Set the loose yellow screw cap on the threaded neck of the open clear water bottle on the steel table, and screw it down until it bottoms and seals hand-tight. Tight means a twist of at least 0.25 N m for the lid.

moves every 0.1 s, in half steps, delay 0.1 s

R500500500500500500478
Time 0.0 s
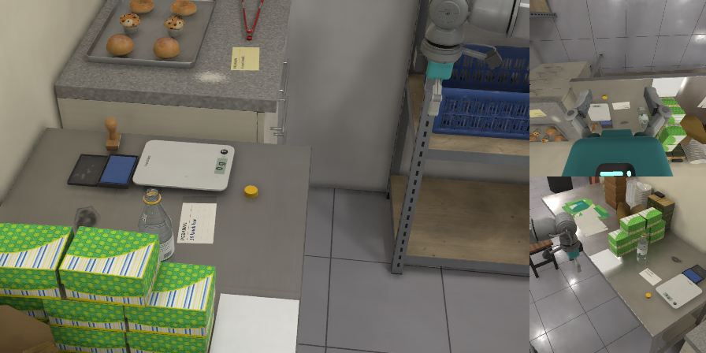C539 R585673517500600500491500400070e609625510

R486500505500494500500
R463500515500486500500
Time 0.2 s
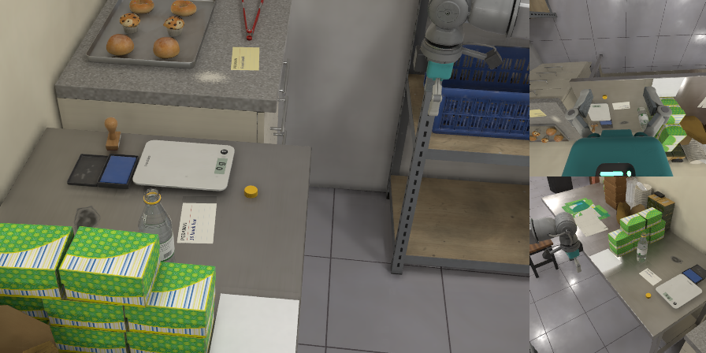C539 R585673517500600500492500400067e609625510

R435500527500476500500
R416500536500468500500
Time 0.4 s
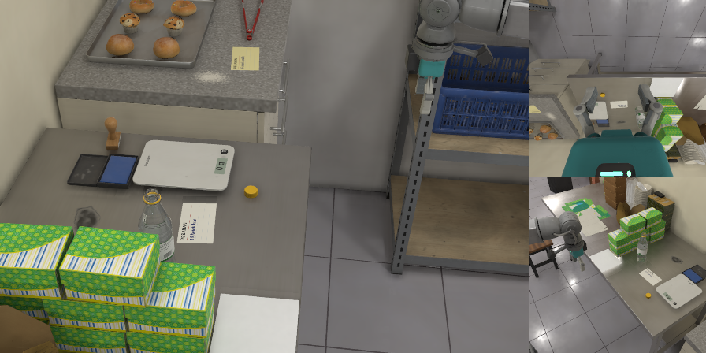C539 R580673519500600500498500400052e605625511

R408500539500464500500
R406500540500464500500
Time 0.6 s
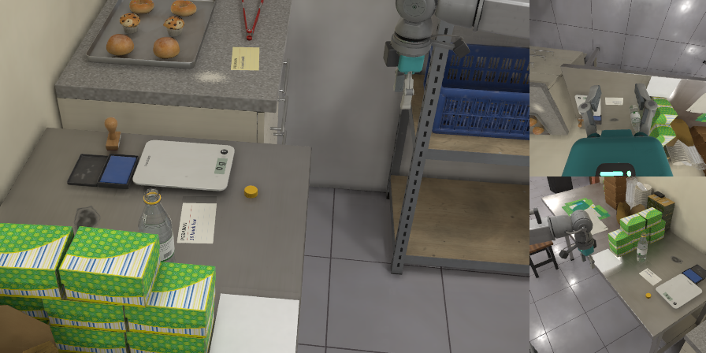C539 R570673523500600500511500401048e596625515

R406500540500464500500
R406500540500464500500
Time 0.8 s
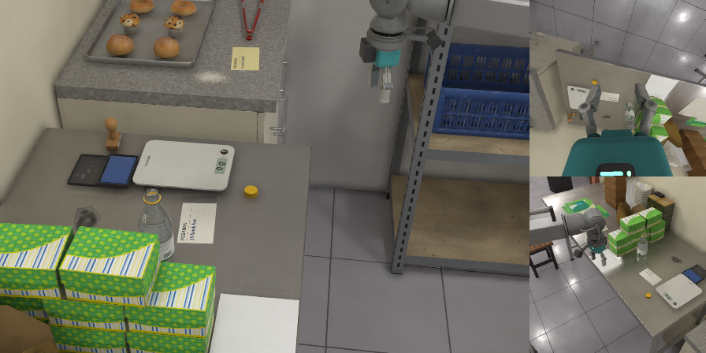C539 R560673528500600500525500403048e586625519

R406500540501464501500
R406500540501464501500
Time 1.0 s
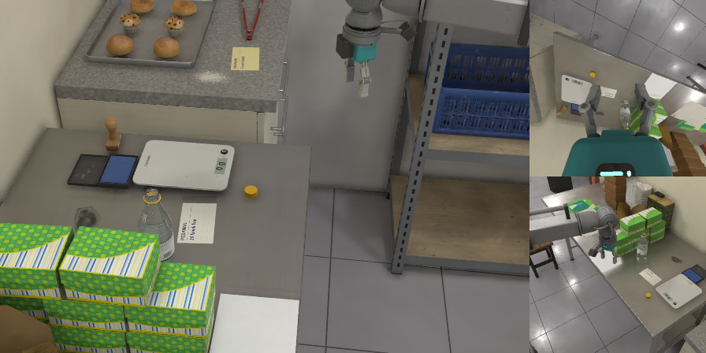C539 R549673532501600500537499407048e576625523

R406500540500464500500
R405500539500464500500
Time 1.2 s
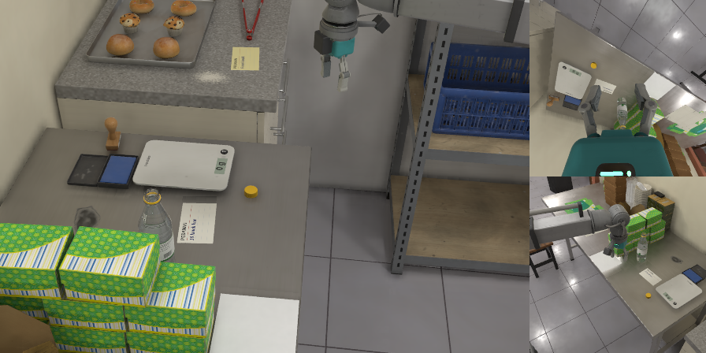C539 R539673536500600500550500413048e566625527

R405500539500464500500
R408500539501464501500
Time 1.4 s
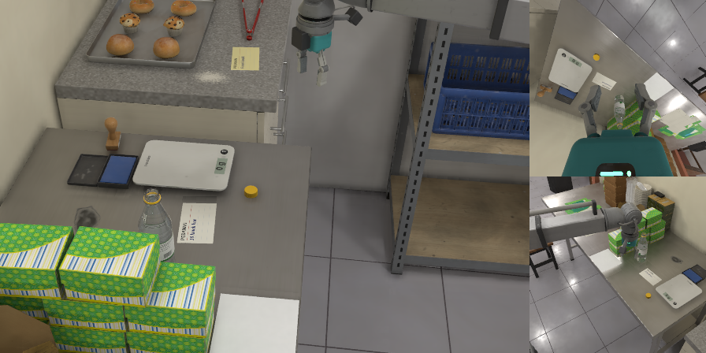C539 R531673539501600500558500419048e555625532

R406500540501464501500
R406500540500464500500
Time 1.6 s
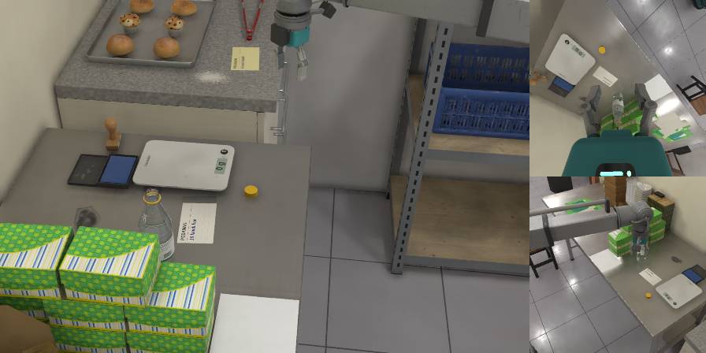C539 R519673545500600500571500430048e545625536

R419500534500468500500
R441500524499476501500
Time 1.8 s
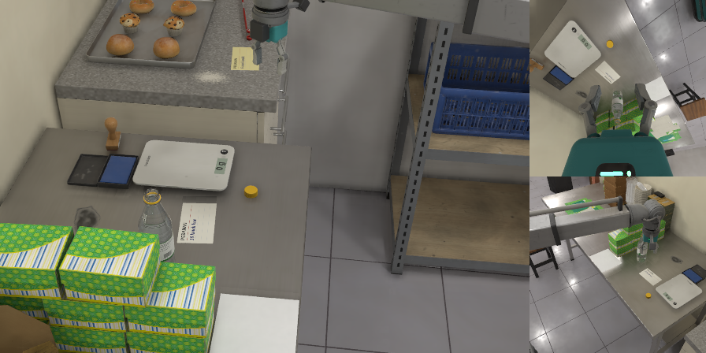C539 R509673549501600500580500440048e535625540

R468498513499486501500
R488498505
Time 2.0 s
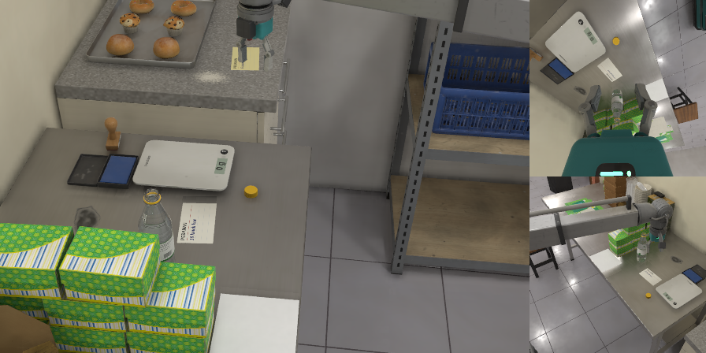C539 R504673551500600500584500445048e528625543

hold
hold
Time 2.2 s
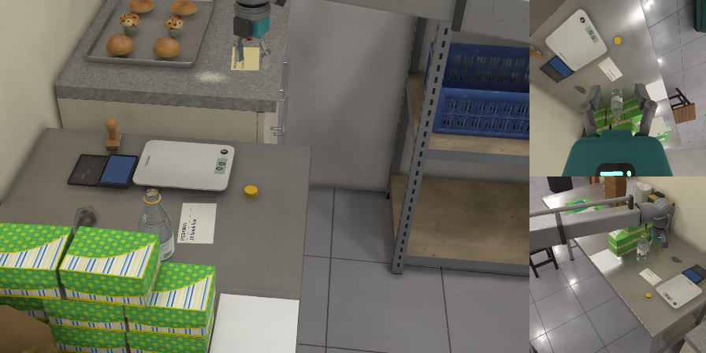C539 R502673551500600499585499448048e526625544

hold
hold
R500502500
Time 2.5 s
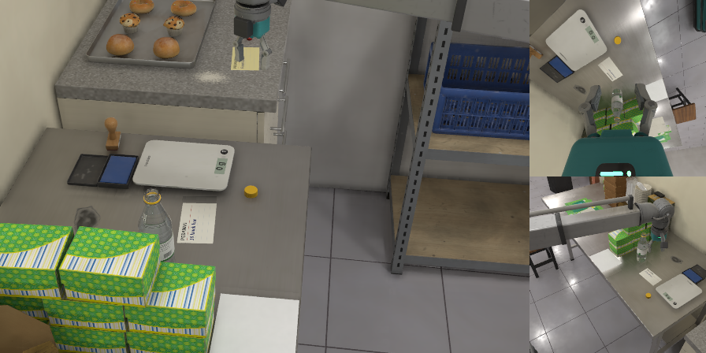C539 R503673551500600499585500447048e526625544

R500508500
R500516500e500518497
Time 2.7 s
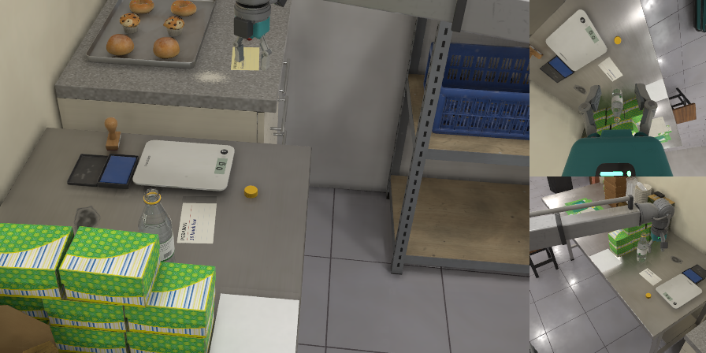C539 R502674551500600499585500447048e526625544

R500526500e500526497
R500534500e500534497
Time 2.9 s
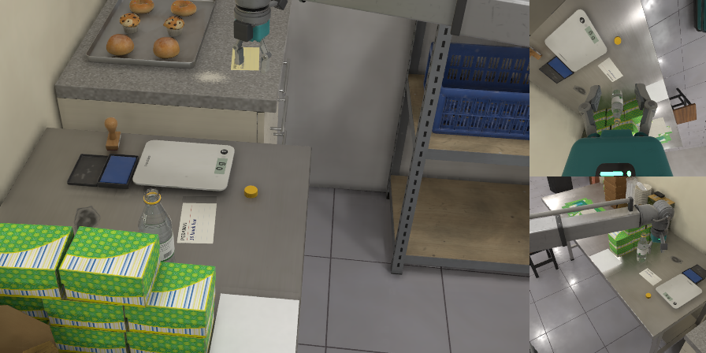C539 R502676551500600500585500447048e526626544

R500542500e501540499
R500548500e501544499
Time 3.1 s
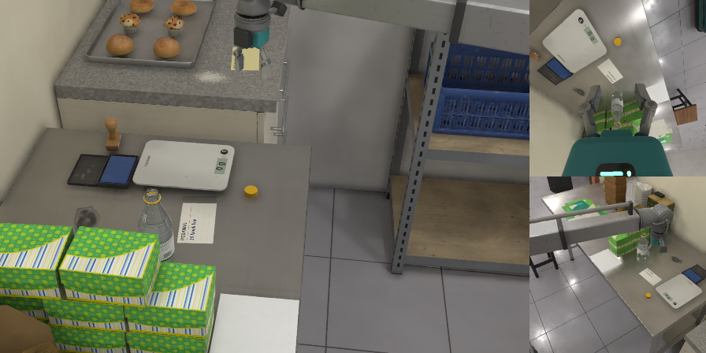C539 R502679551500600500585500447048e526630544

R501556499e501544499
R501558499e501544499
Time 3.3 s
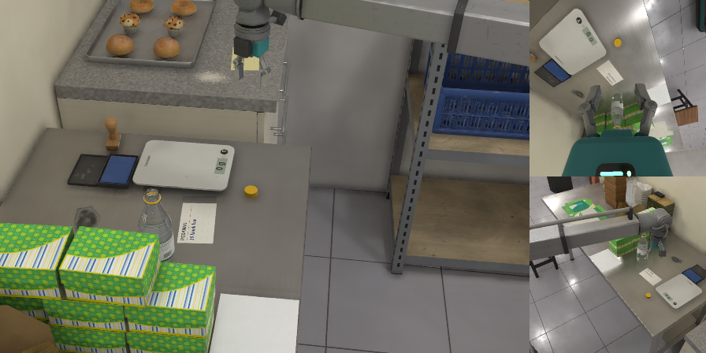C539 R502684551500600499585500447048e526635544

R500558500e501544499
R500556500e500544500
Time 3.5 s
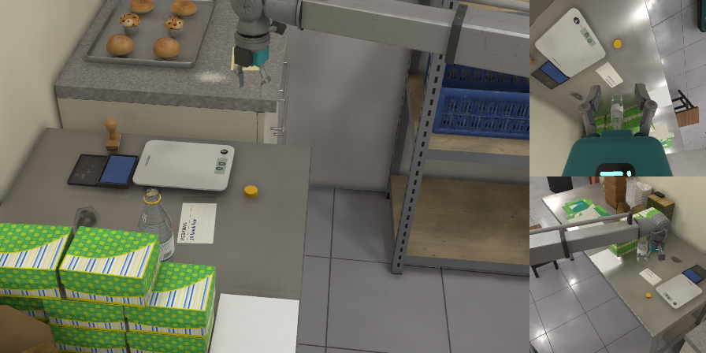C539 R503689551500600499585500447048e526640544

R500558500e500544500
R500558500e501544499
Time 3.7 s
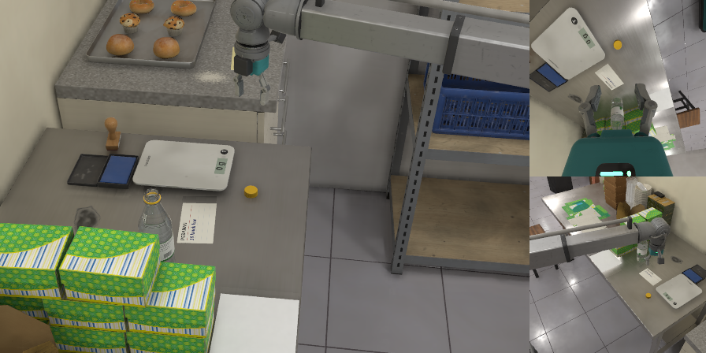C539 R502695551500600499585500447048e526645544

R500558500e500544500
R500558500e501544499
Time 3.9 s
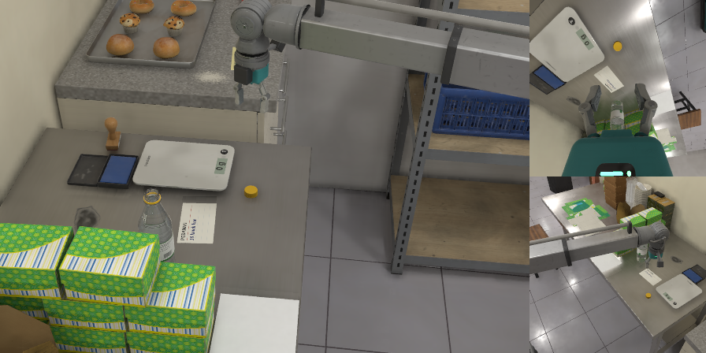C539 R502700551500600499585500447048e526650544

R500556500e501544499
R500558500e501544499
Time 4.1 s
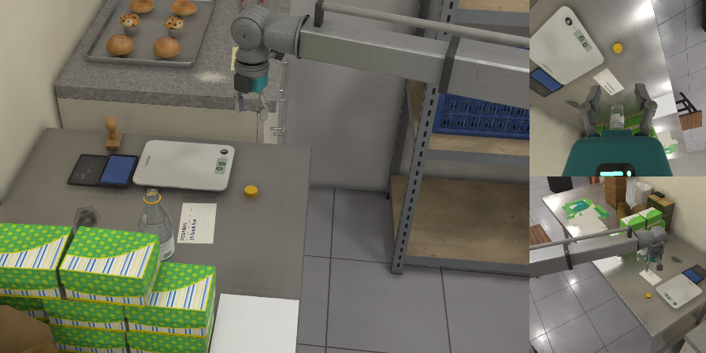C539 R502704551500600499585500447048e526655544

R501558501e501544499
R501558501e501544499
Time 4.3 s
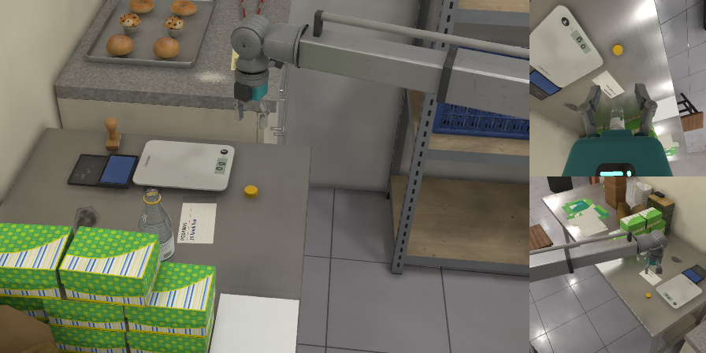C539 R502710551500600499585500447048e526660544

R500556500e501544499
R500556500e500544497
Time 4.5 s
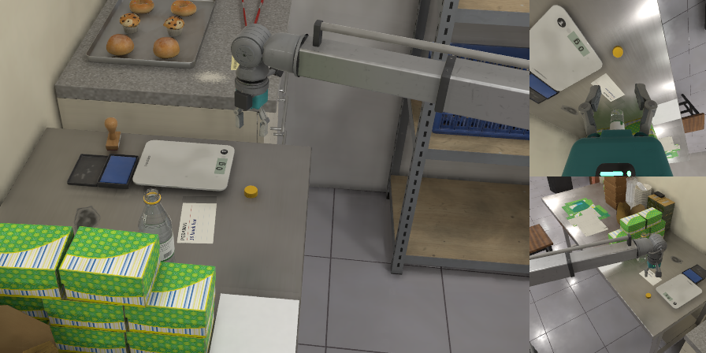C539 R502715551500600500585500447048e526665544

R501558499e500544497
R501556499e501544499
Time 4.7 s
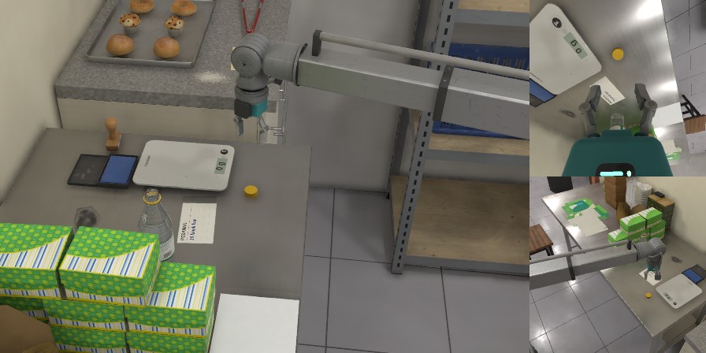C539 R502720551500600500585500447048e526670544

R500556500e500544497
R500558500e499544499
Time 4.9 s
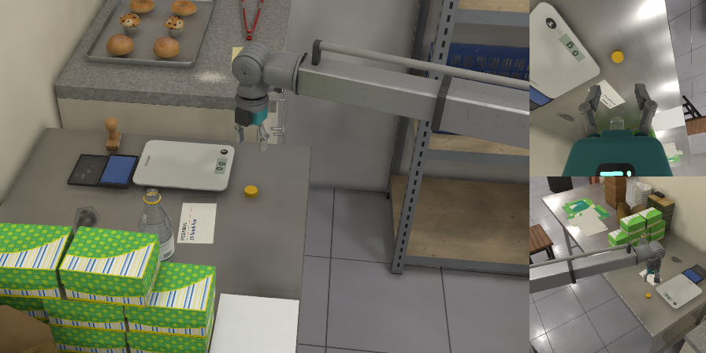C539 R503725551500600499585500447048e526675544

R500556500e500544500
R500558500e500544500
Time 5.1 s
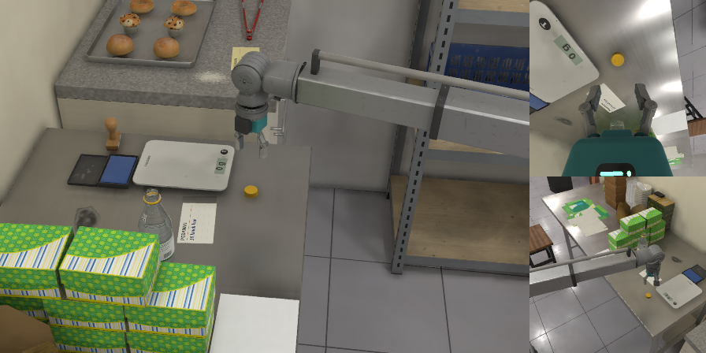C539 R503730551500600500585500447048e526680544

R500556500e500544500
R500554500e501544499
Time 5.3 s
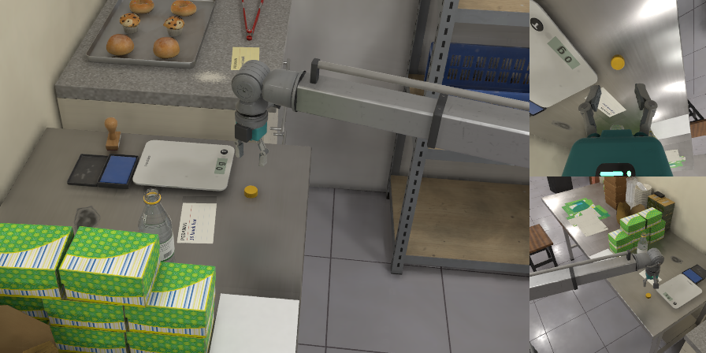C539 R502735551500600499585500447048e526685544

R500548500e501544499
R500540500e501540499
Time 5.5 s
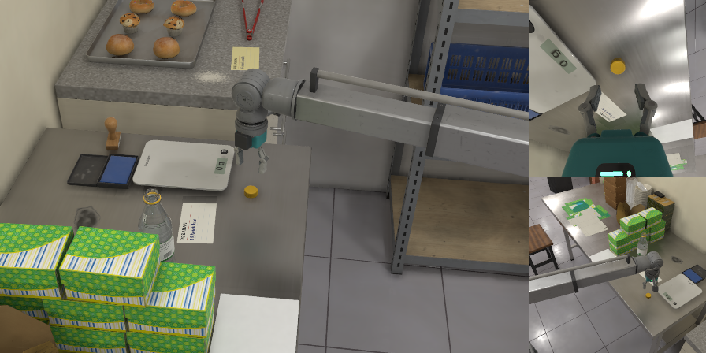C539 R502740551500600499585500447048e526690544

R500528500e501528499
R500514500e501514499
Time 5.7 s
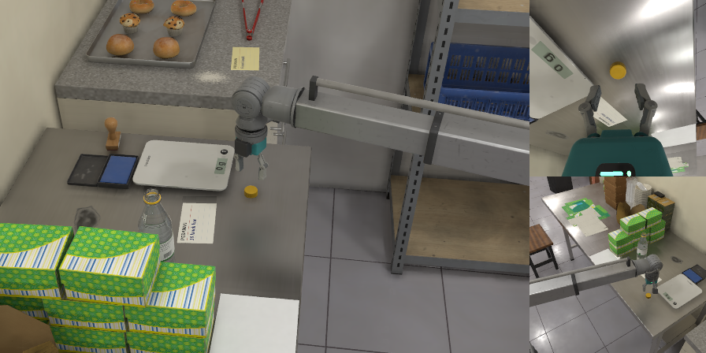C539 R502744551500600499585500447048e526695544

hold
hold
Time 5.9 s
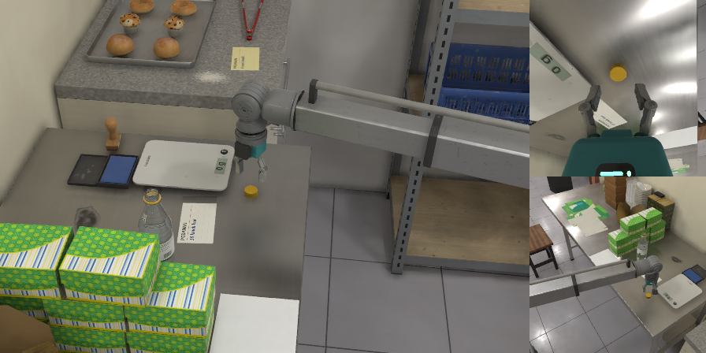C539 R502745551500600499585500447048e526696544

hold
R501504501
R501520501e501520499
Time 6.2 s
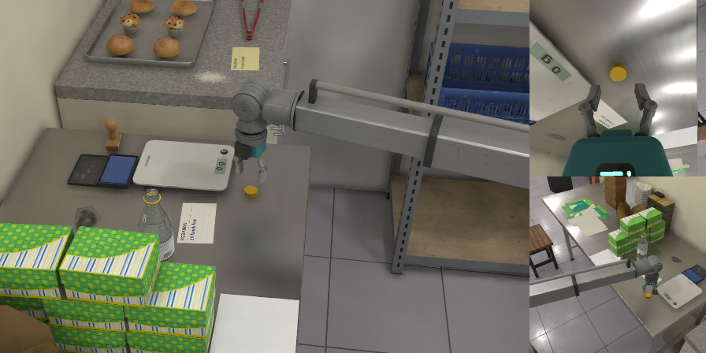C539 R502745551500600499585500447048e526696544

R500536500e501536499
R500546500e500544497
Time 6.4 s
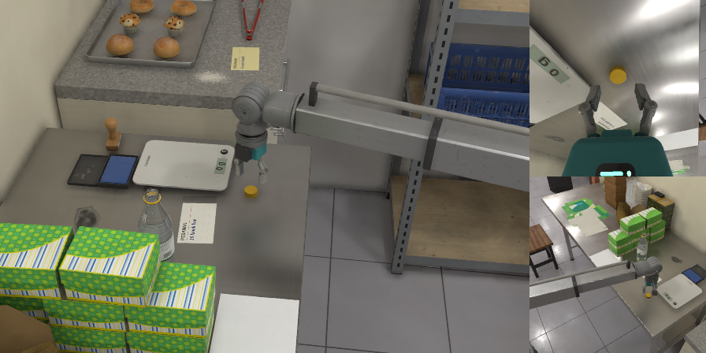C539 R503748552500600499585500447048e526698544

R501544499e500544497
R501534499e500534497
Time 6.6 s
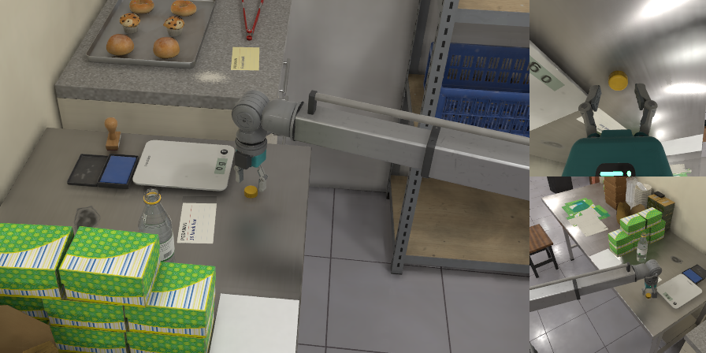C539 R502753551500600500585500447048e526703544

R500516500
hold
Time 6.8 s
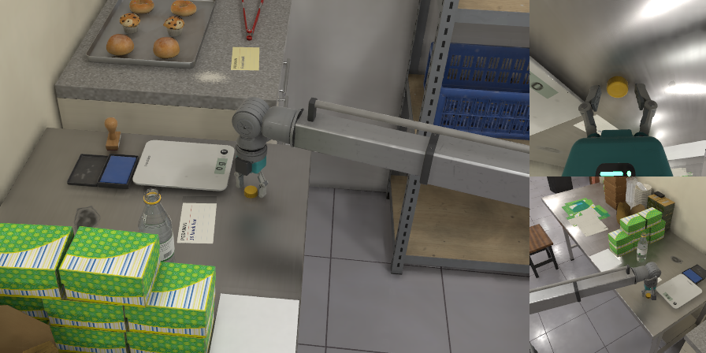C539 R503756551500600500585500447048e526707544

hold
hold
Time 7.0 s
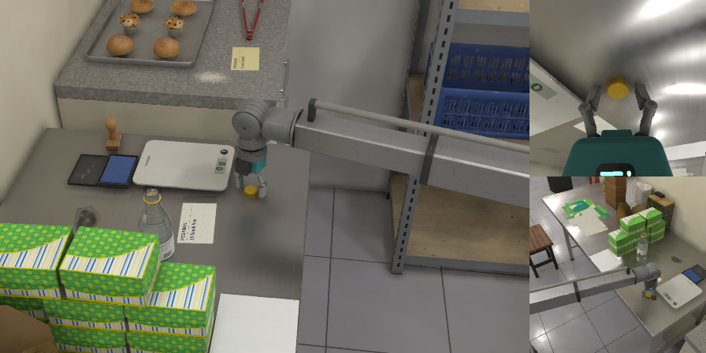C539 R503756551500600499585500447048e526708544

hold
R500500500500500500460
R500500500500500500460
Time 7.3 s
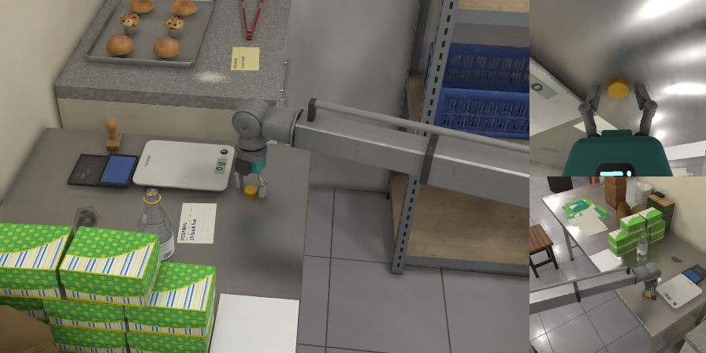C539 R503756551500600499585500447048e526707544

R500500500500500500460
R500500500500500500460
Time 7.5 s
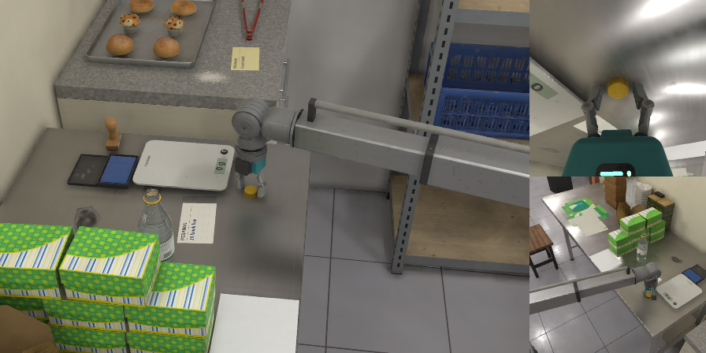C539 R502756551500600499585500447039e526707544

R500500500500500500465
hold
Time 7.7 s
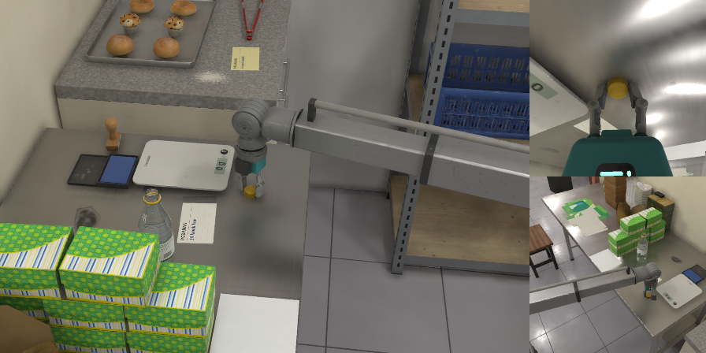C539 R502756551500600499585500447030e526707544

hold
hold
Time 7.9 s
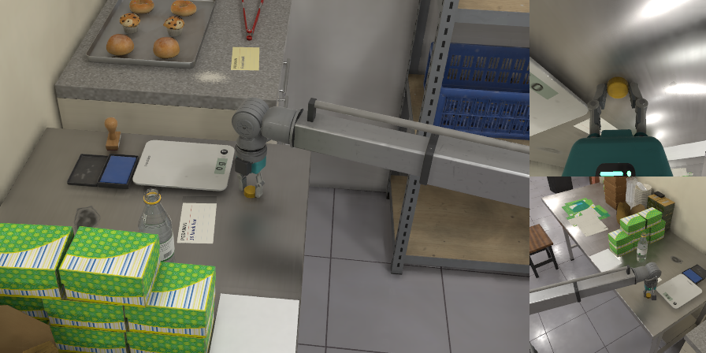C539 R502756551500600499585500447030e526707544

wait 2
R501498499
R501492499e500492497
R500482500e500482497
R500472500e499472499
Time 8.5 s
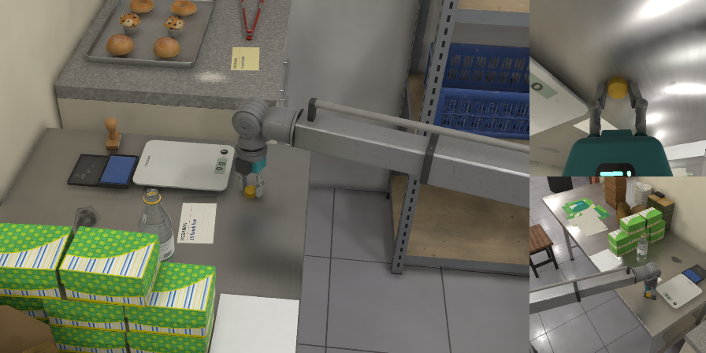C539 R503756551500600499585500447030e526707544

R500462500e500464500
R500454500e501458499
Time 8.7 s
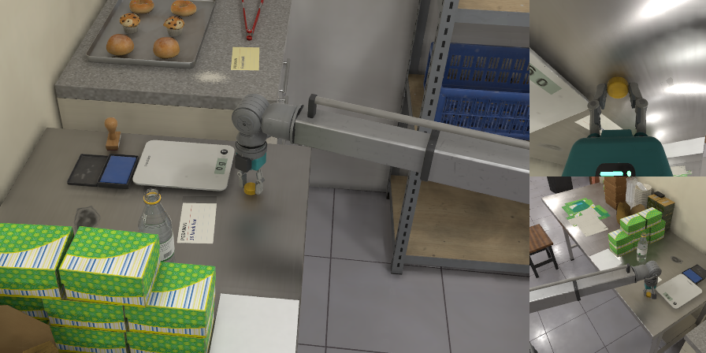C539 R502753551500600500585500447030e526704544

R500446500e501456499
R500442500e501456499
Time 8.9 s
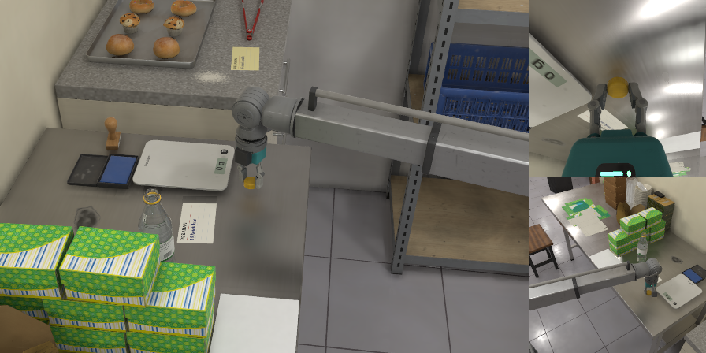C539 R502750551500600499585500447030e526699544

R500442500e501456499
R500440500e501456499
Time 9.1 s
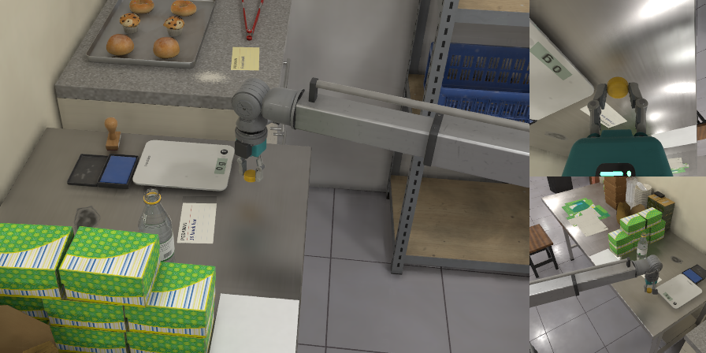C539 R502744551500600499585500447030e526694544

R500442500e501456499
R500442500e501456499
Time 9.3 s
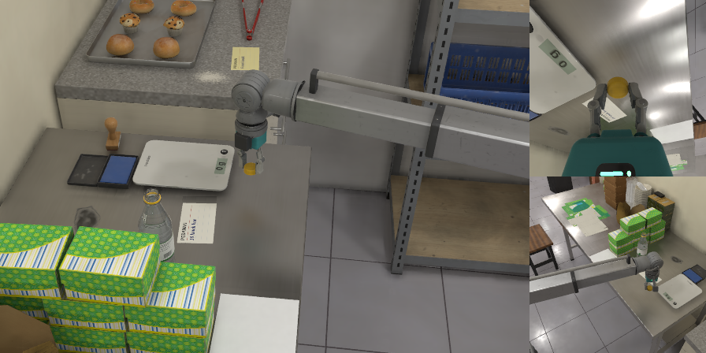C539 R502738551500600499585500447030e526689544

R501444501e501456499
R501440501e501456499
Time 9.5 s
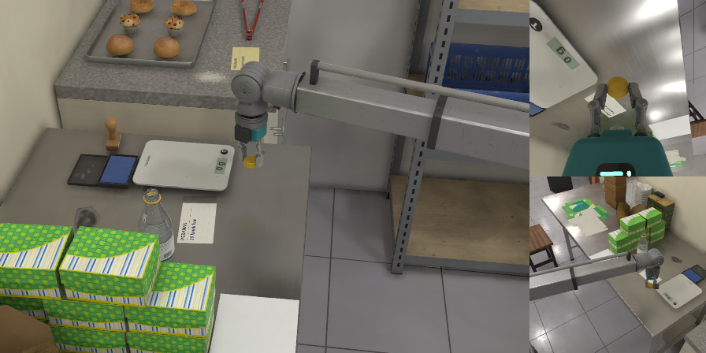C539 R502733551500600499585500447030e526684544

R500440500e501456499
R500440500e500456497
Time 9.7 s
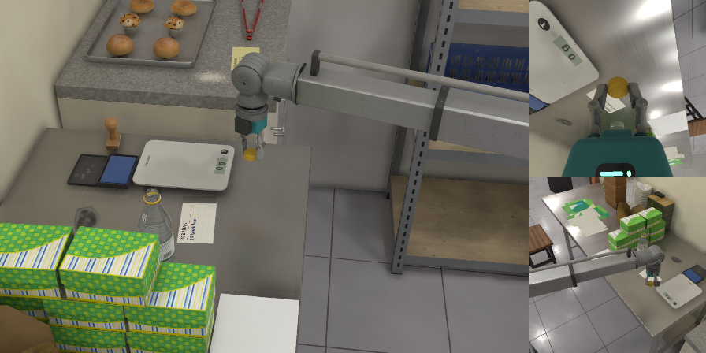C539 R502728551500600499585500447030e526679544

R501442499e500456497
R501442499e501456499
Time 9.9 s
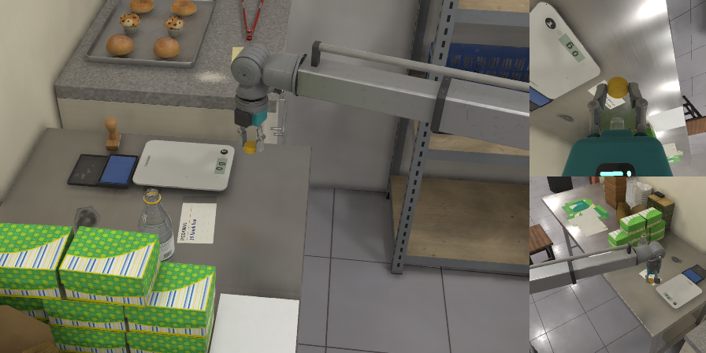C539 R502723551500600499585500447030e526674544

R500440500e500456497
R500442500e499456499
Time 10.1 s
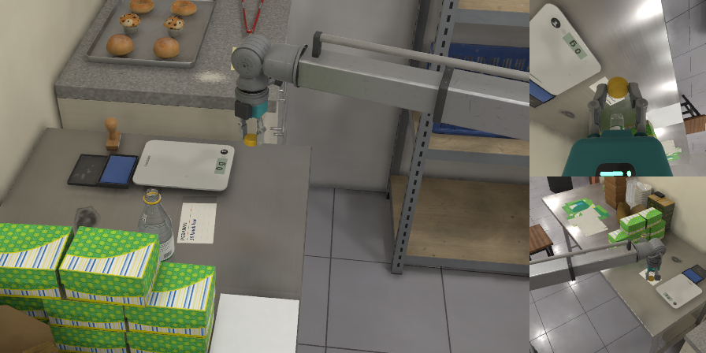C539 R503718551500600499585500447030e526669544

R500442500e501456499
R500442500e501456499
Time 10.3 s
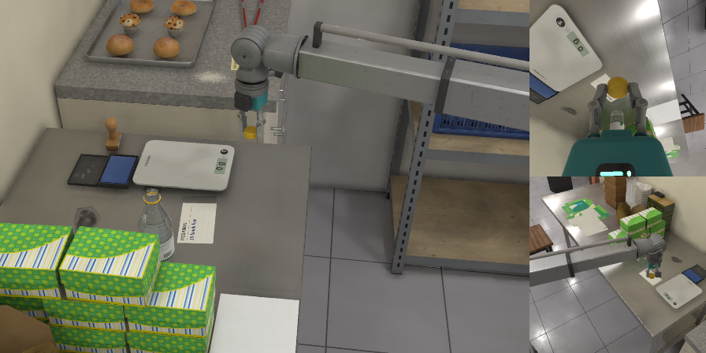C539 R502713551500600499585500447030e526664544

R500442500e501456499
R500442500e501456499
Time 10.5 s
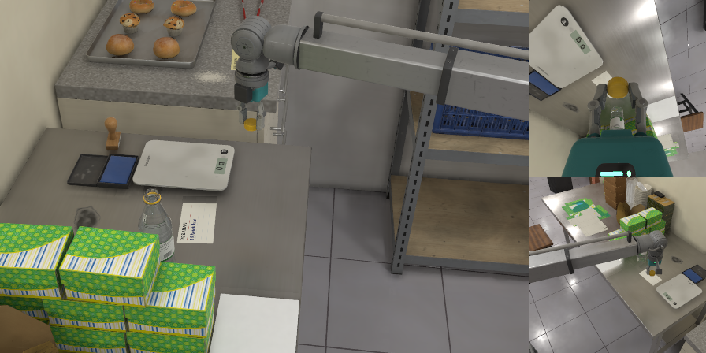C539 R502708551500600499585500447030e526659544

R500444500e501456499
R500448500e501456499
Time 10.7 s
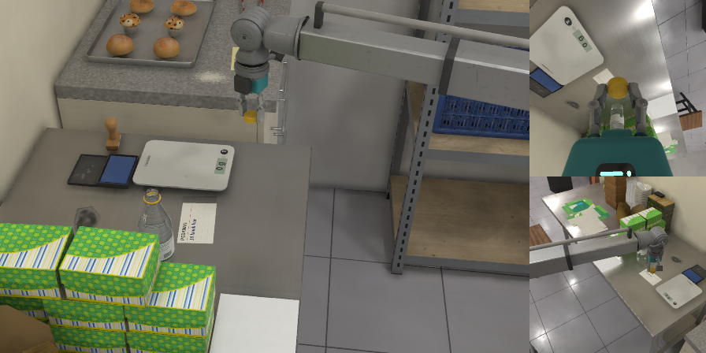C539 R502703551500600499585500447030e526654544

R500458500e501458499
R500472500e501472499
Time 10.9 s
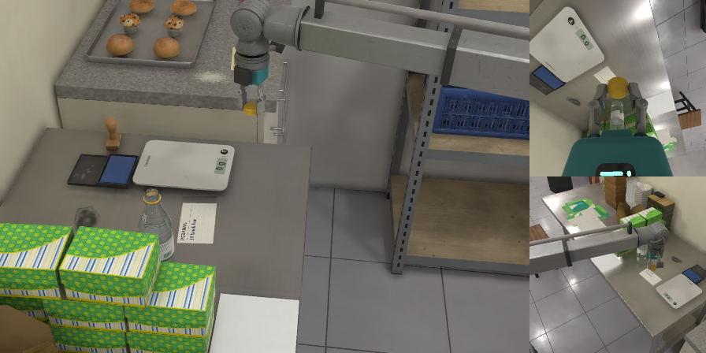C539 R502698551500600499585500447030e526649544

R500488500e501488499
hold
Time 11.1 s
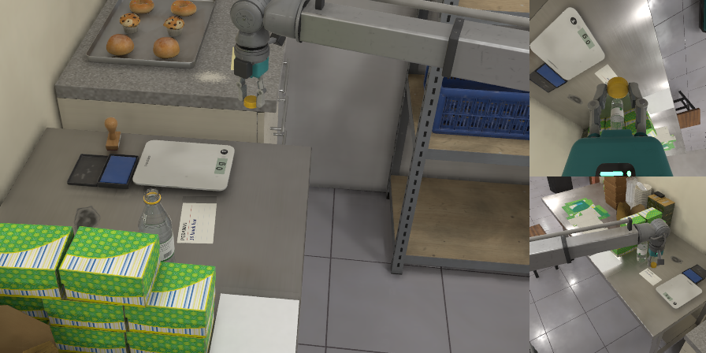C539 R502695551500600499585500447030e526646544

hold
R487498480501484501500
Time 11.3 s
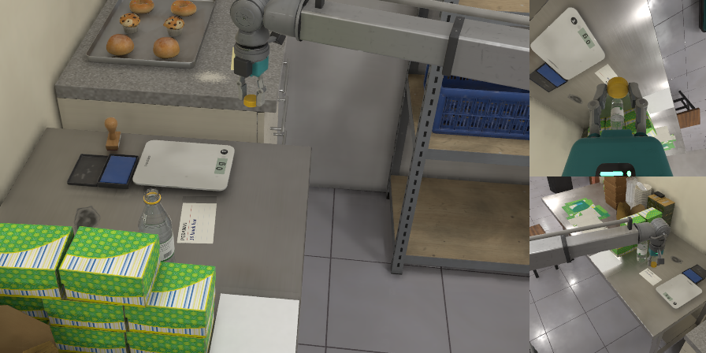C539 R502695551500600499585500447030e526646544

R471498456503468500500
R454500436501454499500
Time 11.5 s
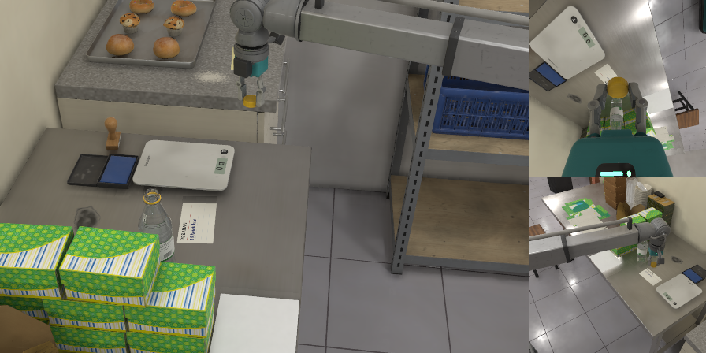C539 R501694550500600500587500451030e525646542

R446500427500444500500
R444500421500440500500
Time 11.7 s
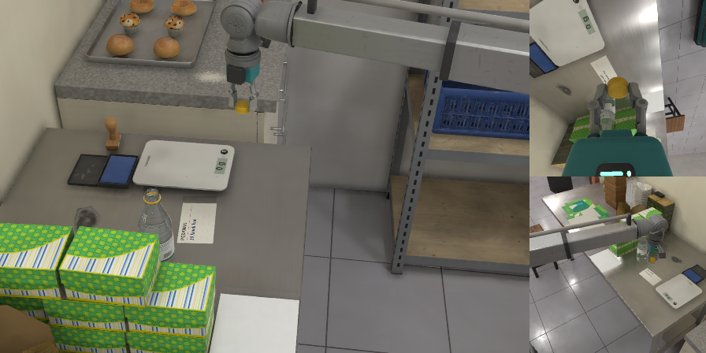C539 R498694545500600501592500461030e521646536

R444498418500440500500
R444500418500440500500
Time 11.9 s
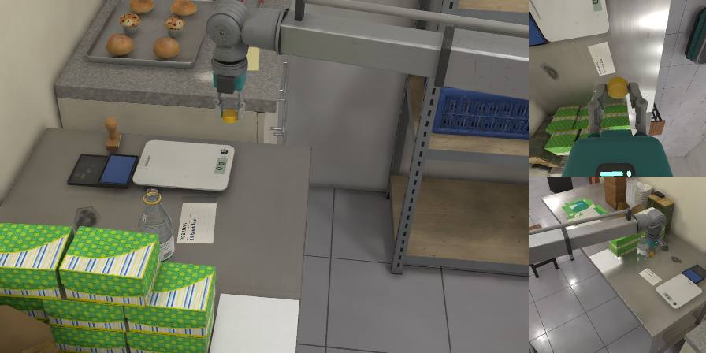C539 R491694535500600501599500488030e515646528

R442500420500440500500
R442500420500438500500
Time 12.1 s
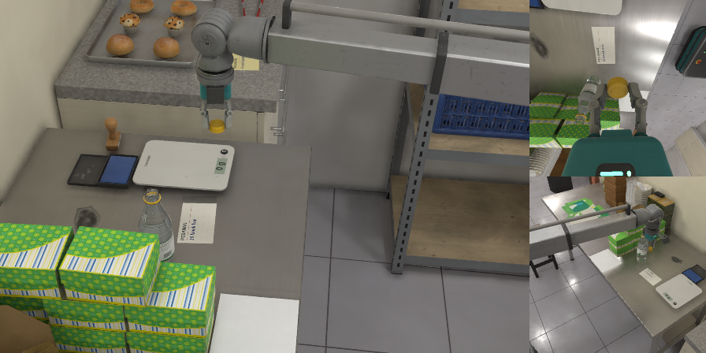C539 R484694526500600501599500511030e509646520

R441500418500438500500
R442500420500440500500
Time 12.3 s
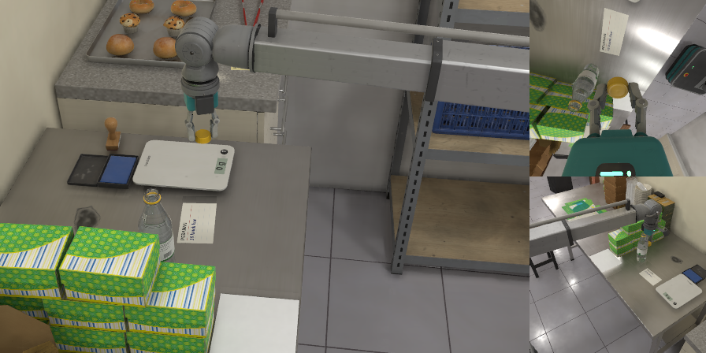C539 R478694517500600501594500533030e503646512

R442500420500440500500
R444500418497440500500
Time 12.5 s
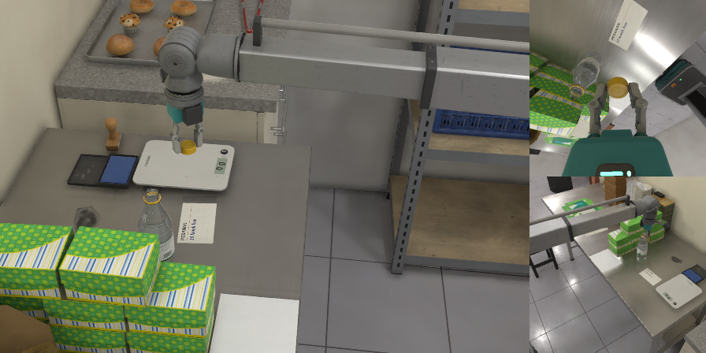C539 R472694508500600501584499554030e497646505

R445500423499442499500
R457500439500454500500
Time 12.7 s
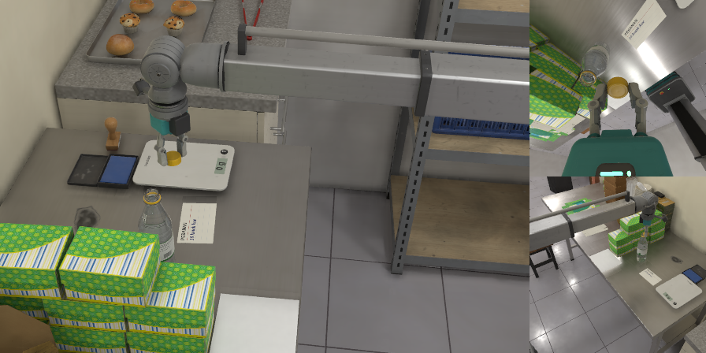C539 R467694502500600501574499567030e491646497

R469500458500468500500
R485500478499482501500
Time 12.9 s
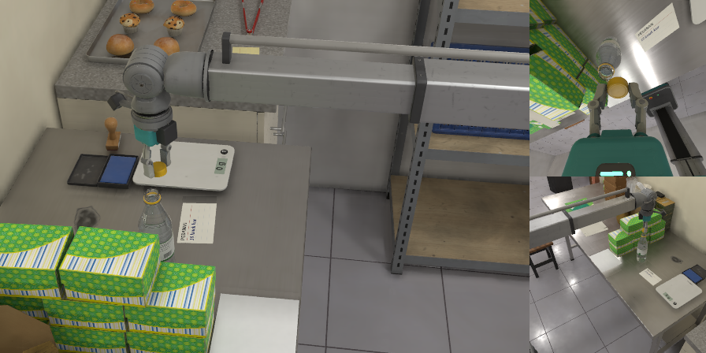C539 R461694493500600501558499581030e485646490

hold
hold
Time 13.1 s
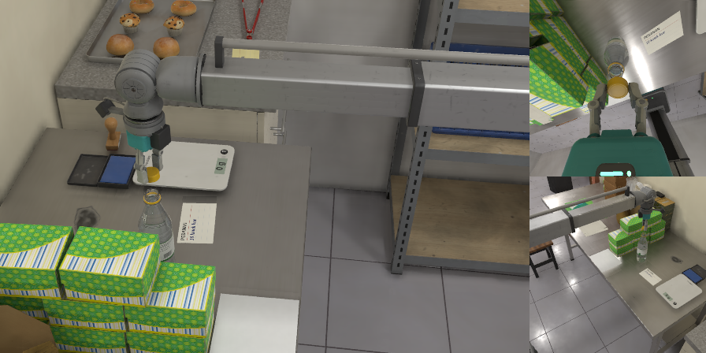C539 R459694490500600501550499587030e483646488

hold
hold
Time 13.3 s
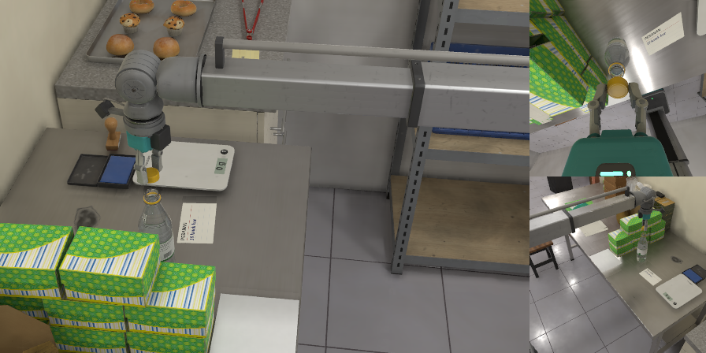C539 R459695489500600500549500587030e484646488

R500508500e500510500
R500524500e500524500
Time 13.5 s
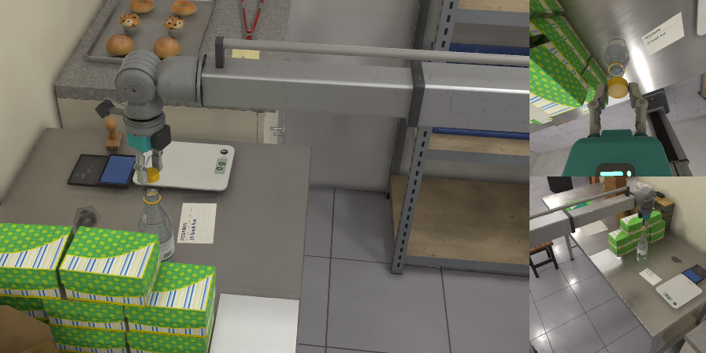C539 R459695489500600500549500587030e484646488

R500536500e500536500
R500534500e500534500
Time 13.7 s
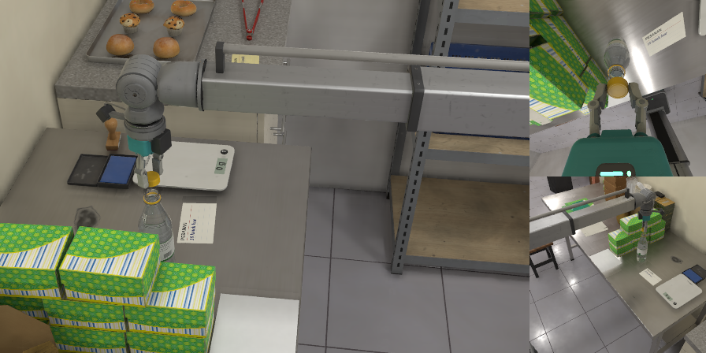C539 R459697489500600500549500587030e484648488

R501520501e500520500
hold
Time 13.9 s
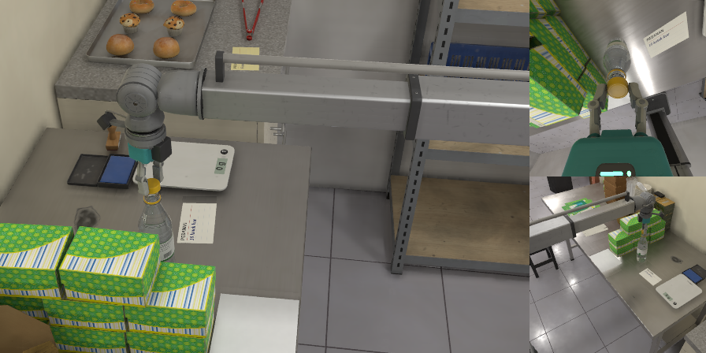C539 R458701489500600500549500587030e484652488

hold
R501498499
R500498497
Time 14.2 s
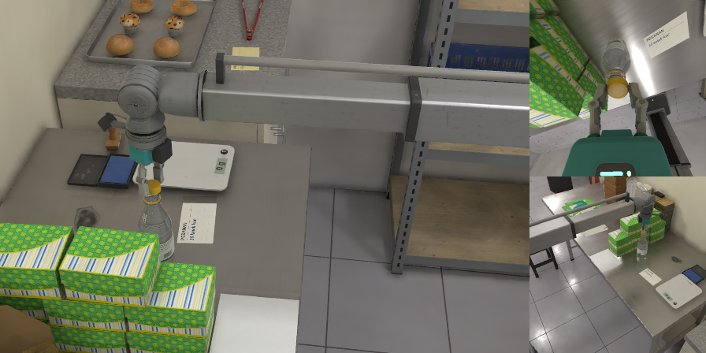C539 R459702490500600500549500587030e484653488

R499498496
hold
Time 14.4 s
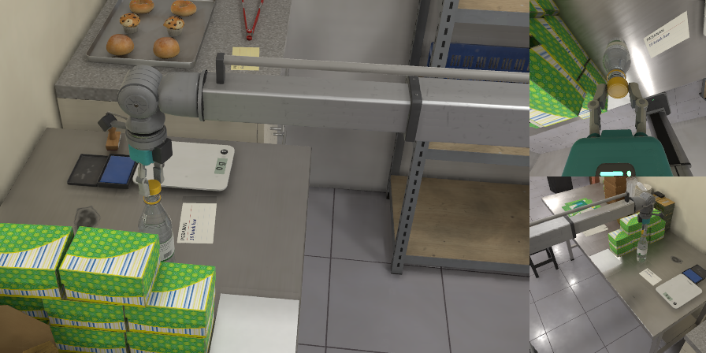C539 R459702489500600500549500587030e484653488

R499500499
hold
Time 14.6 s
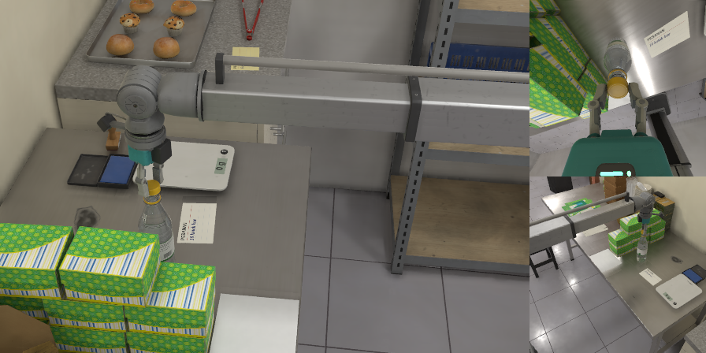C539 R458702489500600500549500587030e484653488

hold
hold
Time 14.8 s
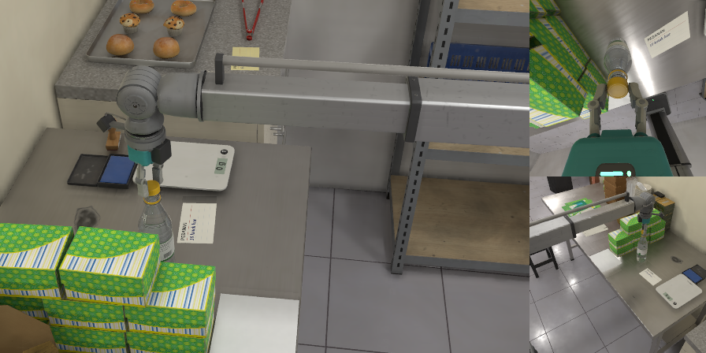C539 R458702489500600500549500587030e483653488

R501498501
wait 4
R500500500
R500502500
R500506500
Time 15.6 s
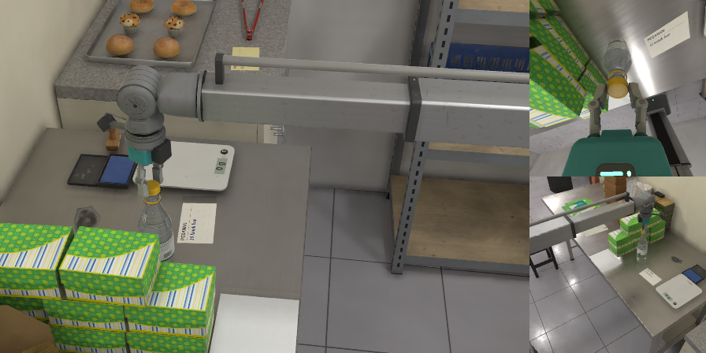C539 R458702489500600500549500587030e483653488

R500508500
R500508500
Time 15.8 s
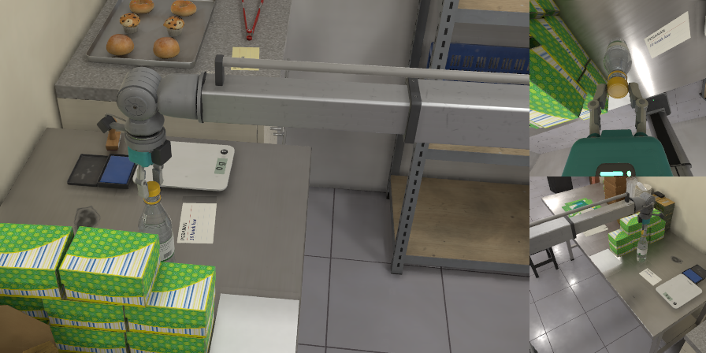C539 R458703489500600500549500587030e483653488

R501506499
R501508499
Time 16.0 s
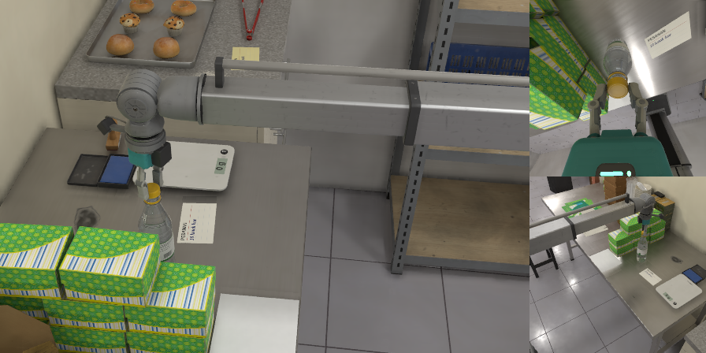C539 R458703489500600500549500587030e483654488

R500508500
R500508500
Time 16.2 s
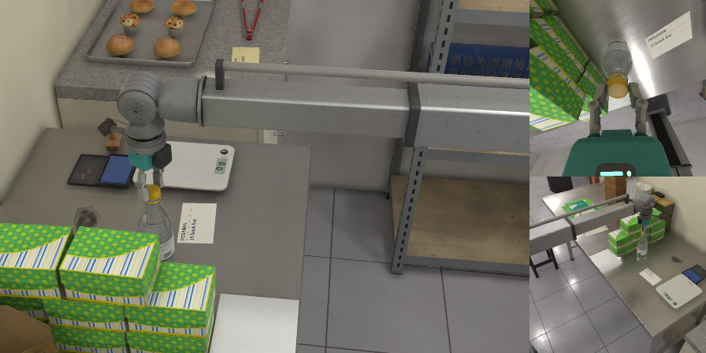C539 R458704489500600500549500587030e484655488

R500500500
hold
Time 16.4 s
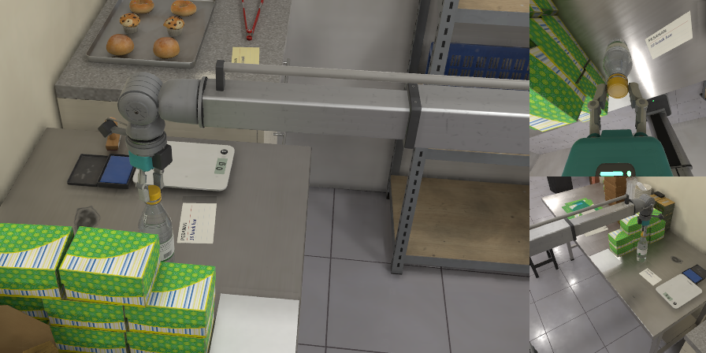C539 R459705489499600500549500587030e483656488

hold
hold
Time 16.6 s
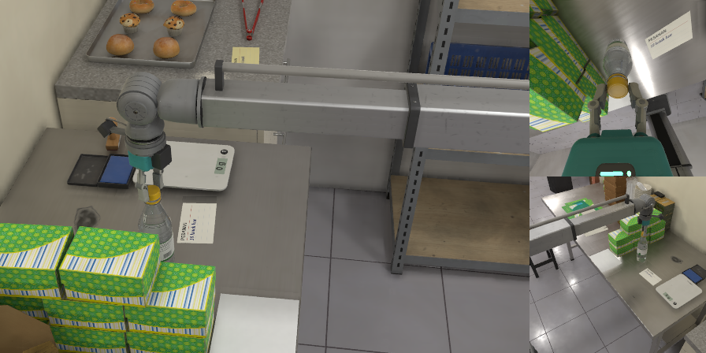C539 R458705489500600500549500587030e483656488

hold
hold
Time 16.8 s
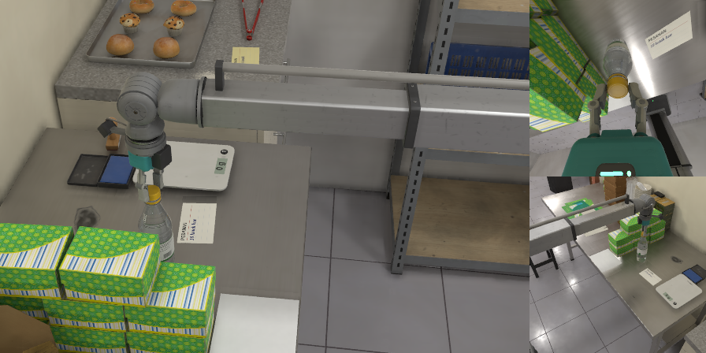C539 R458705489500600500549500587030e483656488

R500502500
R500504500
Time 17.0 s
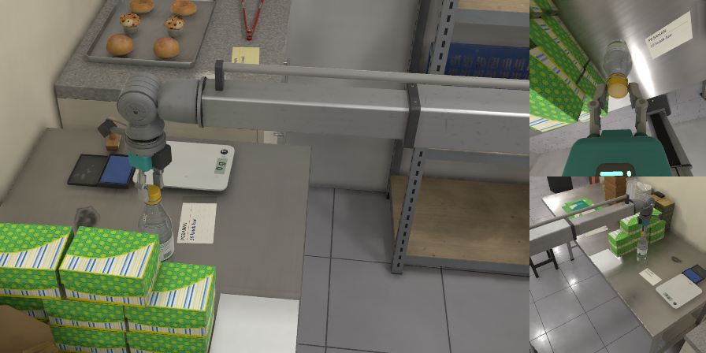C539 R458705489500600500549500587030e483656488

R500506500
hold
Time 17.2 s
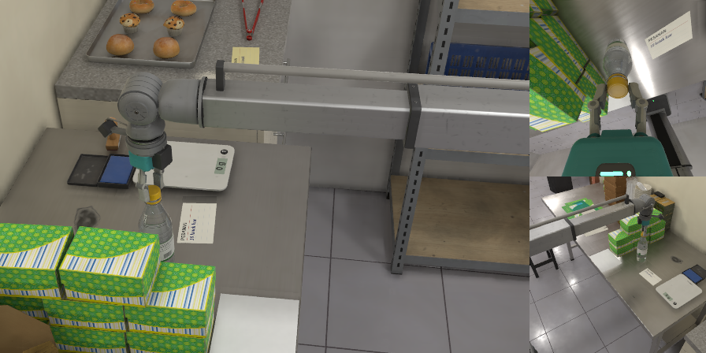C539 R459705489500600500549500587030e483656488

hold
hold
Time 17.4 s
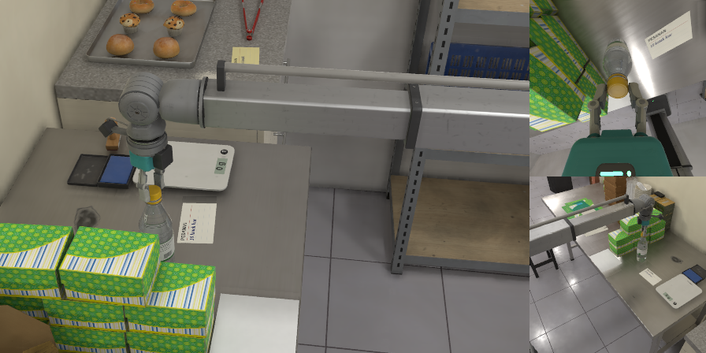C539 R459705489499600500549500587030e483657488

R497506500500540500500
R497506500500578500500
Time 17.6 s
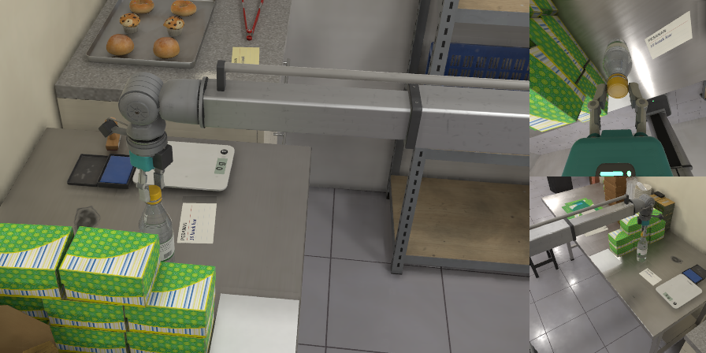C539 R459705489499600501552500586030e483657488

R497506500499594499500
R497506500499596499500
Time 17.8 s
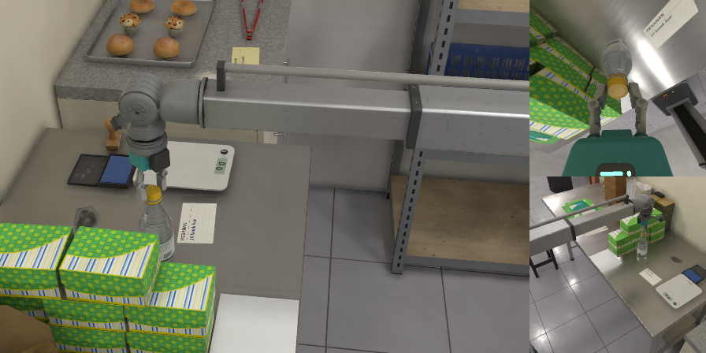C539 R459705489500600501577500564030e483657487

R497504500500598500500
R497504500500598500500
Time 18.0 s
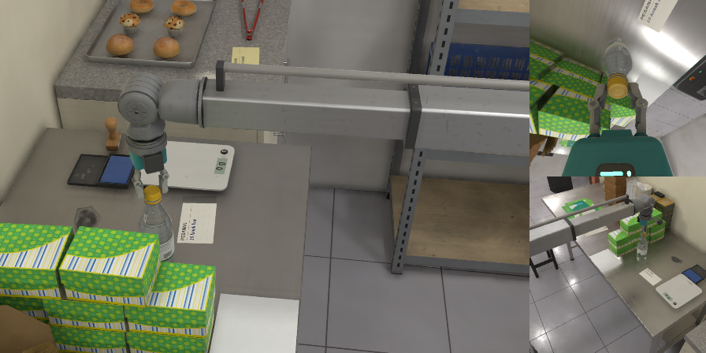C539 R459705489500600500591500542030e483657488

R497504500500596500500
R499504501500596500500
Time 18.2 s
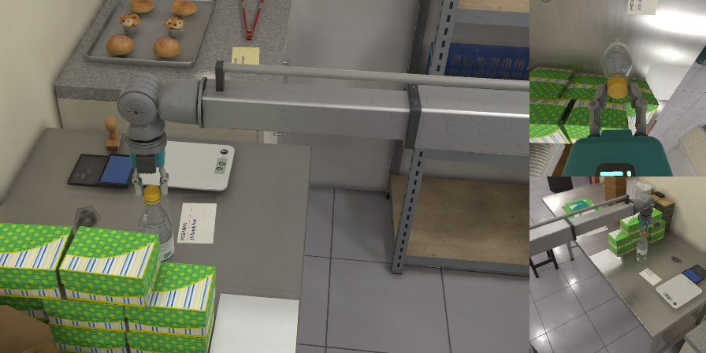C539 R458705489500600500600500498030e483656488

R500504500500598500500
R500504500500598500500
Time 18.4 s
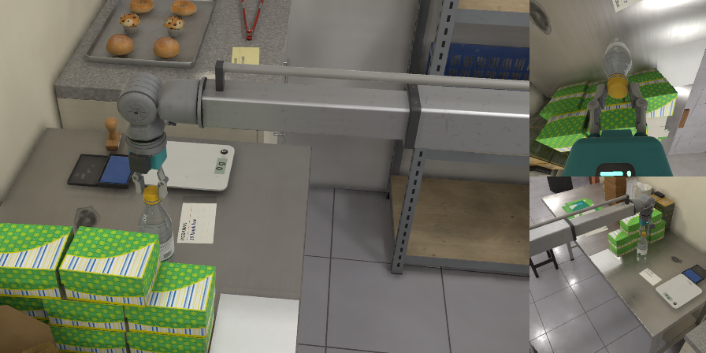C539 R458705489500600500593500464030e483656488

R499504499500596500500
R497504500500596500500
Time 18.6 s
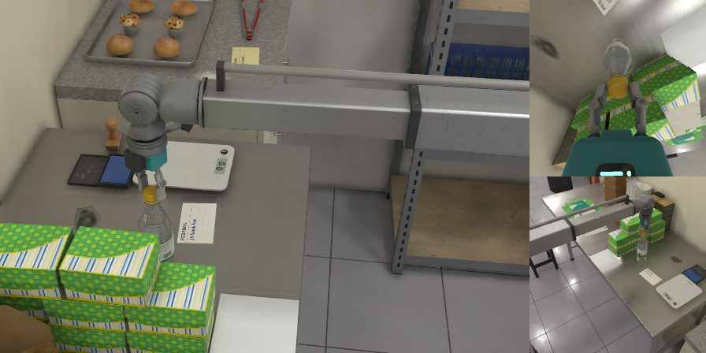C539 R459705489500600500580500440030e483657488

R499502501500598500500
R499502501500598500500
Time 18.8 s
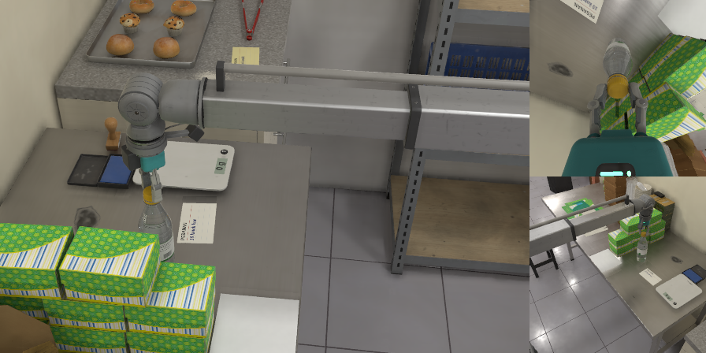C539 R458705489500600500547500412030e483657488

R500502500500598500500
R500502500500596500500
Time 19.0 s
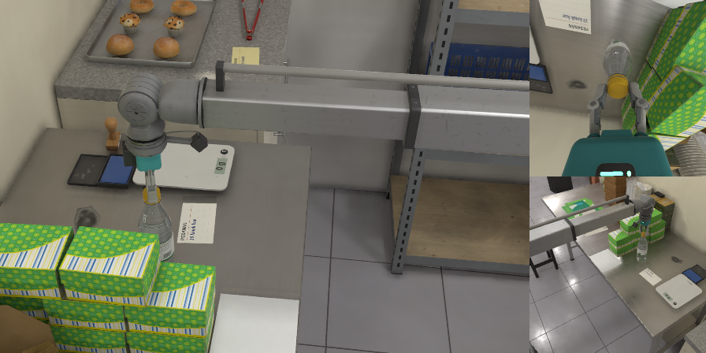C539 R458705489500600500522500402030e483656488

R500502500500596500500
R500502500500596500500
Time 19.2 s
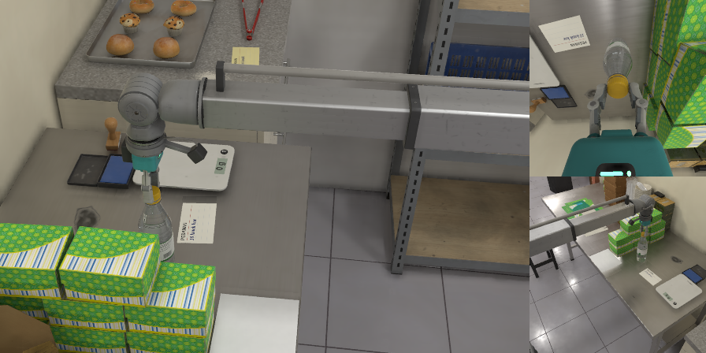C539 R458705489500600500478500402030e483656488

R500502500500598500500
R500502500500598500500
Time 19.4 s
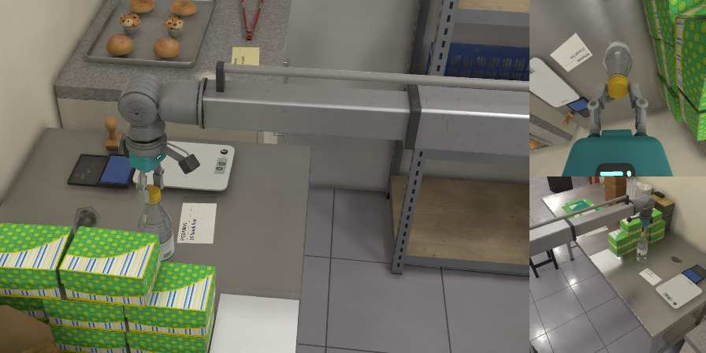C539 R458705489500600500445500416030e483657488

R500502500500596500500
R500500500500590500500
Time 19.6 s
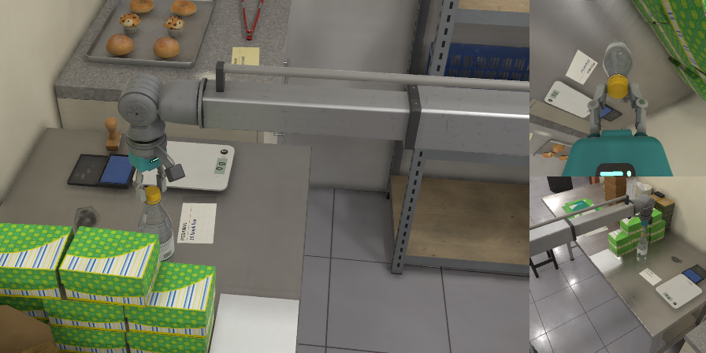C539 R458705489500600500419500441030e483657488

R499500501500558500500
R499500501500522500500
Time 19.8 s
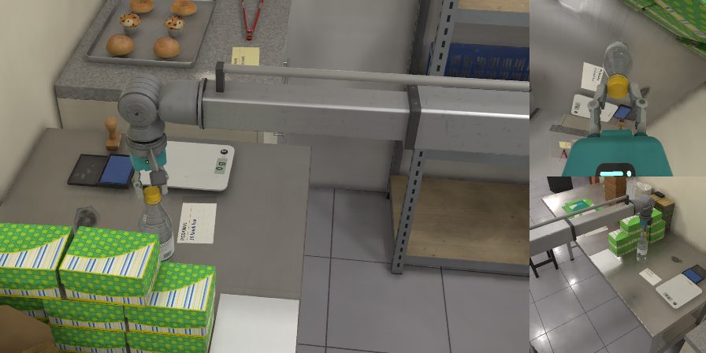C539 R458705489500600500405500467030e483657488

R500500500
hold
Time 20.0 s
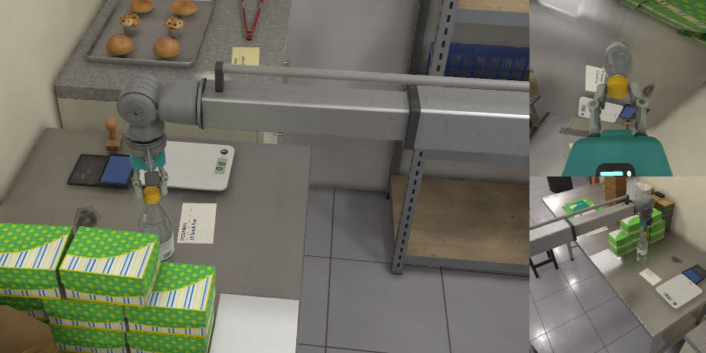C539 R458705489500600500404500471030e483657488

hold
R500504500
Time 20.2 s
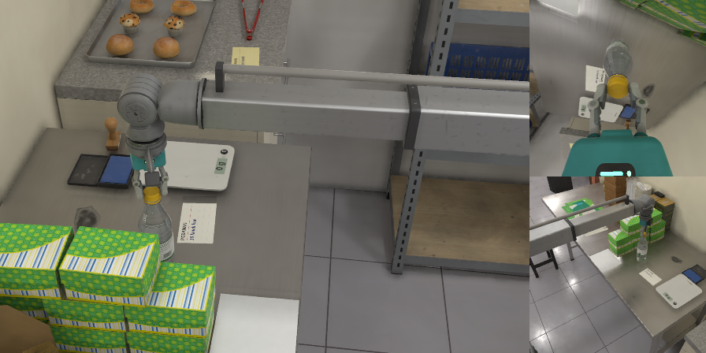C539 R458705489500600500404500471030e483657488

R500506500
hold
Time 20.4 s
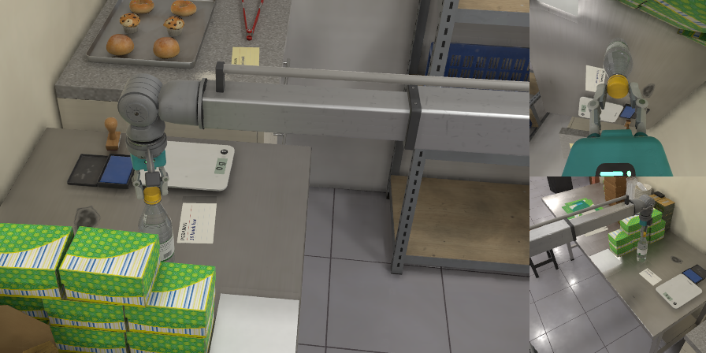C539 R459705489500600500404500471030e483657488

hold
R496506501500530500500
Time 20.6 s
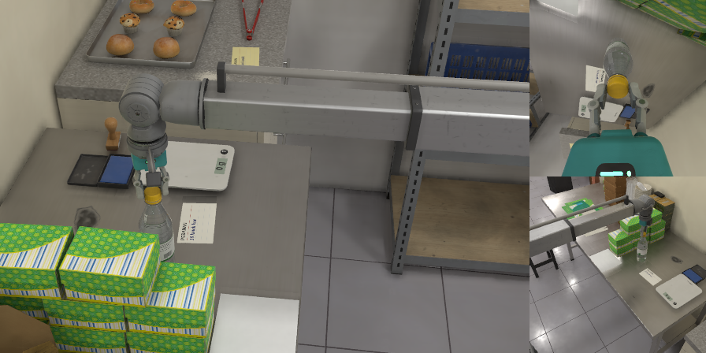C539 R459705489499600500404499471030e483657488

R496506501500558500500
R497506500500570500500
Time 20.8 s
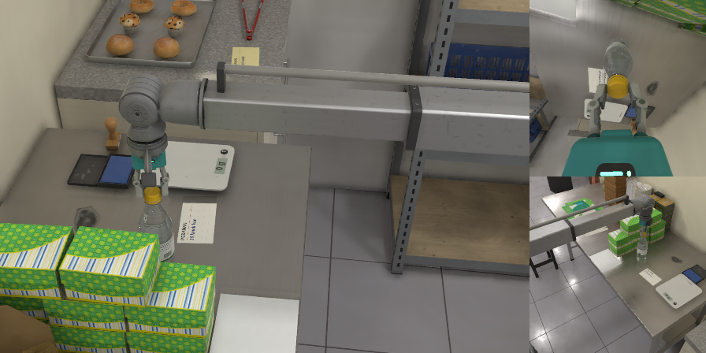C539 R459705489499600500401499485030e483657488

R499506501500572500500
R499506501500572500500
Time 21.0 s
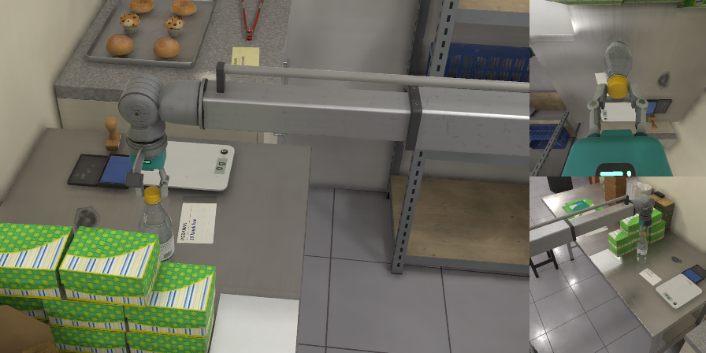C539 R459705489500600500400500504030e483657488

R497506500500566500500
R496506498500542500500
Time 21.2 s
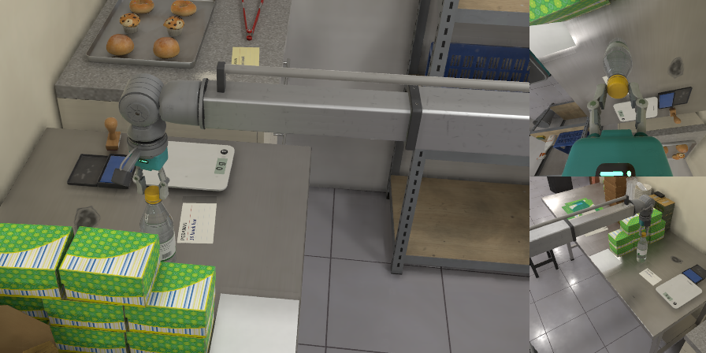C539 R459705489500600500407500536030e483657488

R494506500500518500500
hold
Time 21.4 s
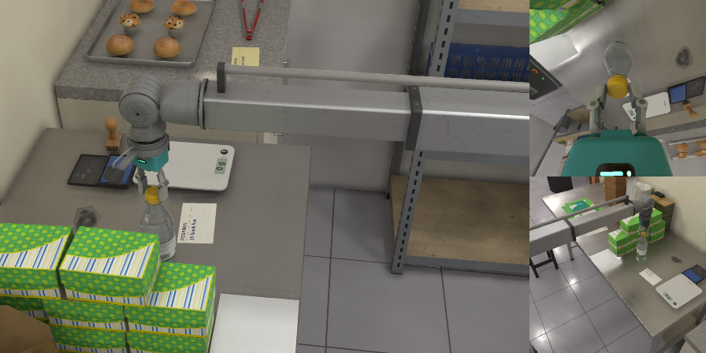C539 R459705489500600500412500547030e483657488

hold
R496506501500500500500
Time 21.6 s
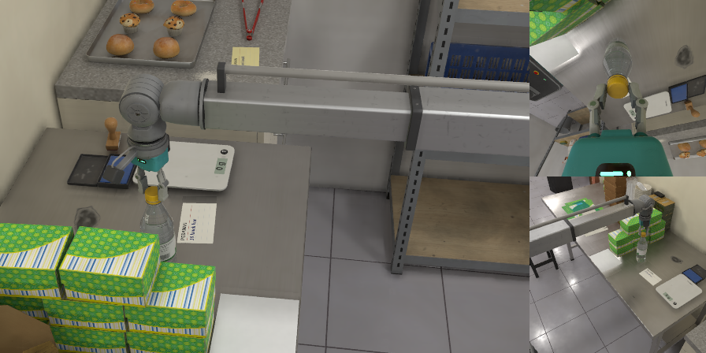C539 R459705489500600500412500547030e483657488

hold
hold
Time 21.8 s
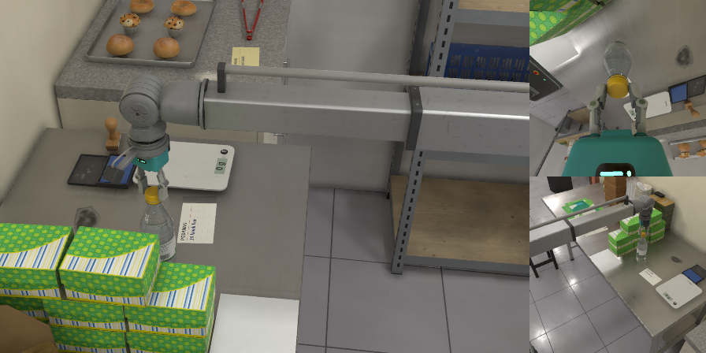C539 R459705489500600500412500547030e483657488

hold
R494506500500500500514
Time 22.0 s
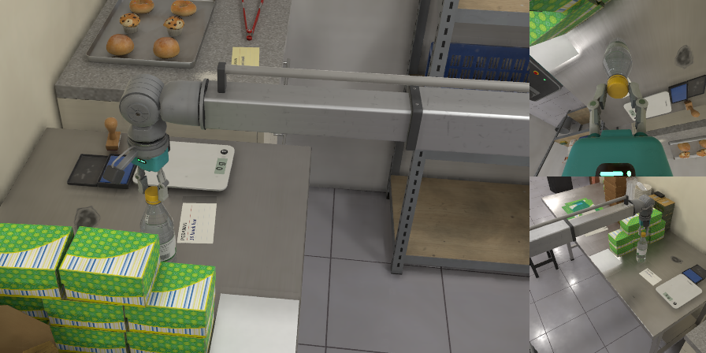C539 R459705489500600500412500547030e483657488

R494506500500500500512
hold
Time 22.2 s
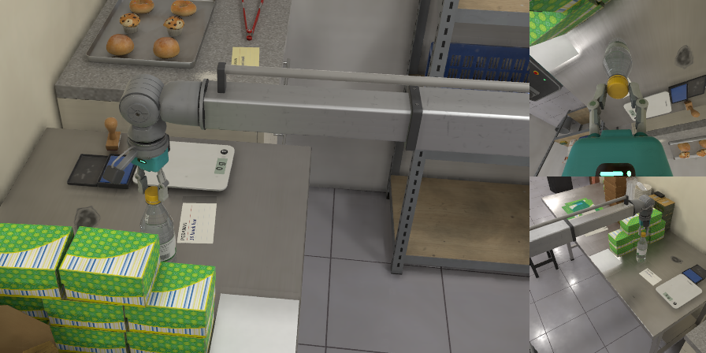C539 R459706489500600500412500547032e483657488

hold
hold
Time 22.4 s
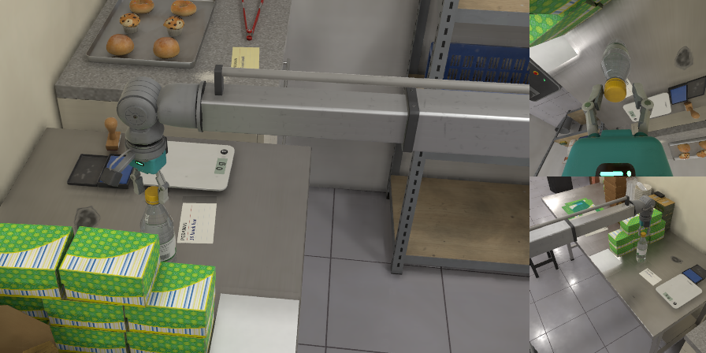C539 R458706489500600500412500547042e483658488

hold
hold
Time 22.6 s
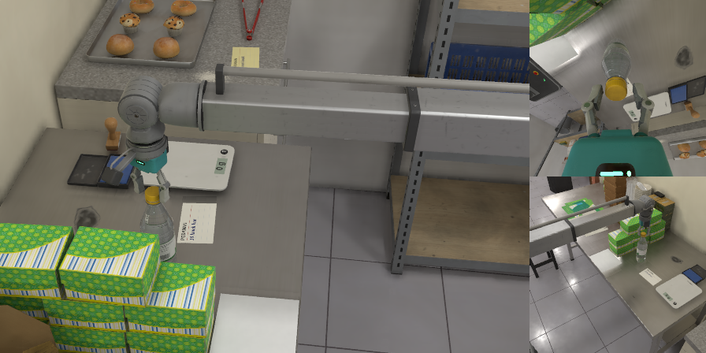C539 R458706489500600500412500547042e483657488

hold
hold
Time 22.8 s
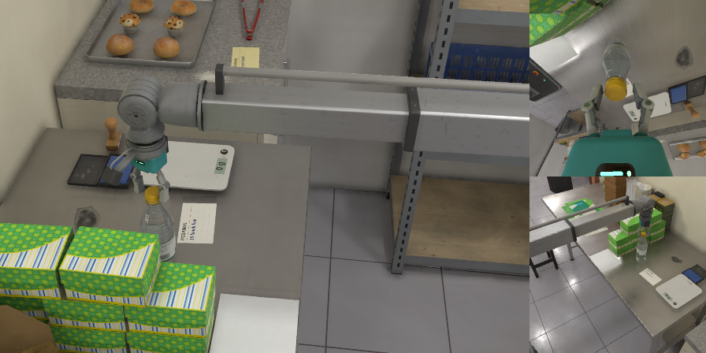C539 R458706489500600500412500547042e483657488

hold
R501492501e499492501
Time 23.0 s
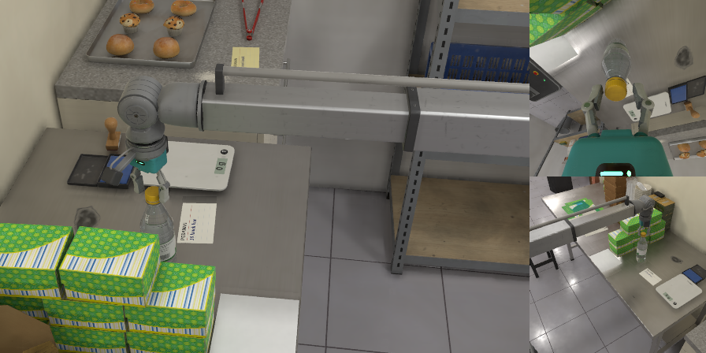C539 R458706489500600500412500547042e483657488

R501480501e499482501
R500472500e499474501
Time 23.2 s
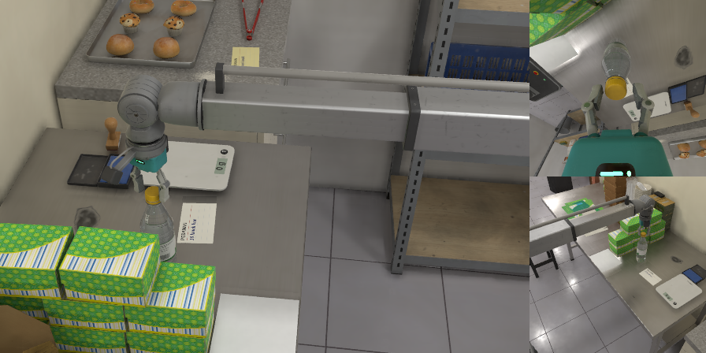C539 R458705489500600500412500547042e484657488

R500478500e499478499
R500490500
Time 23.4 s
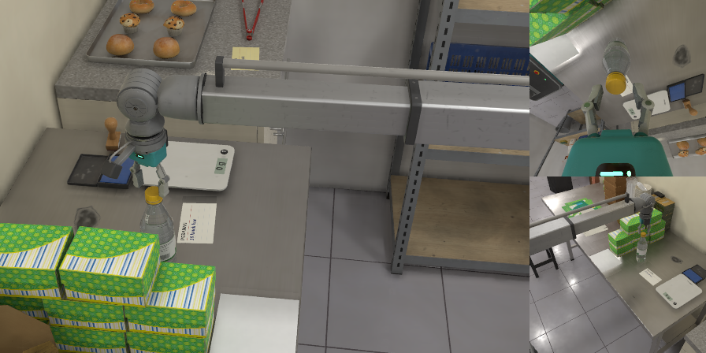C539 R458702489500600500412500547042e484654488

hold
hold
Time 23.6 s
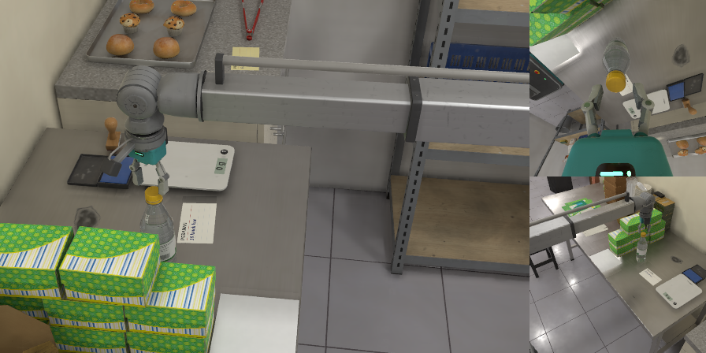C539 R458702489500600500412500547042e483653488

R504500499500500500479
R507500499
hold
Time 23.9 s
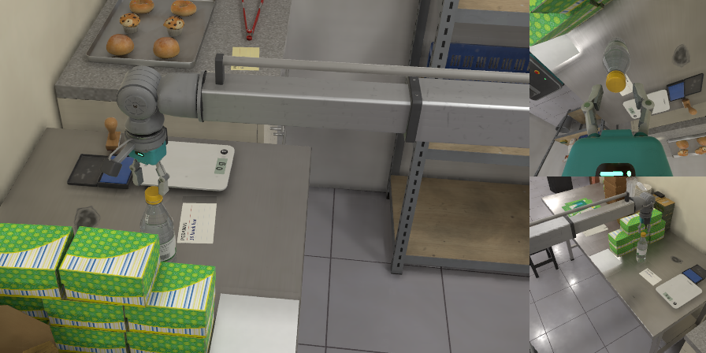C539 R458702489500600500412500547042e484653488

hold
hold
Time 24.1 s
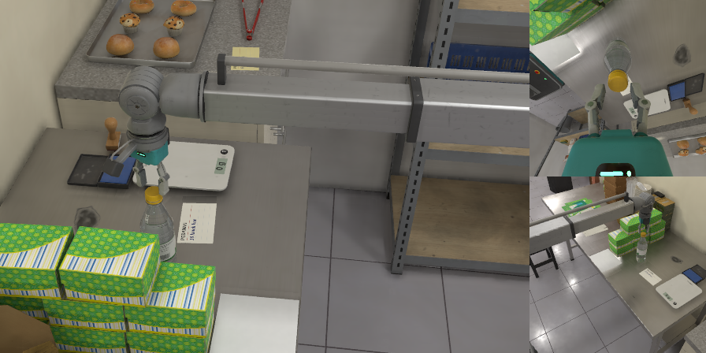C539 R459702489500600500412500547032e484653488

hold
hold
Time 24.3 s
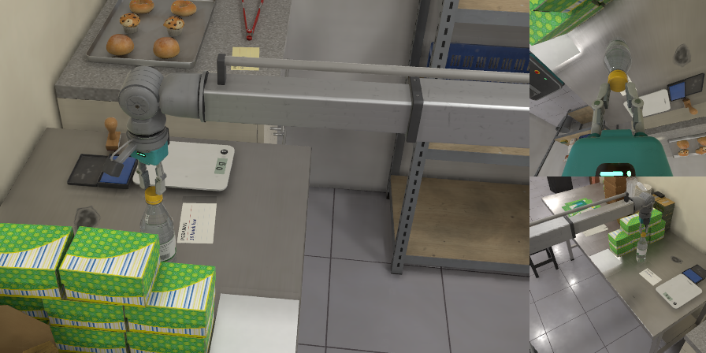C539 R459702489500600500412500547021e484653488

hold
R500502500
R500510500e499510501
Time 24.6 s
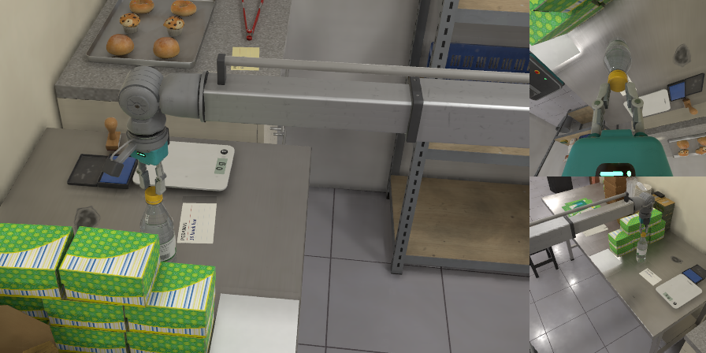C539 R459702489500600500412500547021e484653488

R500514500e499516501
R500510500e499512501
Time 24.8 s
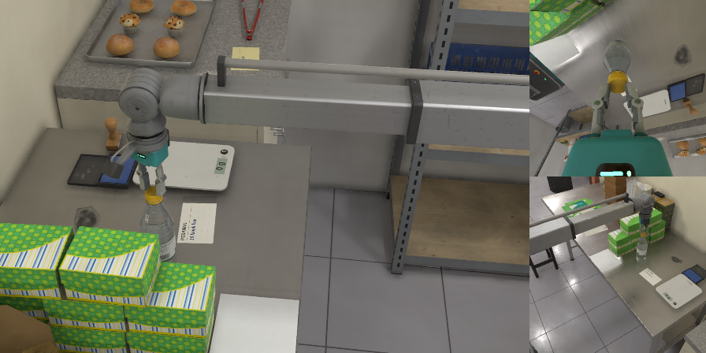C539 R459703489500600500412500547021e484654488

R499508501500500497497
hold
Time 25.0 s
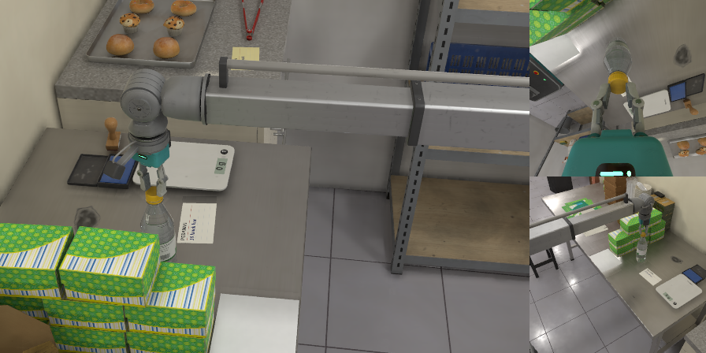C539 R459703489499600500412499547023e484655488

hold
hold
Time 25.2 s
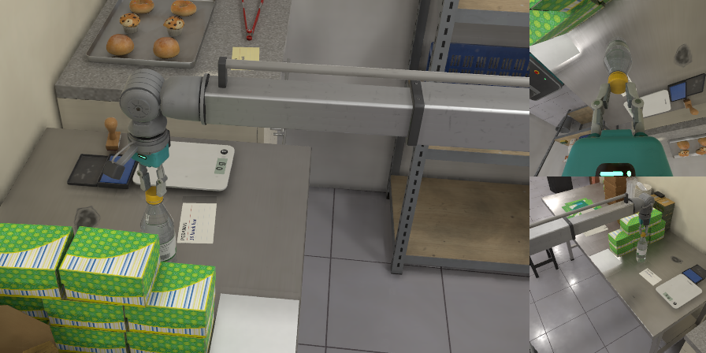C539 R459703489500600500412500547022e484655488

hold
hold
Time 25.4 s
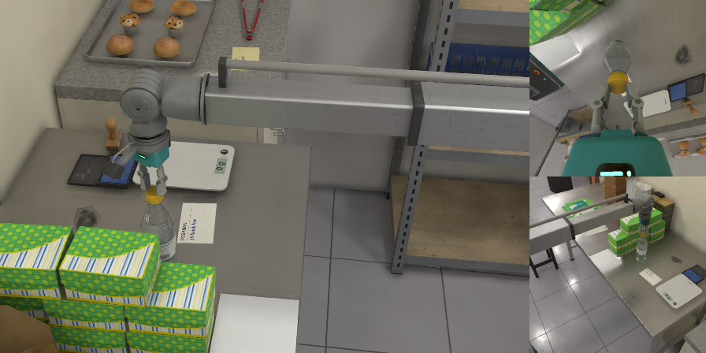C539 R459703489500600500412500547022e484655488

R496508501499510499496
R493508501499520499508
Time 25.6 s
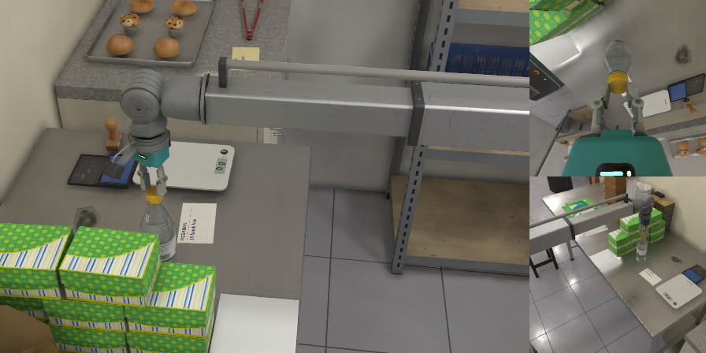C539 R459703489499600500412499548022e484655488

R493508501500526497500
R493508498501526499500
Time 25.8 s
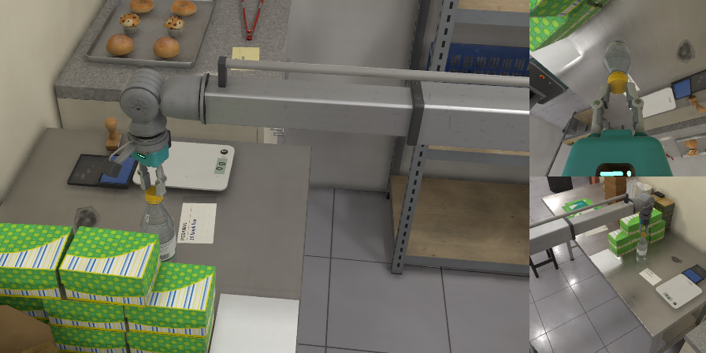C539 R459703489500600500416500555022e484655488

R494508500500528500500
R494508500500526500500
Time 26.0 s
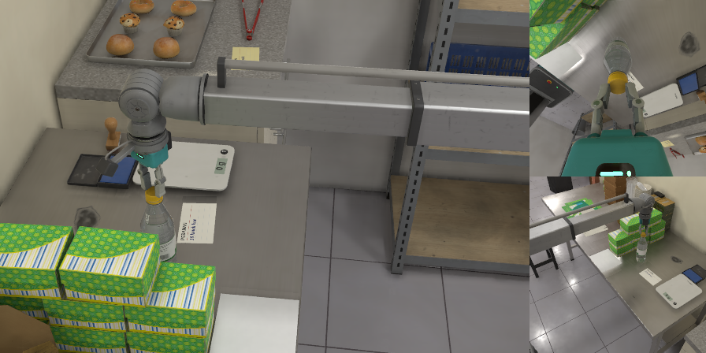C539 R459703489500600500422500562022e483655488

R493508501500516500500
hold
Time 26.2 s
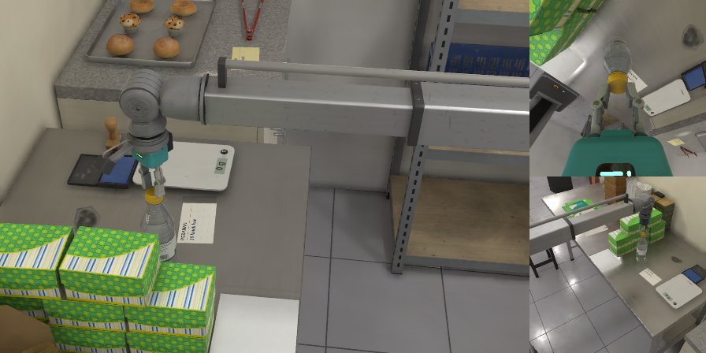C539 R459703489500600500426500567023e483655488

R493508501499504499500
hold
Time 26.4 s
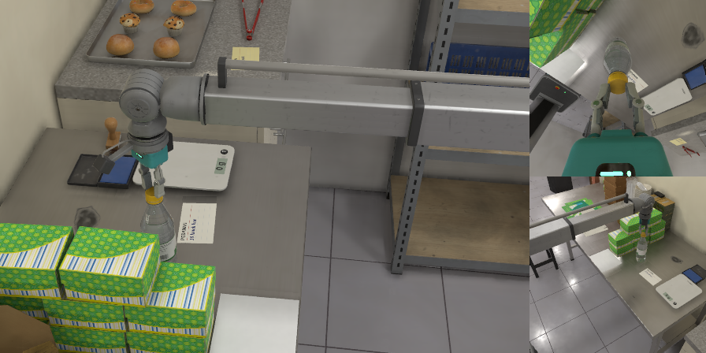C539 R459703489500600500427500569023e483655488

hold
R494506500
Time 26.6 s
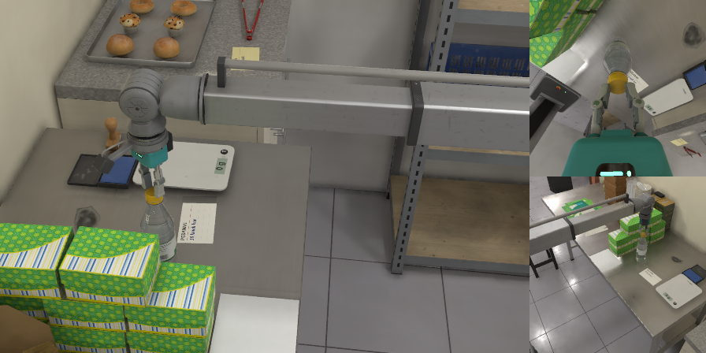C539 R459703489500600500428500569023e483655488

R494498500e501490499
R494484500e501476499
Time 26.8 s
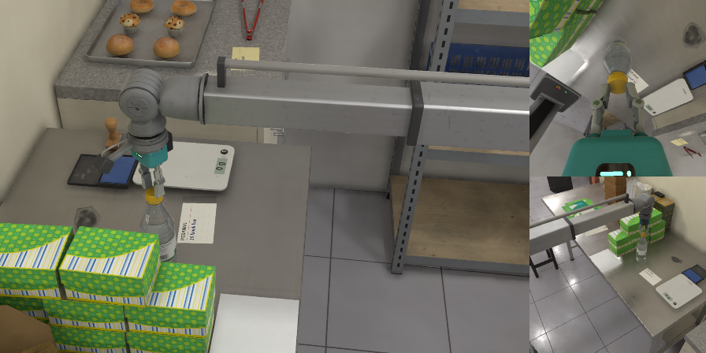C539 R459703489500600500428500569022e483655488

R496464501500502500490e499464499
R501444501e500454500
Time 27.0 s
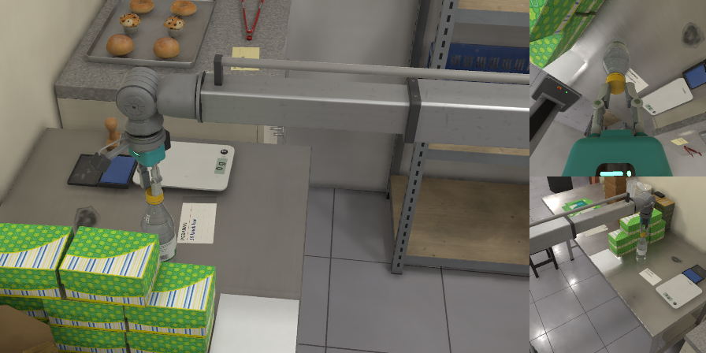C539 R458701489501600500428501570020e483653488

R503438500e501452499
R500514500500500500508e500490500
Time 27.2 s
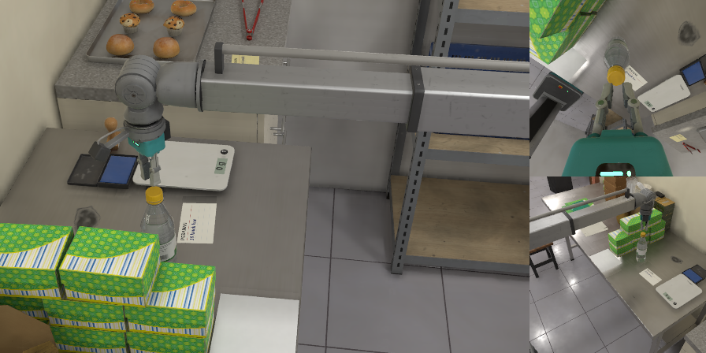C539 R459696489500600500428501570012e483648488

Re500532500
hold
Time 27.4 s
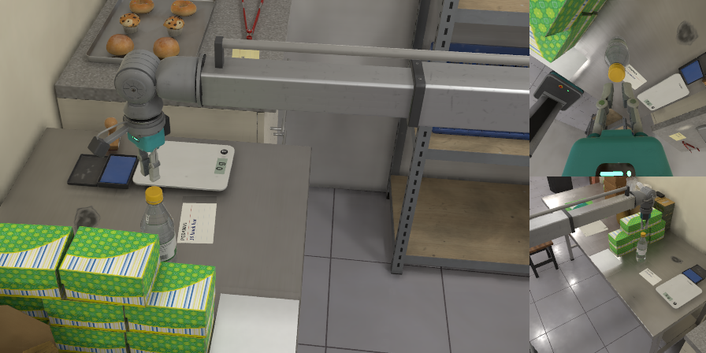C539 R459696489500600500428501570013e483646488

hold
hold
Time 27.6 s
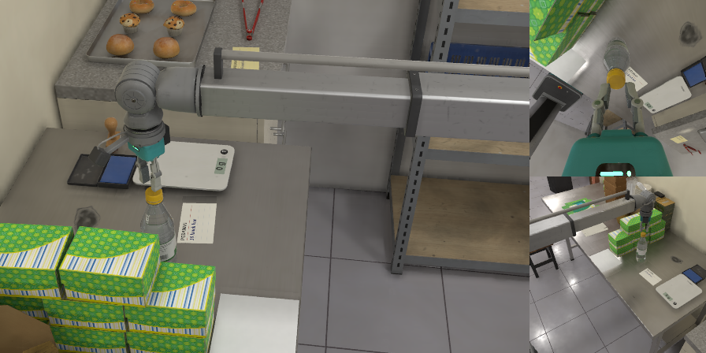C539 R458699489501600500428501570021e483650488

R500498500500500500540
R499500499500498500540
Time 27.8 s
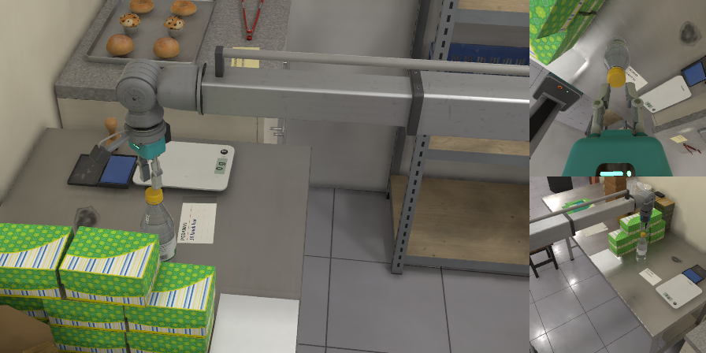C539 R459699489500600500428501570021e483650488

R500498500500498500540
R503498500500500500539
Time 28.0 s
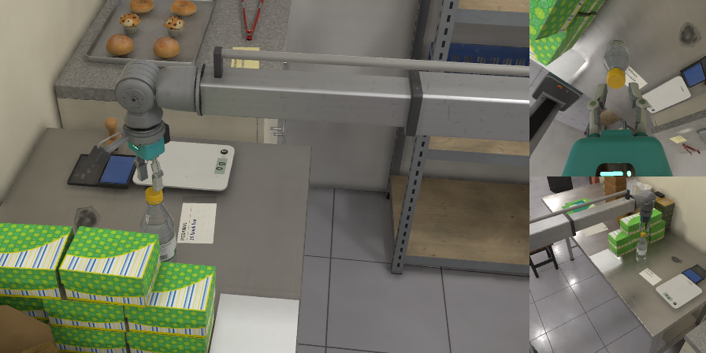C539 R458699489501600500428501569034e483650488

R500500500
hold
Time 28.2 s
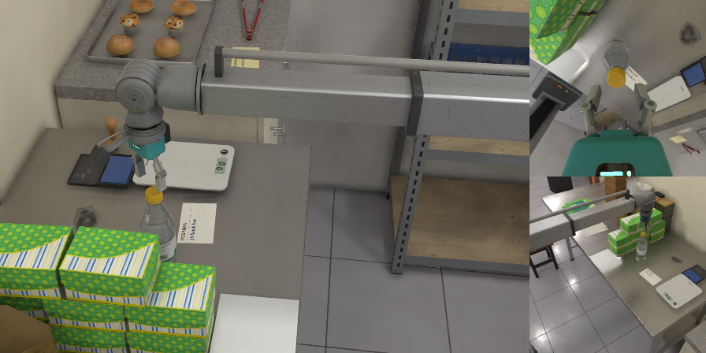C539 R459699489501600500428501569051e483650488

hold
hold
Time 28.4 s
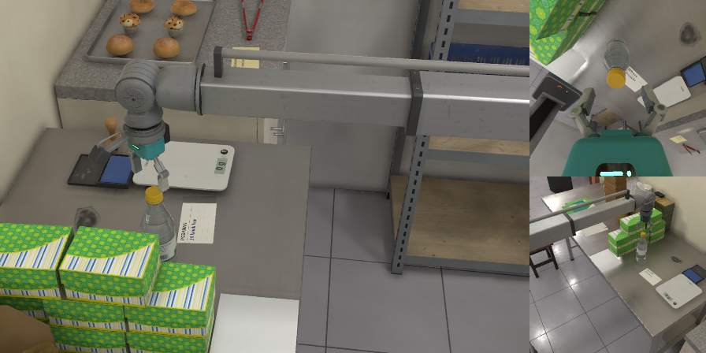C539 R458699489501600500428501569067e483650488

hold
hold
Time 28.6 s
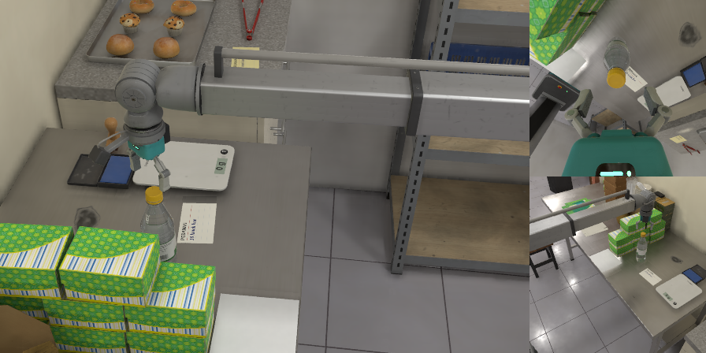C539 R458699489501600500428501569069e483650488

R500490500e500490500
R500474500e500474500
R501456501e500462500
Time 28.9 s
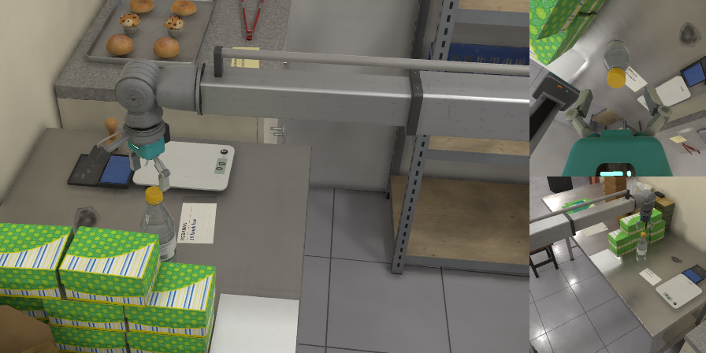C539 R458698489501600500428501569069e483649488

R501446501e501456501
R500440500e500454500
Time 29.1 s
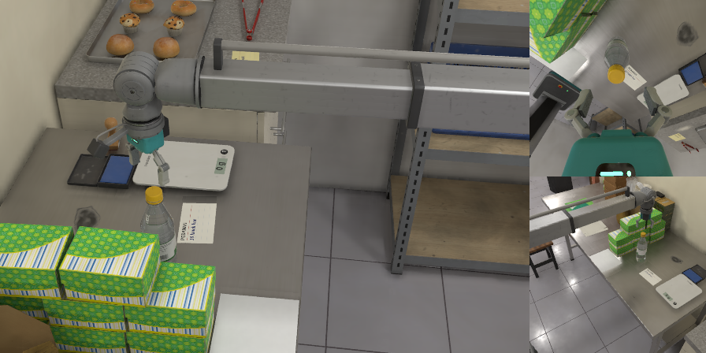C539 R458694489501600500428501569069e483645488

R500442500e500456500
R501446499e501456499
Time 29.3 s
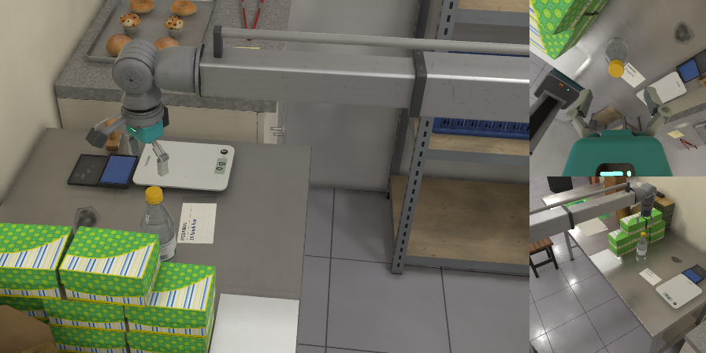C539 R458690489501600500428501569069e483640488

R501456499e500458500
R500474500e500476500
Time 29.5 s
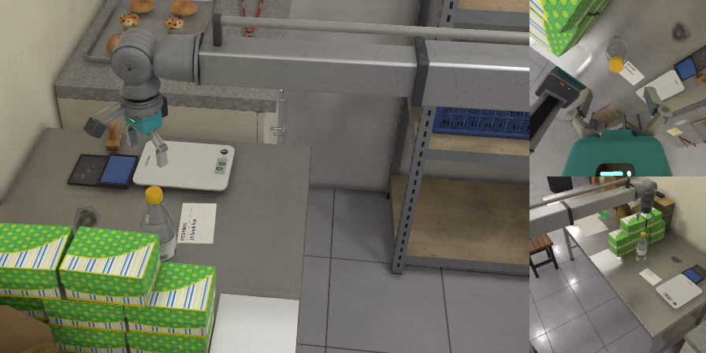C539 R458685489501600500428501569069e483635488

hold
hold
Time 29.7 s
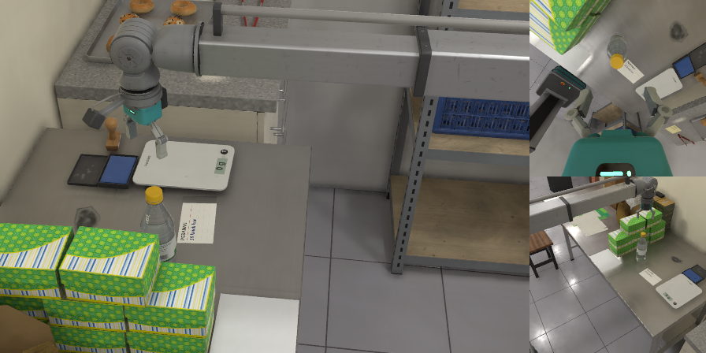C539 R458681489501600500428501569069e483631488

hold
hold
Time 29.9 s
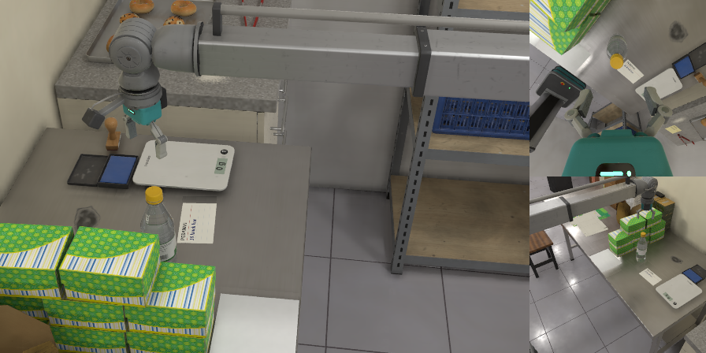C539 R458681489501600500428501569069e483632488

hold
hold
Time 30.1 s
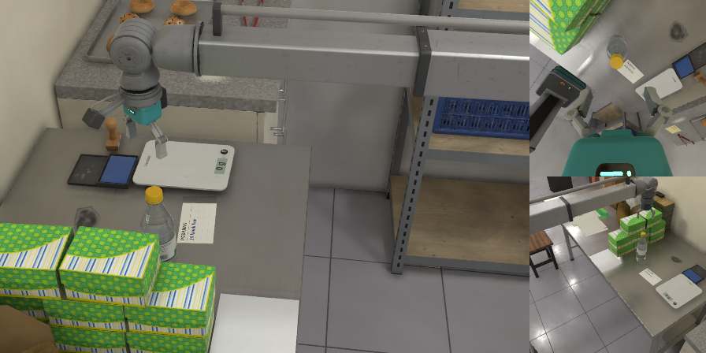C539 R458681489501600500428501569069e483632488

hold
hold
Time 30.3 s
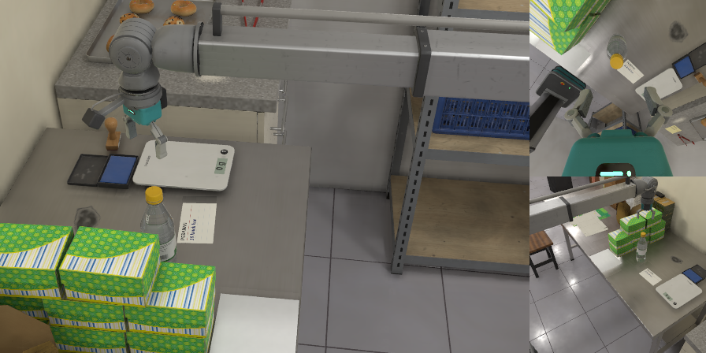C539 R458681489501600500428501569069e483632488

hold
hold
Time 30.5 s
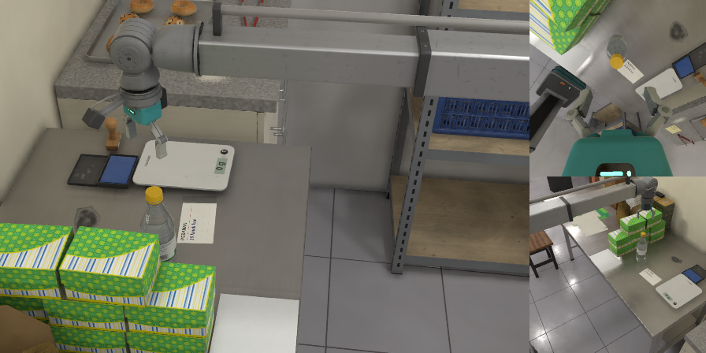C539 R458681489501600500428501569069e483632488

hold
hold
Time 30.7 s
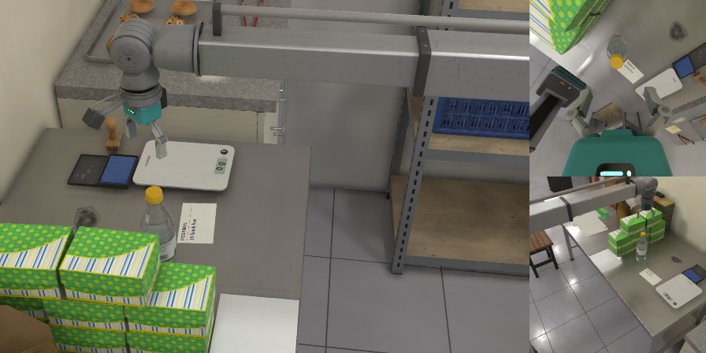C539 R458681489501600500428501569069e483632488

done
